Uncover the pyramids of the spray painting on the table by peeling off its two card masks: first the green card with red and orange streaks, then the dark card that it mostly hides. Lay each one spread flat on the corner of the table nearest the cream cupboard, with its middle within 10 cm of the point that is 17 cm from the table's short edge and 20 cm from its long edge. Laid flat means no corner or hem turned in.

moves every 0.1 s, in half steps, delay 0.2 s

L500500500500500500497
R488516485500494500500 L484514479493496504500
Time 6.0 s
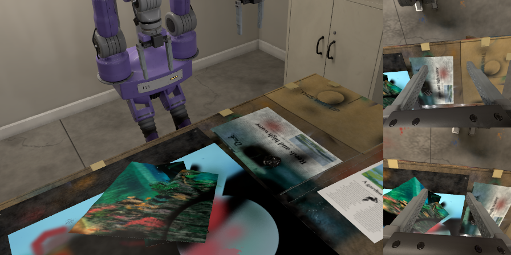C536 R461640522500600500586500551080e407567610 L542631577500600500586500551080e480566660

R469540459500486500500 L457536447483490513497
R456556441500482500500 L441550424478486518500
R454560435500480500500 L437554417476484519497
R455560437500480500500 L437554417476484519500
R453558440500480500500 L438552421474484519500
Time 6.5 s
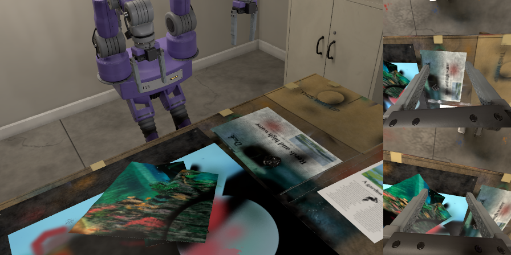C536 R453651511500600500579500562080e409569603 L531641563490598485580517558071e481566658

R453558438500480500500 L438550421474484519500
R453560438498480500500 L440550418474484519495
R453560438499480502500 L440550418474484519500
R455558439500480502500 L440550420474484519497
R455558439500480500500 L440550420474484519500
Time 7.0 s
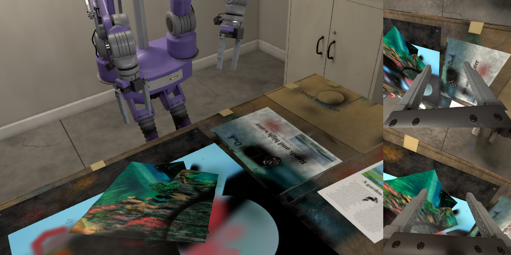C536 R440667494500600500566500576080e411574589 L514655541477589460565544562066e483567653

R453560438500480500500 L440550420476484519497
R453560438498480500500 L440548420476484519500
R455560439498480500500 L442548420474484519497
R462558448500484500500 L443548422474484519500
R469558460500488500500 L443548422476484519497
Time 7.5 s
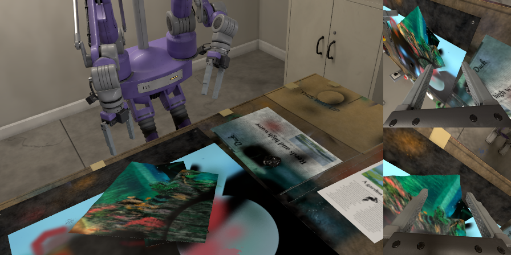C536 R428684477500600500550500587080e411585572 L498669519471572437546568557057e487571640

R481560476498492500500 L443548422476484519500
R493560489 L443548424474484519497
R500544498 L443548424474484519500
R500518500 L443548424475484517497
L443546424475486517500
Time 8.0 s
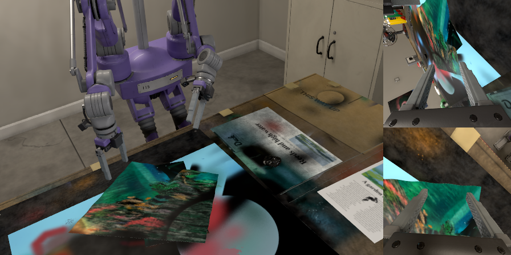C536 R423699471500600500544500590080e410593564 L482682497471549418524587544051e488584619

L446546425476486519500
L461536446483488515500
L481516476
hold
hold
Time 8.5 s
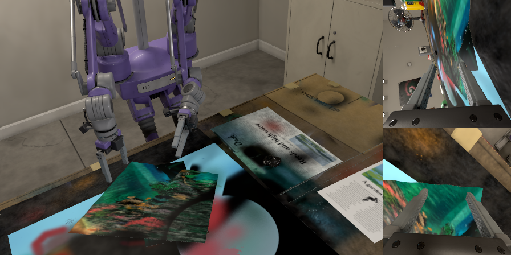C536 R423699471500600500544500590080e410593564 L470692482475531408508595530048e483600602

R500504500
R500520498
R500534500
R500536500
R500530500
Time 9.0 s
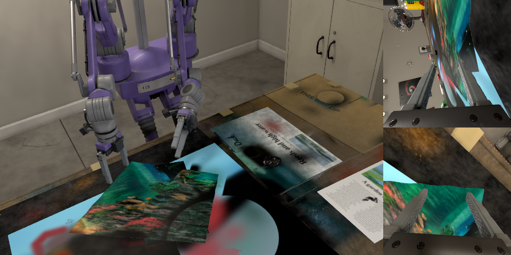C536 R423703471500600500544500590080e410595562 L470692482475531408508595530048e483600603

R500524500
R500520500
R500528500
R500534500
R500536500
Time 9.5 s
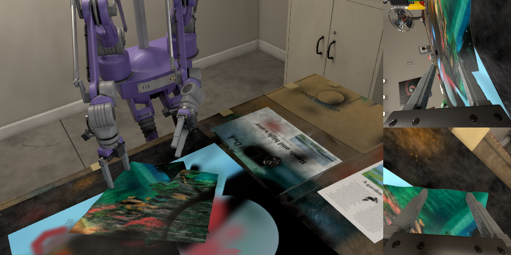C536 R423706471500600499544500590080e411596560 L470692482475531408508595530048e483600602

R500536500502500501490
R500536500502500501490
R500536500500500502490
R500536500500500502490
R500536498502500501490
hold
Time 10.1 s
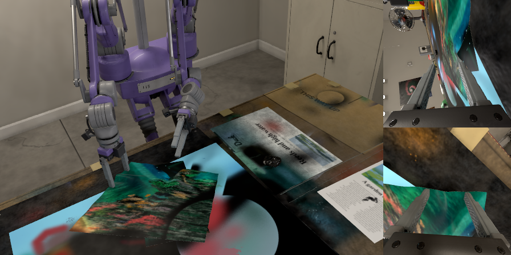C536 R423706471500600499544500590071e411597561 L470692483475531408508595530048e483600602

hold
hold
hold
hold
R499536496502500500490 L499504494500500500500
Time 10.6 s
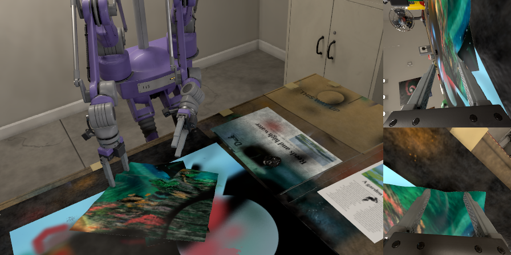C536 R423706472500600499544501590063e411597561 L470691483475531408508595530048e483600603

R499536496502500500490
R501536498502500501490
R501536498502500501490 L501502496
R501536496502500500495
hold
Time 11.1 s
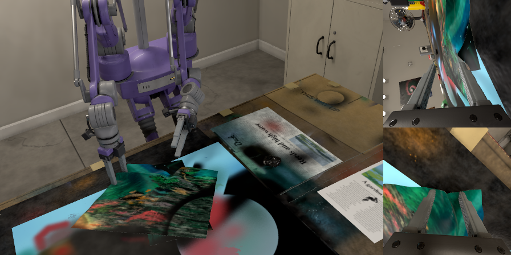C536 R423706472500600499545501589048e411597561 L470691483475531408508595530048e483600602

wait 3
R501536498
hold
hold
L494508483514500497509
L489510474527500493518
L487512472533498492500
L489512472533498492510
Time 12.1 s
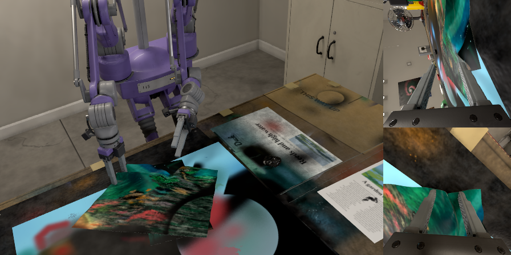C536 R423706471500600499545501589045e411596561 L469692481475537411510593536058e482598604

L489512472533498492500
L491512473533498492505
L491512473533498492500
L491514473533500492500
L493518473533500492500
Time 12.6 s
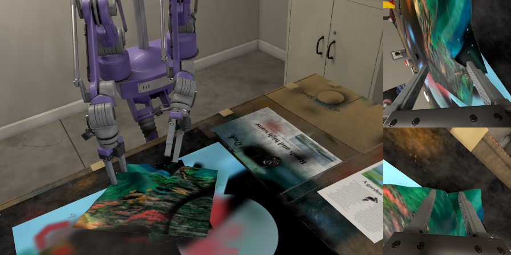C536 R423706471500600499545501589045e411596561 L466694475481564426516577562080e479598603

L494522475531500492500
L494524475531500492500
L494522475531500492500
L495520474529500493500
L496516476523500494500
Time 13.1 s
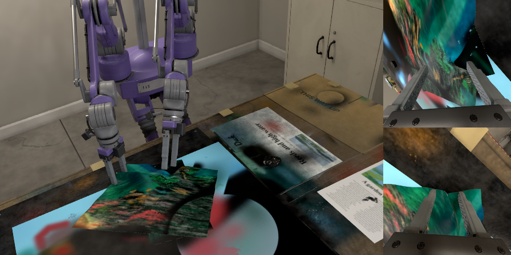C536 R423706471500600499545501589045e411596561 L465698469487585448521553582080e475610595

L495512481
L496508483504500499500
L496506483
L496504483
L498504484
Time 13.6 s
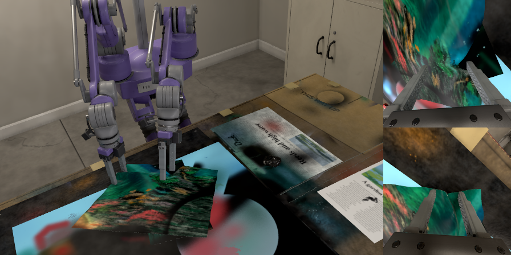C536 R423706471500600499545501589045e411597561 L463701465490591461523540589080e473623590

L498504484498500500500
L498498486485500504500
L498490490473500507500
L499486496467500508500
L499486494465500509500
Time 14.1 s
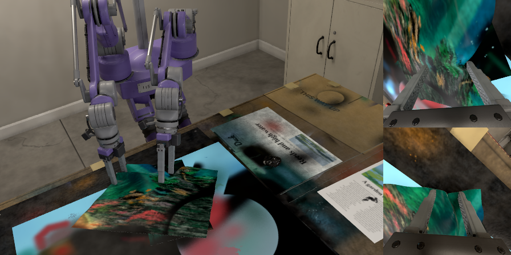C536 R423706471500600499545501589045e411596561 L463700462488588454522548585080e474618592

L500488494465500509500
L501488496467500508500
L501490496467500508500
L499492496467500508493
L499494496467500508500
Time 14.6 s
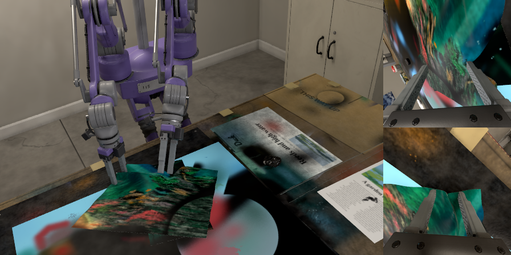C536 R423706471500600499545501589045e411597561 L463695462482567428517574565080e477606598

L499500494469500508480
L500508492471500507500
L500512494471500507488
L500512494471500507500
L501510496475500506500
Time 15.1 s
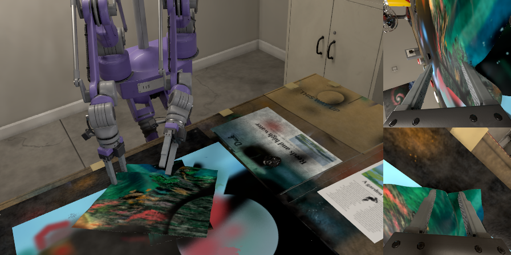C536 R423706471500600499545501589045e411596561 L463694462478541412510591540053e478609596

L499508496485500504500
hold
L499506494
hold
hold
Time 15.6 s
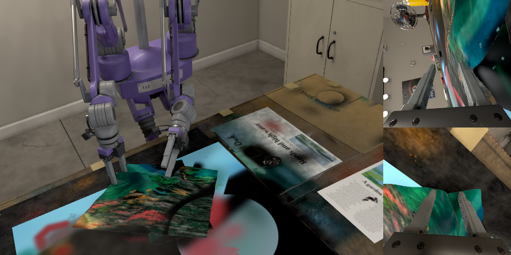C536 R423706471500600499545501589045e411596561 L463695462476526406506597525048e479614594

hold
L499506494
L498508490
hold
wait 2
L500498498515500496512
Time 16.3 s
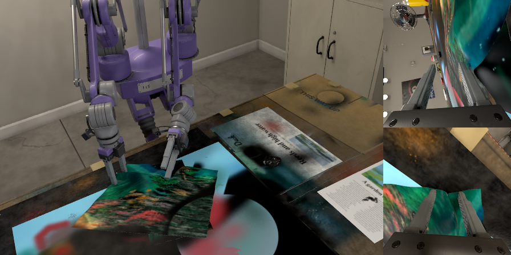C536 R423706471500600499545501589045e411596561 L463695461476526406506597525048e479614593

L500492502529500493521
L501494506535500491500
L503500505535500493521
L503506503535500493500
L502514501535500491503
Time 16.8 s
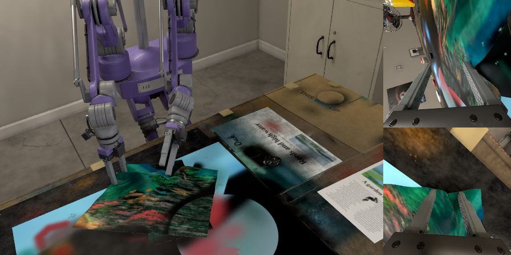C536 R423706471500600499545501589045e411597561 L463693463478548415512588547073e478606598

L502516501535500491500
L502516501535500491504
L500518500535500491500
L500518500535500491500
L500522498535500491500
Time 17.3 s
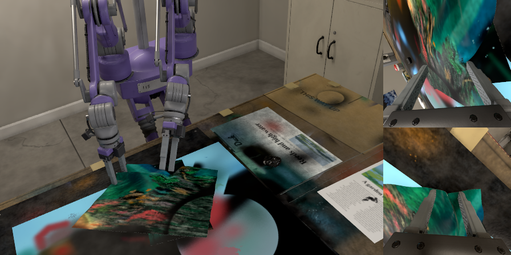C536 R423706471500600499545501589045e411596561 L464696465483574435518567572080e477606598

L500526494535500491500
L499526490533500492500
L498524490529500493500
L497516488517500496500
L496510485
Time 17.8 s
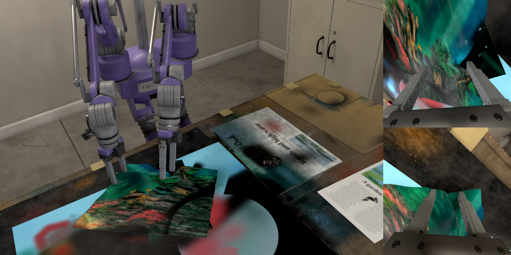C536 R423706471500600499545501589045e411596561 L464701465490592461523540589080e473623590

L496508483
L495506481
L497506480
L496506478
L496506476
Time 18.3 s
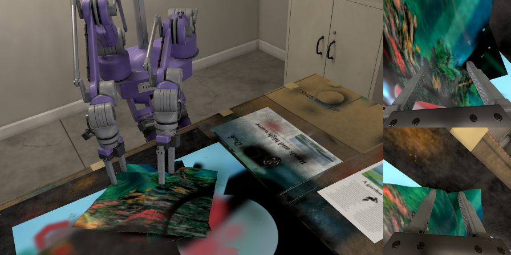C536 R423706471500600499545501589045e411597561 L463701462491593464523537590080e472633587

L495506481e491604490
L497506488e492582494
Le495566497
Le495570495
Le495576495
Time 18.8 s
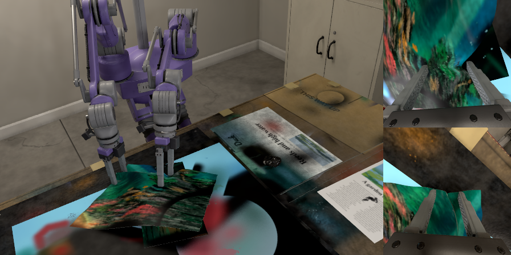C536 R423706471500600499546501589045e411597561 L462702460491593464523537590080e471640586

L498506490
hold
L497506488
L498502486486498503500
L497498488475500506500
L499496496469500508500
L499496496468500510500
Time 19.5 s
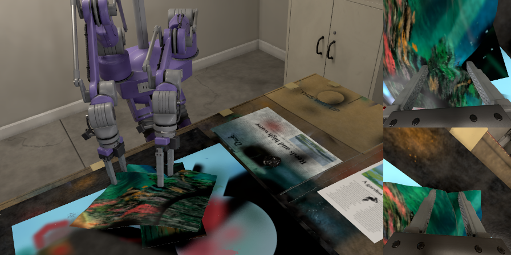C536 R423706471500600499546501589045e411596561 L462701460490591459522543588080e473627589

L499494496463500509500
L499492496461500510500
L499492496463500509500
L499492496463500509500
L500492498462500512500
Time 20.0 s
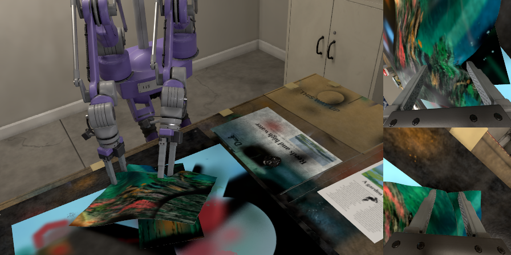C536 R423706471500600499546501589045e411597561 L463697461483573434518569570080e476610596

L500490498464500511500
L500490498463498509500
L500492498463498509500
R501536498 L501496496469500508489
L500502492479500505500
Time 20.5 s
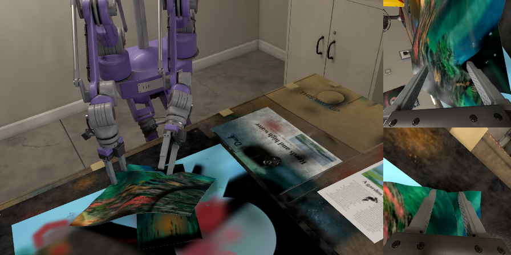C536 R423706471500600499546501589045e411597561 L462694462478545414511589544080e478608596

L499508488483500504478
L498510486485500504500
L497510486485500504490
L497510486485498506500
L499508488489498505500
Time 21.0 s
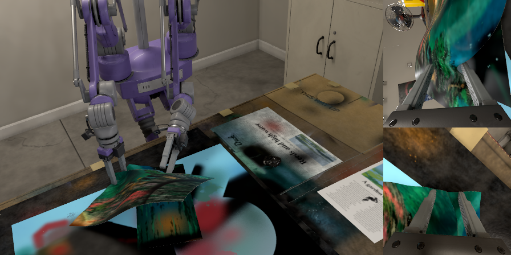C536 R423706471500600499545500589045e411597561 L462695460476528407507596527051e479615593

hold
hold
hold
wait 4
L495492497492500502500
L492480500486500503500
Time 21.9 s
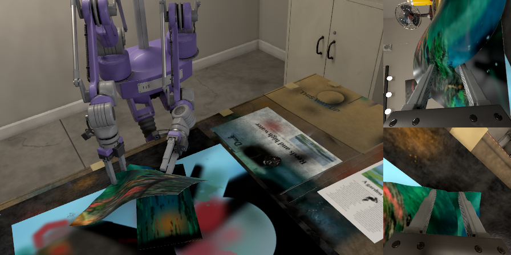C536 R423706471500600499545500589045e411597561 L462695459476521405505598520049e478618592

L490474501485500504500
L490474501483500504500
L490474501483500504500
L490474501483502504500
L488472501483502504500
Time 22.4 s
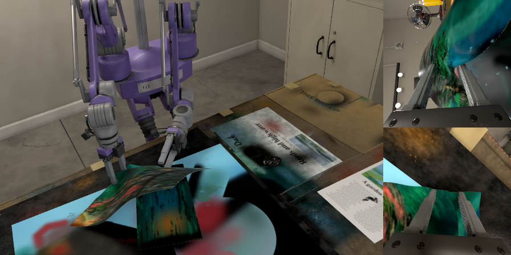C536 R423706471500600500545500589045e410597560 L461689461476507403502600507048e478617592

L490474501485500504500
L496486499490500502500
L499498496
hold
hold
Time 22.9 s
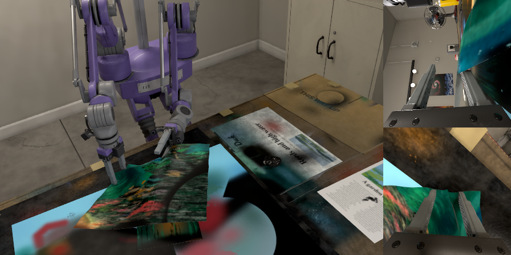C536 R423706472501600500545500589045e410597560 L459682462475495403499600495048e477618592

hold
hold
hold
hold
hold
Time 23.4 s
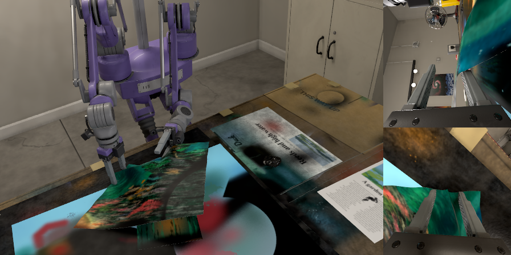C536 R423706472501600500545500589045e410597560 L459682462475495403499600495048e477618592

hold
hold
hold
hold
hold
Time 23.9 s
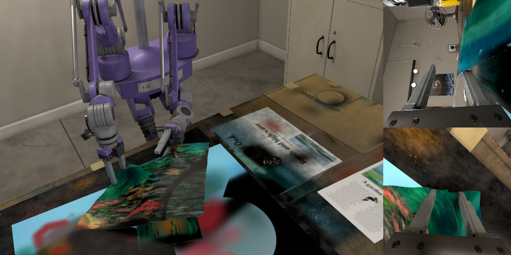C536 R423706472501600500545500589045e410597560 L459682462475495403499600495048e477618592

hold
hold
L500512494502498500484
L500520494504498499468
L499522494506500499500
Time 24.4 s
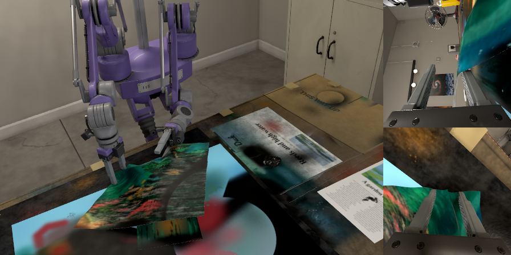C536 R423706472501600500545500589045e410597560 L459682462475495403499600495048e477618592

L499522494506500499460
L501522496506500500471
R501538498500498502517 L501520496
L500514494504500499500
hold
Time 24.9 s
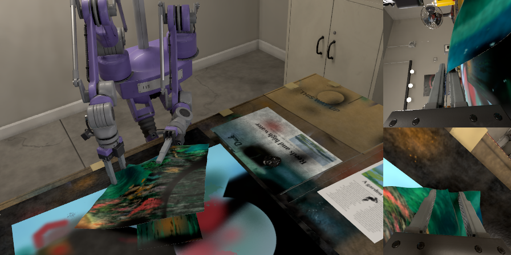C536 R423706471500600500545500589044e411597561 L459687462476499403499600499002e477620591

R503536495
R500536492
hold
R500536492501500498519
hold
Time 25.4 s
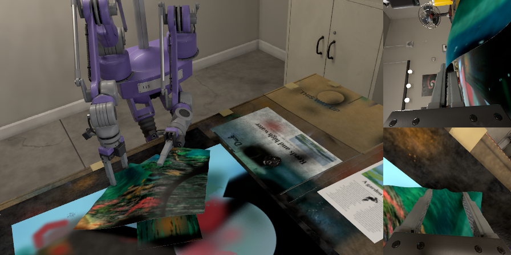C536 R423706472499600499544501590060e411596561 L459688462476500403500600500002e477620591

R501536496
hold
R501532496
R500514498
R494490500
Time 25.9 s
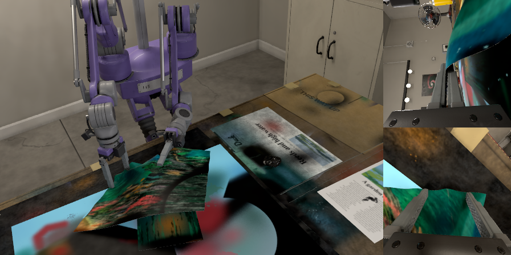C536 R423706472500600500544500590078e411596561 L459688462476500403500600500002e477620591

R481468505
R467452517
R451448527
R440450530 L500502502
R436452531
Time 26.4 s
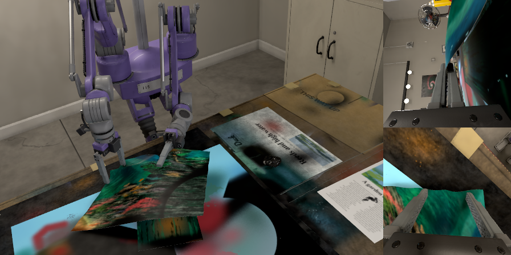C536 R418699474500600500544500590079e408590566 L459688461475500403500600500002e477620591

R438456531 L500498500
R462472520 L505478505
R487492507 L510458508
L512448507
R500502500 L514446507
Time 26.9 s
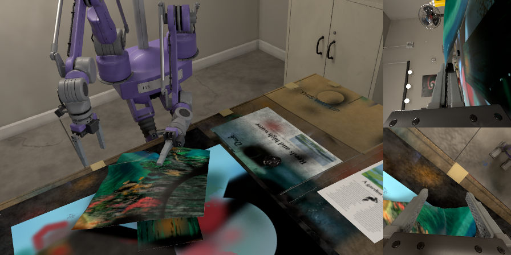C536 R404688480500600500544500590079e404583574 L460685462476500403500600500002e478615593

L513446509
L513446509
L512446507
L512446507
L512446507
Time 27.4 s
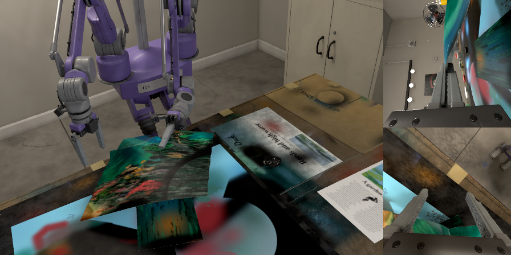C536 R404688481500600500544500590079e404583574 L463670464476501403500600501002e480603600

L513446509
L513446509
L512450507
L509470504
L504490501
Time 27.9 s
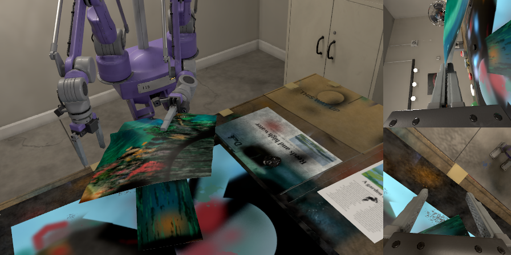C536 R404688481500600500544500590079e404583574 L467655466476501403500600501002e481594607

L500500500
hold
hold
hold
L500500502
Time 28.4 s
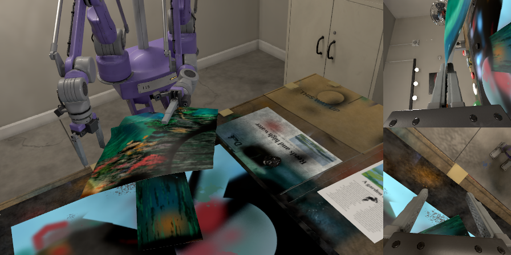C536 R404688480500600500544500590079e404583574 L468652467476500403500600500002e481593608

L501498504
hold
hold
hold
hold
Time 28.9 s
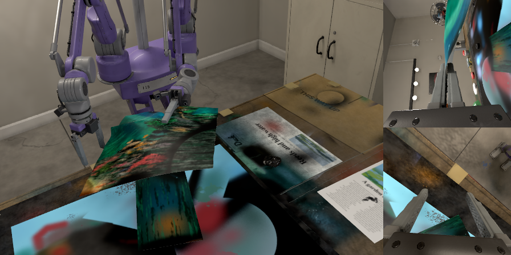C536 R404688481500600500544500590079e404583574 L468652467476500403500600500002e481592608

hold
hold
L505500503
L530506513502496500500
L558512524504492499500
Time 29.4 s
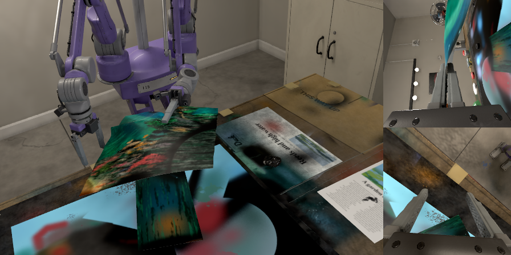C536 R404688481500600500544500590079e404583574 L468652467476500403500600500002e481592608

L577512534504490499500
L584510538504490499500
L590506545502488500500
L595502550500486500500
L598500553500484500500
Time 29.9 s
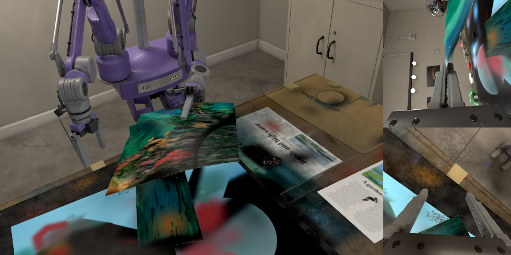C536 R404688481500600500544500590079e404583574 L486655475483503401501600503002e487589613

L598500553500484500500
L598500553500484500500
L598500551500484500500
L598500553500486500500
L599500555500486500500
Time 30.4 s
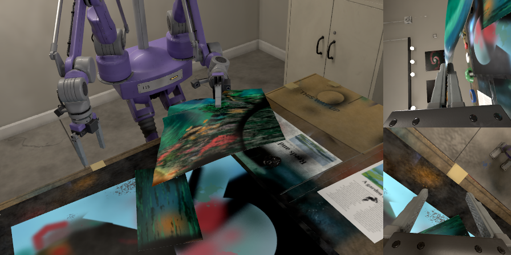C536 R404688481500600500544500590079e404583574 L513655490498503400500600503002e493584620

L596500558500484500500
L592500561500484500500
L591500563500486500500
L591500565500486500500
L590500568500486500500
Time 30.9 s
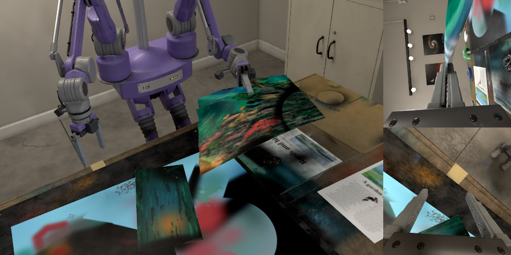C536 R404688481500600500544500590079e404583574 L539655505511503401500600503002e500582627

L588500570500486500500
L588500570500486500500
L588500568500486500500
L586502571500486500500
L584502571500486500500
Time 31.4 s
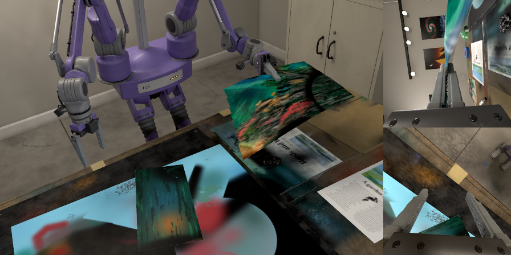C536 R404688481500600500544500590079e404583574 L564655524524503403499600503002e505581633

L583502574500486500500
L582504576500488500500
L580506577500490500500
L575508576500492500500
L566512570500492500500
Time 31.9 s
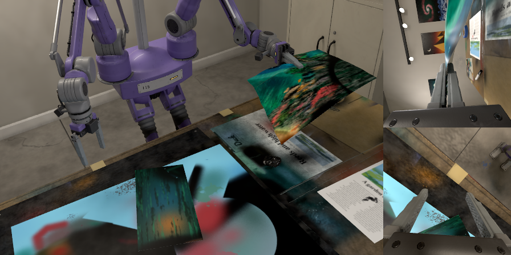C536 R404688481500600500544500590079e404583574 L587655544535503406499600503002e512581638

L555518560500492500500
L539528548502494501500
L524538535507498502500
L512546522507500502500
L502552514507500502500
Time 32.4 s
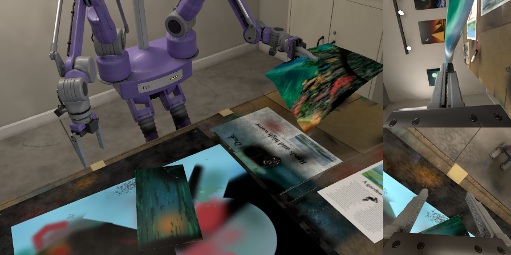C536 R404688481500600500544500590079e404583574 L601661561540505409498600504002e520585641

L499554511507500504500
L497554511507500504500
L497554511507500502500
L496554509507500502500
L498552509507500504500
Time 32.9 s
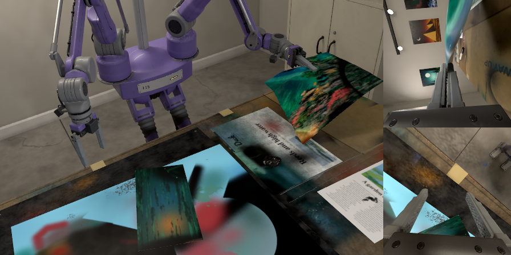C536 R404688481500600500544500590079e404583574 L602675565540511409495599510002e527592639

L499552511507500504500
L499550511512500505500
L498546509516500506500
L498542507521500509500
L497540505523500510500
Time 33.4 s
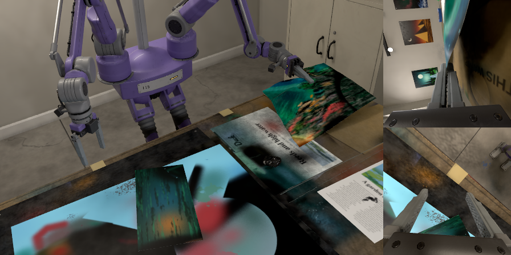C536 R404688481500600500544500590079e404583574 L601689567540520410492598518002e532598638

L497538505526500512500
L497534505523500510500
L499520504514500507500
hold
L500502500502500501500
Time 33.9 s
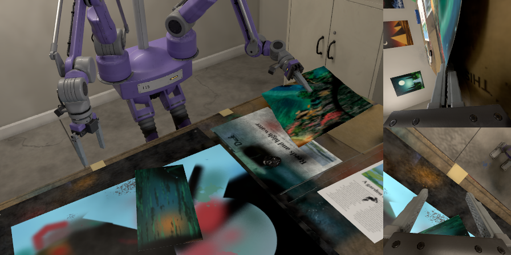C536 R404688481500600500544500590079e404583574 L601699569537541416483591537002e530596638

hold
hold
L500498500500500500532
hold
L500500500
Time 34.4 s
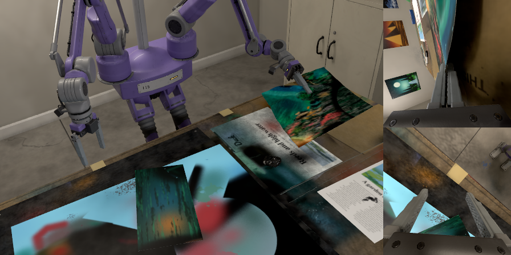C536 R404688481500600500544500590079e404583574 L601700569536542417483591539002e530595638

hold
hold
hold
L500500500502500500513
L501498496512500505500
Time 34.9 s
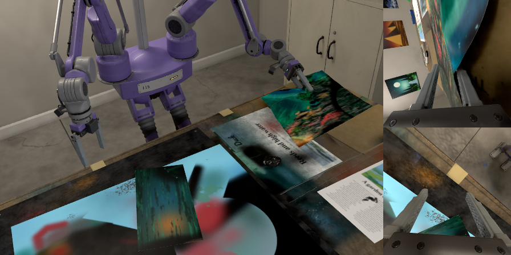C536 R404688481500600500544500590079e404583574 L601700569536542417482591539034e530595638

L500498494523500510520
L500496494528500513500
L500500500531500515515
L500498502530500513500
L495502512532502512507
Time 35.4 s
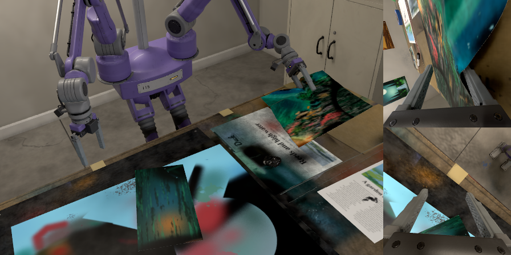C536 R404688480500600500544500590079e404583574 L601698567532561427475580555070e523589639

L491500523530500513500
L488498532526498512500
L484484535523500510500
L484466535523500510500
L486444533519500510500
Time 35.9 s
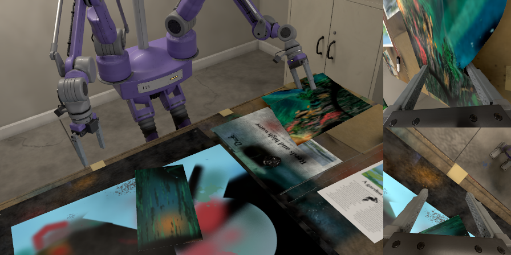C536 R404688481500600500544500590079e404583574 L598697574524580446468559574078e516583641

L489424528514500507500
L490414525514500507500
L489416521514500505500
L493448512
L499484504502500501500
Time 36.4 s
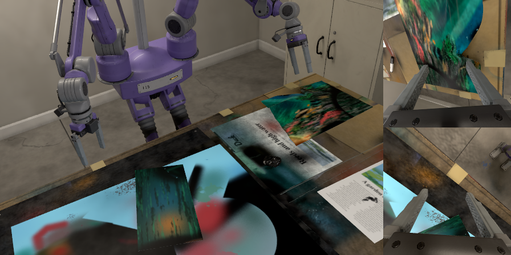C536 R404688481500600500544500590079e404583574 L595677581518589459464545582077e503574648

L502500500
hold
hold
hold
R525500500500516500500 L468506463492508500500
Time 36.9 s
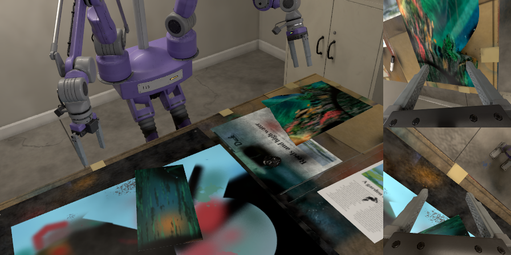C536 R404688481500600500544500590079e404583574 L595675582518590460464544582077e502573648

R551500499500530500500 L438512427486516502500
R561502497500536500500 L426514414484518500500
R559502497500536500500 L427512416484518500495
R560500499500536500500 L427512416482518503500
R560500499500536500500 L427512416482518503493
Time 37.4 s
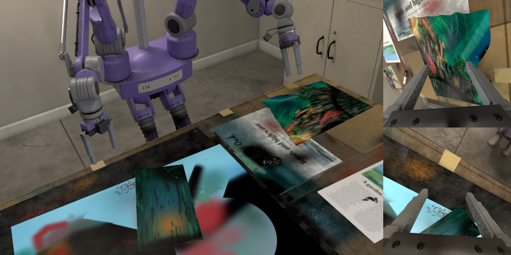C536 R416689480500600500565500576079e407583573 L580678565512585448474553581077e500573646

R560502499500536500500 L425512416484520500500
R560502499500536500500 L426512414482518501497
R560500499500534500500 L427512416482518503500
R560500499500534498500 L425512418484520502500
R560500499500536498500 L425512416484520502500
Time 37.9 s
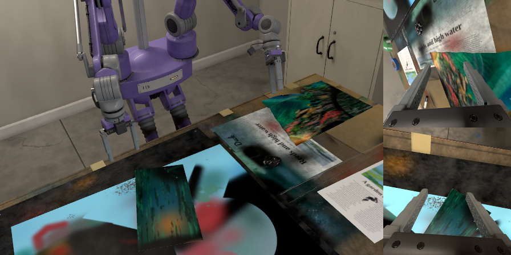C536 R432689480499600500587500550079e413585572 L560681542500575434486565575067e501576640

R559502497500536500500 L425510416482518503495
R559502497500536500500 L425510418482518501500
R560502499500534500500 L427512418482518501500
R549512500500530500500 L427512418484518502500
R537524499500524500500 L425512418484518502495
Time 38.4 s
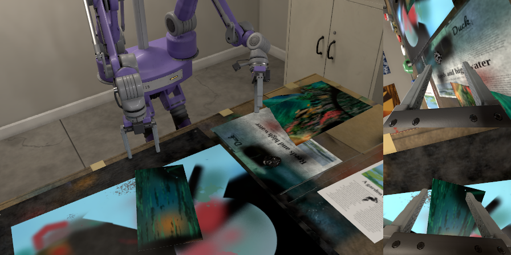C536 R449689479500600500598500519079e418589570 L539684519487564424498576564062e502581629

R522542498500512498500 L423510419482520501500
R508554500 L425510418482520501500
R502536500500500500500 L426510420484518502500
R500512500 L426512420484518502496
L426510420482518501500
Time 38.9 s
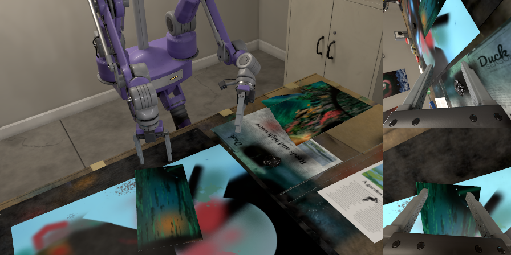C536 R454699479500600500600500507079e421593567 L518687496473551419507585551057e502591616

L425510418482518501497
L425510418484518502500
L426512420484518502500
L426512422482518501500
L430510427484518500500
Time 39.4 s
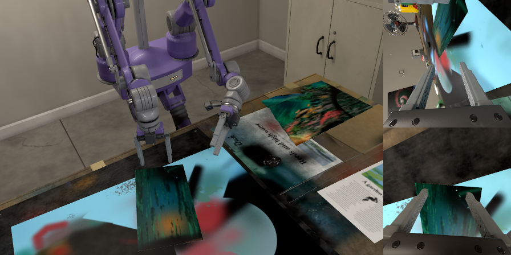C536 R454699479500600500600500508079e421593567 L498690474458538418514593535050e499607602

L456506456490512501500
L486502487496504501503
hold
hold
L500500500500498500495
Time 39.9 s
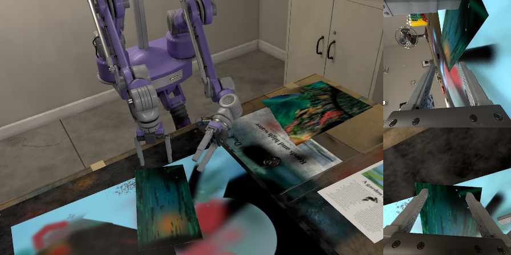C536 R454699479500600500600500508079e421593567 L488692464450531419516595526053e497616596

hold
L500500500500500500500
hold
hold
hold
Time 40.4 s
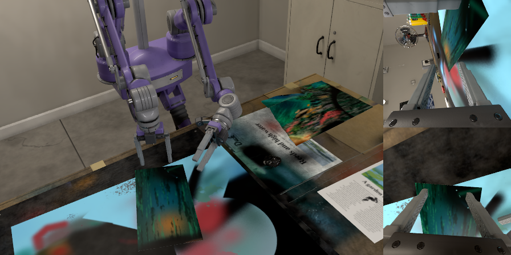C536 R454699479500600500600500508079e421593567 L488692464451531419516595527048e497616596

R500518500
R500536500
R500538500
R500530500
R500522500
R500518502
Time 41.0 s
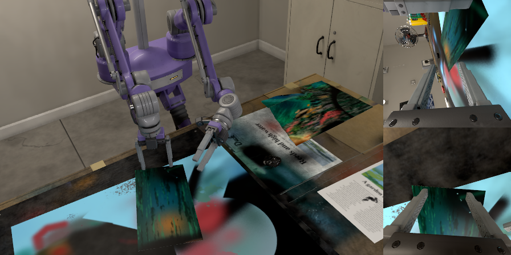C536 R454706479500600500600500508079e422597564 L488692464451531419516595527048e497616596

R500526500
R500532500
R500534500
R500534500502500501490
R500534500502500501490
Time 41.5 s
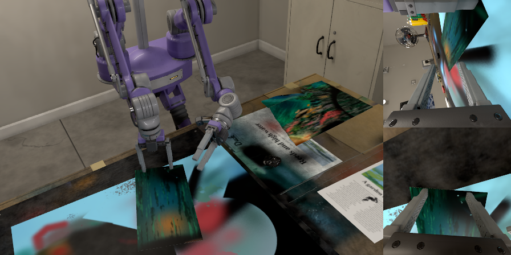C536 R454706479501600499600499507079e422597564 L488691465451531419516595526048e497616596

R500534500500500502490
R500534500500500502490
R500534498502500501490
hold
R500534498502500501490
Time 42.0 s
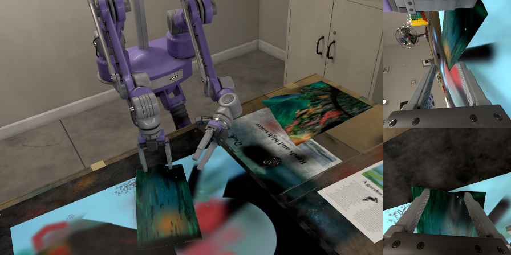C536 R454706480501600499600500507066e422597564 L488691465451531419516595526048e497616596

R500534498502498501490
R499534496502498501490
R499534496502500501490
R499534496502500501490
hold
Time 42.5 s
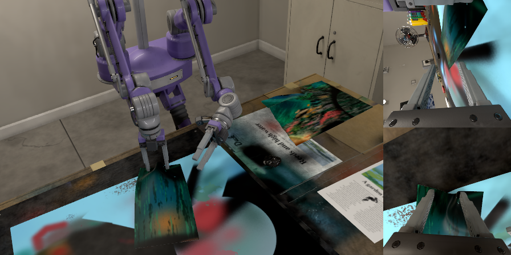C536 R454706480500600499600500507052e422597564 L488691465451531419516595526048e497616596

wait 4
R499534496502498501490
hold
hold
R501534496502498501490
hold
hold
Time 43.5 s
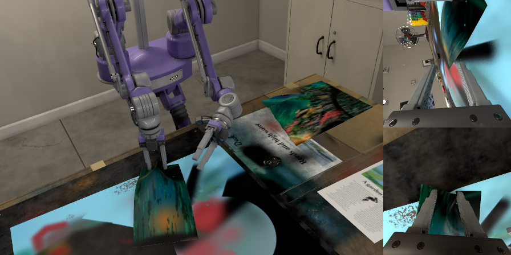C536 R454706480500600499600500507038e422596564 L488691465451531419516595526048e497616596

R503534495502500500500
hold
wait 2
R501504496500500500500
hold
hold
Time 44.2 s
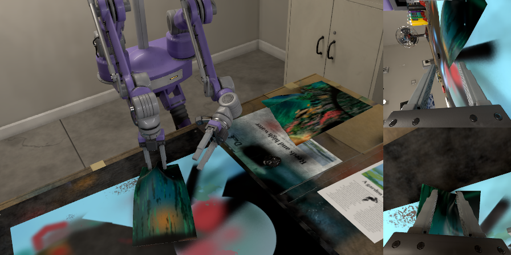C536 R454706480500600499600500507035e422596565 L488692465451531419516595526048e497616596

hold
hold
hold
R500502500
hold
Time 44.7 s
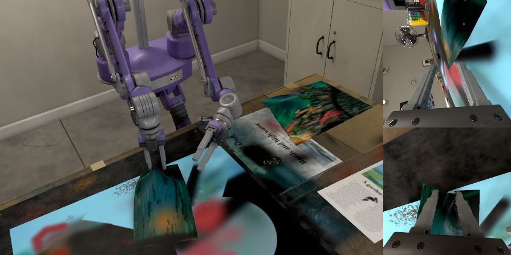C536 R454706480500600499600500507035e422596565 L488691464451531419516595526048e497616596

hold
hold
R500500500
hold
hold
hold
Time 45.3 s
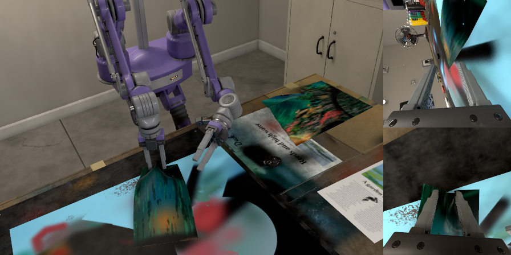C536 R454706480500600499600500507035e422596565 L488692464451531419516595526048e497616596

R500504500500500500512 L477504533500486500503
R500502500500500500526 L455506567500472500496
L445506584500466500500
R500502500 L448508586500466500493
L451508583502466500500
L454506576502466500500
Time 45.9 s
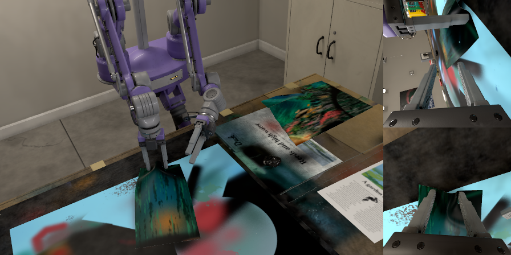C536 R454706480500600499600500507060e422596565 L479693478468531410510595529041e488602602

L458504552500474500500
L466504527500482500500
L473508515502486500500
L471508507502488500503
L468508496500490500500
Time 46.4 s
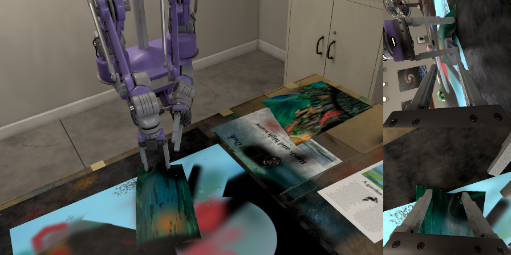C536 R454706480500600499600500507061e422596565 L468694493491531405503595531041e477597604

L465508486500490500500
L462512479500488500500
L456514474500486500496
L461510477500488500500
L480504487
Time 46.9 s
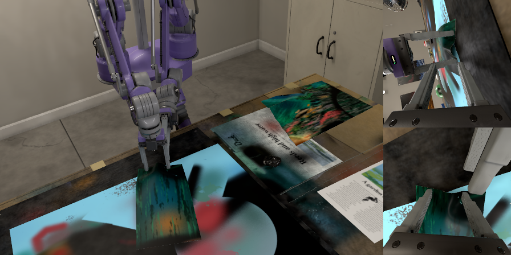C536 R454706480500600499600500507061e422596565 L458697490500531405500595531044e469601601

L495500497500498500506
hold
hold
hold
hold
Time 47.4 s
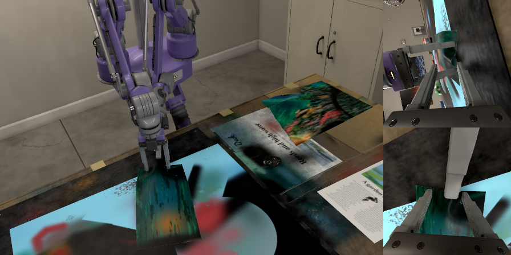C536 R454706480500600499600500507061e422596565 L454697488504531405499595531040e466602600

hold
hold
R500518498500500500509 L501500496498498500504
R501534498502498500519 L502498491494498501507
R501532498 L501500489494500500500
L505502486494500500504
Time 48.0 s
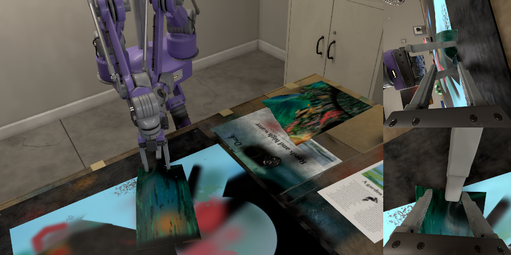C536 R454706480501600499600499507068e422596564 L454697488505529404498596529047e466603600

R503536497 L504500484494498500500
R503540497 L502500485494498500504
R503546497 L502500485494500500500
R503550497 L504500484496500499500
R500506494 L500506494502500500500
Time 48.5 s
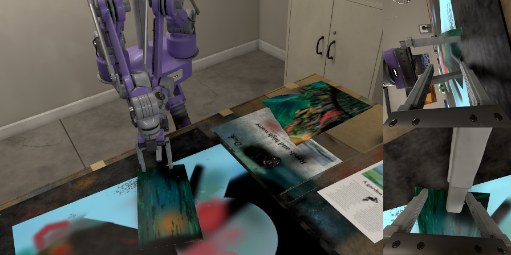C536 R454706480501600499600499508078e422597564 L455696485506522403499597522055e466606598

hold
R501506496500500500500
L500498502
hold
hold
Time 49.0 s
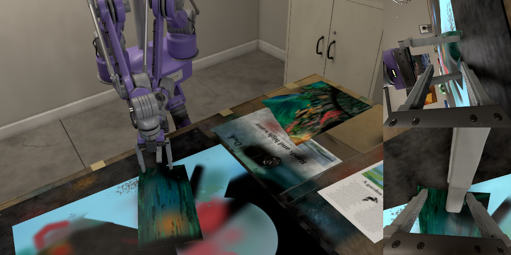C536 R454706479501600499600500508080e422597564 L455697485506523403499597523055e466606598

R500502500
hold
R500500500500500500497
R500502500
R500506500 L501500498498500500500
R500512500500500500503 L503500497
R500516500 L507500494498500500500
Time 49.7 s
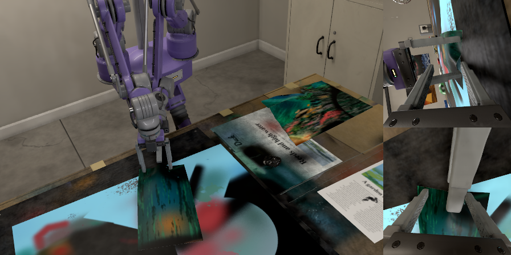C536 R454706479501600499600500508077e422596564 L455697484506523403499597523055e466606598

R500520500 L506500492
R500522500 L506500492498500500500
L504500493
hold
L501502496500498500500
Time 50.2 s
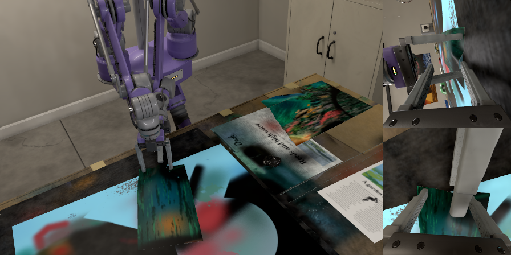C536 R454706479501600499600500508079e422596564 L456696483506521402498598521055e467607597

R500522500502500500490
R500522500502500500490
R500522500502500500490
hold
R500522500500500500496
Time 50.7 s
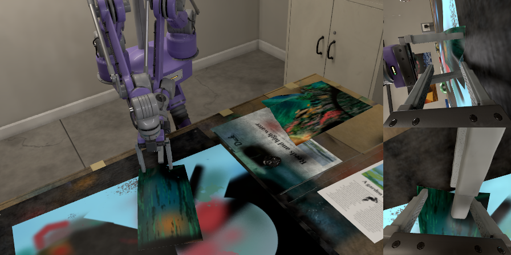C536 R454706479501600499600499508073e422597564 L456696483507521402498598521055e467607597

hold
hold
hold
hold
hold
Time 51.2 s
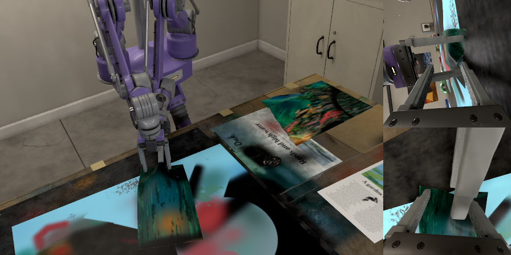C536 R454706479501600499600499507068e422596564 L456696483507521402498598521055e467607597

hold
hold
L501502496
L500504494
hold
L501502496
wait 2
L501500496
L502500493
L503500489
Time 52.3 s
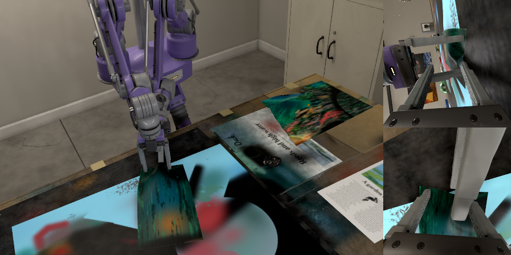C536 R454706479501600499600499507068e422596564 L457696483507521402498598521055e467608597

L502502485
L500502485
L501502487
L502502485
L501504481
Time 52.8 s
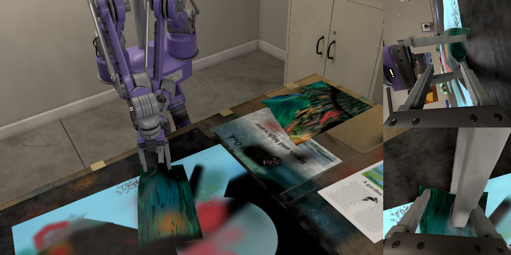C536 R454706479501600499600499507068e422596564 L457696480507521402498598521055e467608597

R501504496500500500500 L499504496500500500500
L499502502
hold
hold
R498504500 L500500500
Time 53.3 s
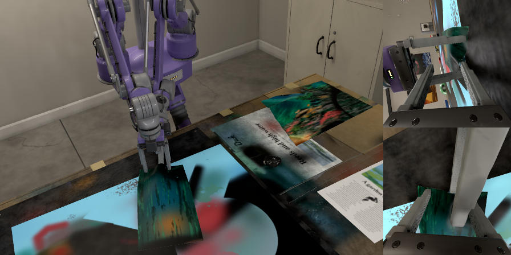C536 R454706479501600498600499507067e422596564 L457696480507521403498598521056e467608597

hold
hold
R498496500 L499500519506500500497
R498492500 L499498537513500501490
R500492502 L499498544516502500500
R500496502 L502500541516502500503
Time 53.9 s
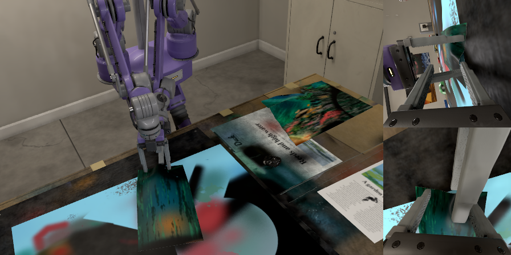C536 R454706478501600498600499507067e422596565 L457696484507526404498597525045e467604599

L514500531513508501500
R500502500500500500493 L528500520508514500500
R502502501 L538498511506516500500
R506500500502500501500 L537496509504516501500
R506500500502500501492 L537496507504516499500
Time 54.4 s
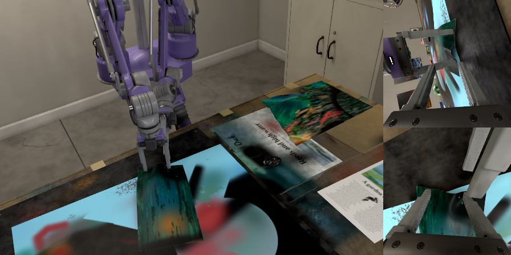C536 R454705479501600498600499507060e422595565 L462695491498536407501593536048e473597604

R508502500502498501500 L539498500504518499500
R507500502502498500490 L539496492502520500505
R504500501502500500490 L535494475494522501500
R500500500500500500490 L531494461487524505500
R500502500500500500490 L534494446483526506500
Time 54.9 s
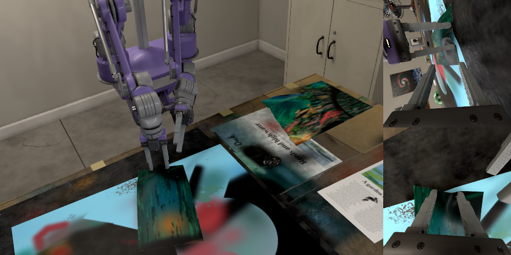C536 R456705479500600500600500508042e423597564 L473694489482537409507593536053e483596605

R500502500500500500494 L537494435481528505503
L538492430479530505500
L536492433479528507500
L524494459486518503500
R500502500 L509498485
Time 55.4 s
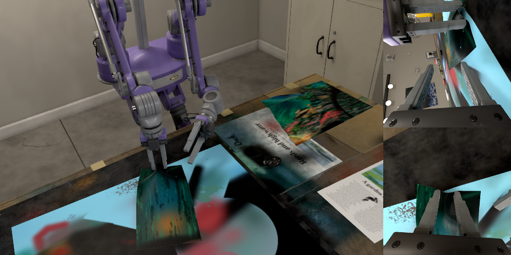C536 R456705479500600500600500508028e423596564 L482692472457519412508598517056e494612597

R500490500
R500478500
R500472500
R500470500
R500468500
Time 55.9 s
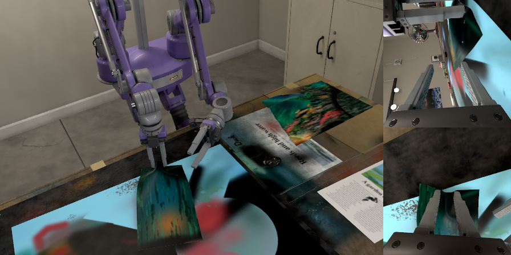C536 R456701479500600500600500508027e422595566 L484692470455517413508599515056e495615596

R500472500
hold
hold
R500500500 L500502498
L495508489502500500500
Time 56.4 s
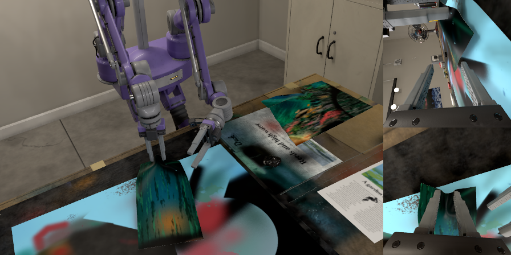C536 R456695479500600500600500508027e422593567 L483692470455517413508599515056e495615596

L488516478504500499500
L485520475504500499500
L487520474504500499500
L489514474
R500498500 L487508474502498500500
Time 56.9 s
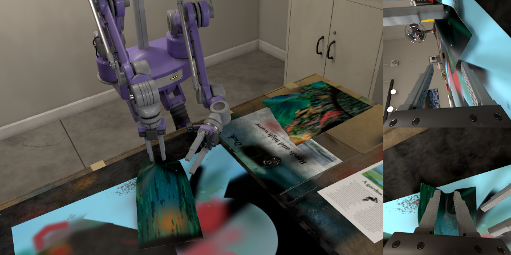C536 R456695479500600500600500508027e422593567 L481695465455520413509598518056e493619594

R500490500 L485502473
R500482500 L485500473
R500478500 L487498474
R500478500 L489496474
R500478500 L487494474
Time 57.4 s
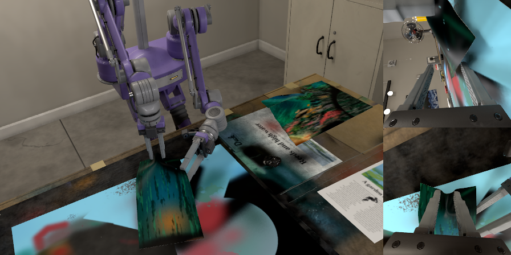C536 R456692479500600500600500508027e421592568 L477696458455521413509598519056e491624592

R500480500 L485492475
R500488500 L485490475
L488490476500500500481
L494492485496500501500
R500500500 L499496494493500504462
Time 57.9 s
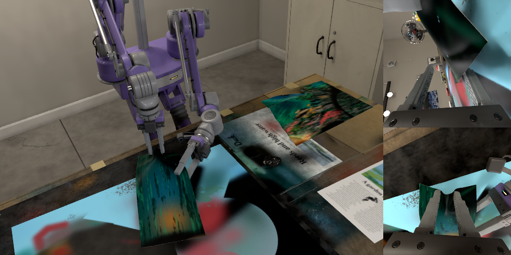C536 R456688479500600500600500508027e421590570 L473694451455521413509598519056e489627590

L501496498489500505500
L500496500489500505468
L500496500491500504500
L500496500491500504500
hold
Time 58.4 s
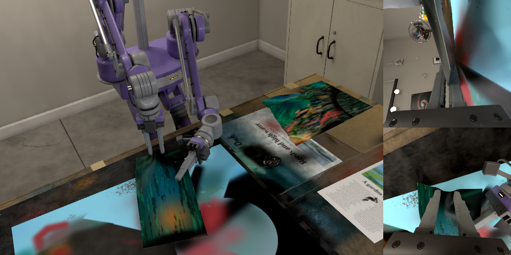C536 R456688479500600500600500508027e421590570 L473693450455512412505599510002e489631589

hold
hold
hold
hold
hold
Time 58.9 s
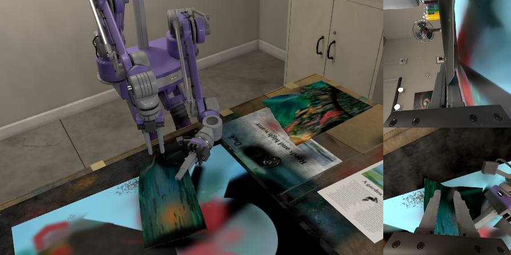C536 R456688479500600500600500508027e421590570 L473693450454509411504600508002e489632589

hold
L499498502
hold
hold
hold
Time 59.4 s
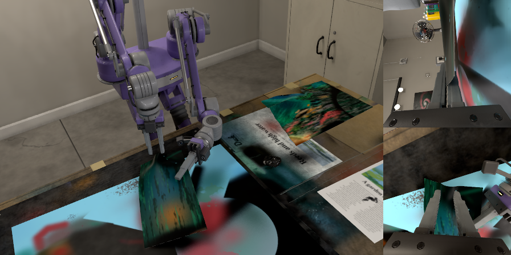C536 R456688479500600500600500508027e421590570 L473692450454509411504600508002e489631589

hold
R482468519500500500514
R462438537500500500525
R449432542500496500500
R442440538500492500519 L503494503
R434446533500486500500 L515474509498498500500
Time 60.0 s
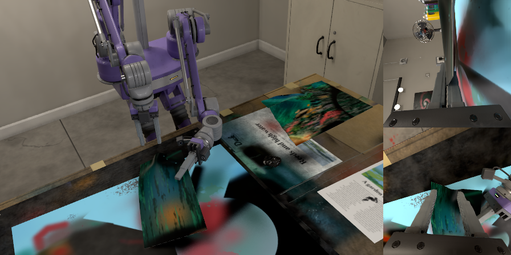C536 R449678485500600500600500509052e416582578 L473692450454509411504600508002e489631589

R426452534500480500509 L529448515497496503500
R422456535500478500500 L534436520495496503500
R422456535500478502510 L535436522494496501500
R424456532500478502500 L541444524496494501500
R429460529500480500500 L551452530497494503500
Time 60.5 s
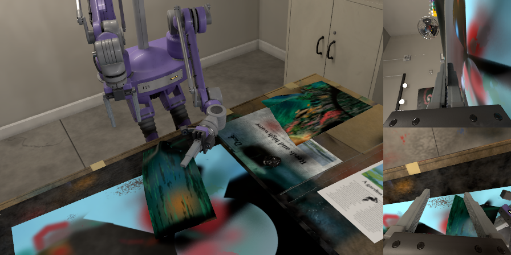C536 R429664494500600500596500526080e408572592 L480679455457506410503600505002e491620593

R455474518500488500500 L562464542497494503500
L573476549498492500500
R500500500 L582486553500490500500
L585490557500492500500
L586492560500492500500
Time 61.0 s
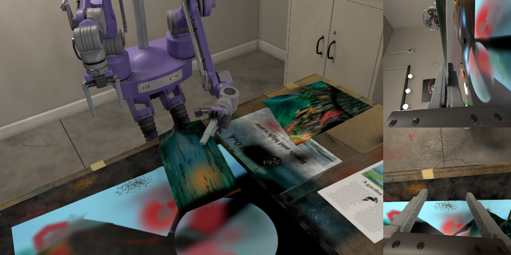C536 R420658498500600500594500535080e406570598 L498671466464504407501600504002e497608601

L588492560500490500500
L588492560500490500500
L588492560498492500500
L588494560498492500500
L588492560500492500500
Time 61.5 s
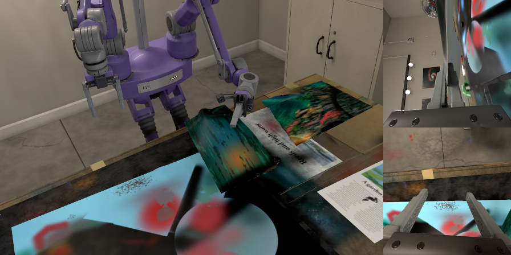C536 R420658498500600500594500535080e406570598 L522668483472504404501600503002e506601609

L588492560500492500500
L588494560500490500500
L586496560500490500500
L584496563500492500500
L584498563500492500500
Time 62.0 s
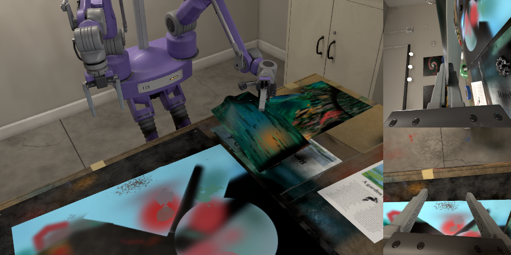C536 R420658498500600500594500535080e406570598 L546667499480504402501600504002e514598617

L585500565500492500500
L583504565500490500500
L583506565498490500500
L583504565498492500500
L583504567500492500500
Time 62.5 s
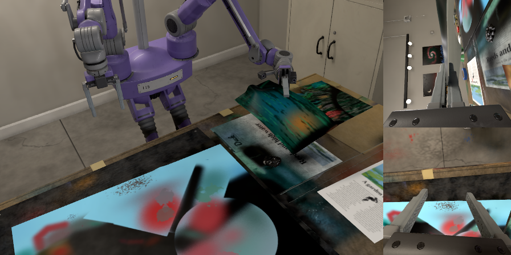C536 R420658498500600500594500535080e406570598 L569667517488503401501600503002e522598625

L583504567500492500500
L583504567500492500500
L583506565500492502500
L583506565500490502500
L583504567500490500500
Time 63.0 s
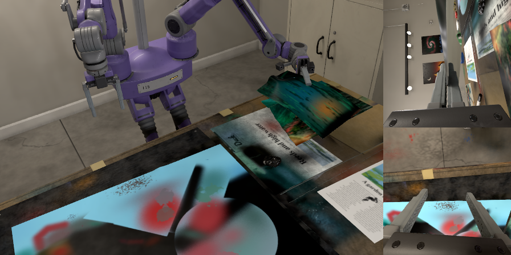C536 R420658498500600500594500535080e406570598 L592668536495504400500600504002e531600632

L582506568500492500500
L576508563500492500500
L571512558500492500500
L558520549502494500500
L546528542504496501500
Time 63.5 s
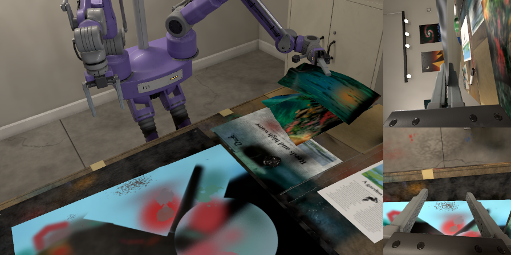C536 R420658498500600500594500535080e406570598 L614671553503504400500600504002e539606640

L533538533506498500500
L525544526508498500500
L520546522511500501500
L516548521511500501500
L513546519511500501500
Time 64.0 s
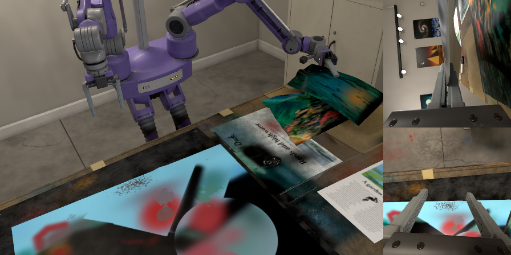C536 R420658498500600500594500535080e406570598 L623681562505511401500599511002e545613643

L512544515515500500500
L507542511521500501500
L502540508525500502500
L500538506525500502500
L500534506525500502500
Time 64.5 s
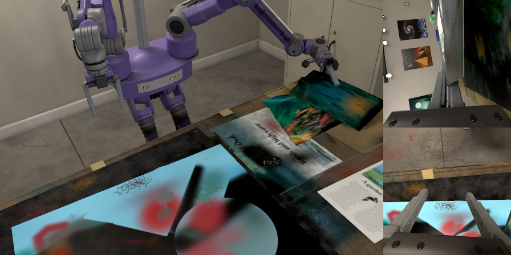C536 R420658498500600500594500535080e406570598 L625693566505526404499597526002e546615644

L501520504516500500500
hold
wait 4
L500500500500500502532
hold
hold
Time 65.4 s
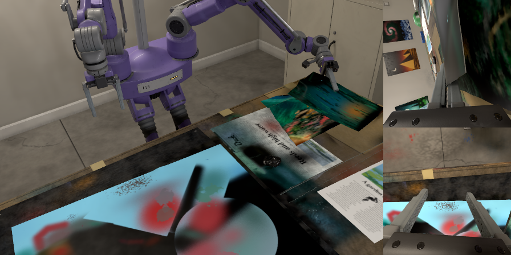C536 R420658498500600500594500535080e406570598 L625697567504537407499593537002e546614644

hold
hold
hold
L500500498508500500511
L499500496521500501500
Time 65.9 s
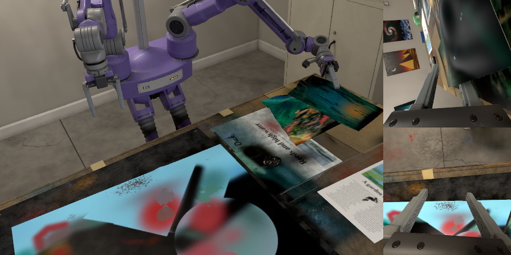C536 R420658498500600500594500535080e406570598 L625697567504537407498593537034e546614644

L499498494531500500512
L500496494533500502500
L500498498533500502511
L500498502533500502500
L501498510532498502506
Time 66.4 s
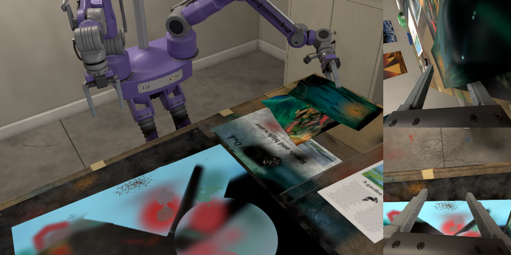C536 R419658498500600500594500535080e406570598 L625697566504558418497582557064e541607642

L499498519527498501500
L497500530523500500504
L498500540521500501500
L499494544519500501500
L498478542519500501500
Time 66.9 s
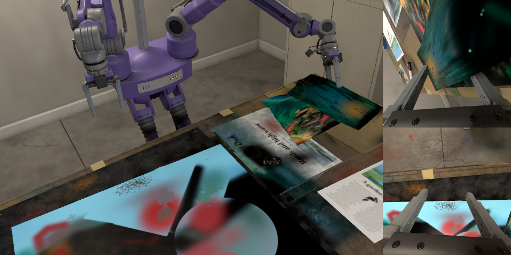C536 R420659498500600500594500535080e406570598 L625697571503577436496564577078e537602641

L497456538519500501500
L498434532517500502500
L497418528516500500500
L499410527516500500500
L499428521513500501500
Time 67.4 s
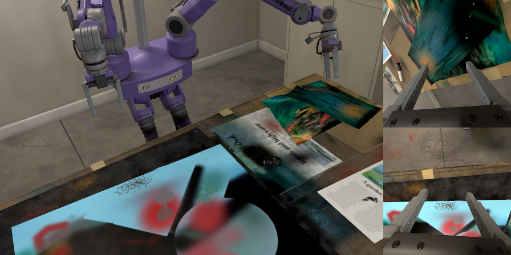C536 R420658498500600500594500535080e406570598 L625685581502587450496550586078e531593644

L501466510
L500494502
hold
hold
hold
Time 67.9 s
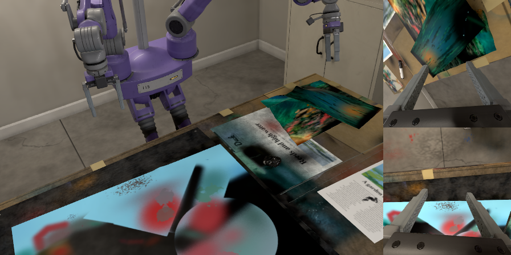C536 R420659498500600500594500535080e406570598 L624673585502590456496544590078e528590645

hold
hold
hold
hold
hold
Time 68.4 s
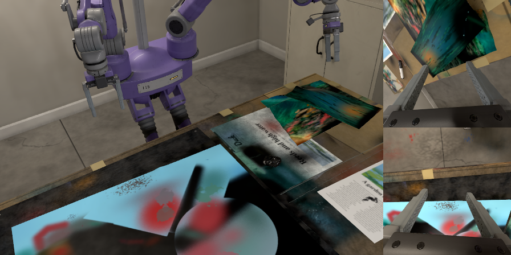C536 R420658498500600500594500535080e406570598 L624673585502590456496544590078e528590645

hold
hold
hold
hold
hold
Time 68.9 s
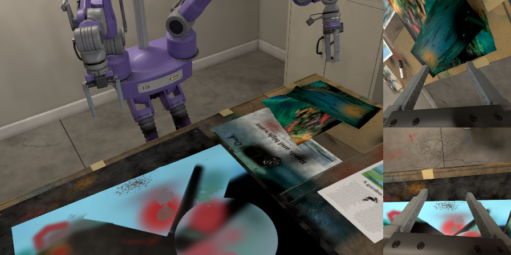C536 R420658498500600500594500535080e406570598 L624673585502590456496544590078e528590645

done
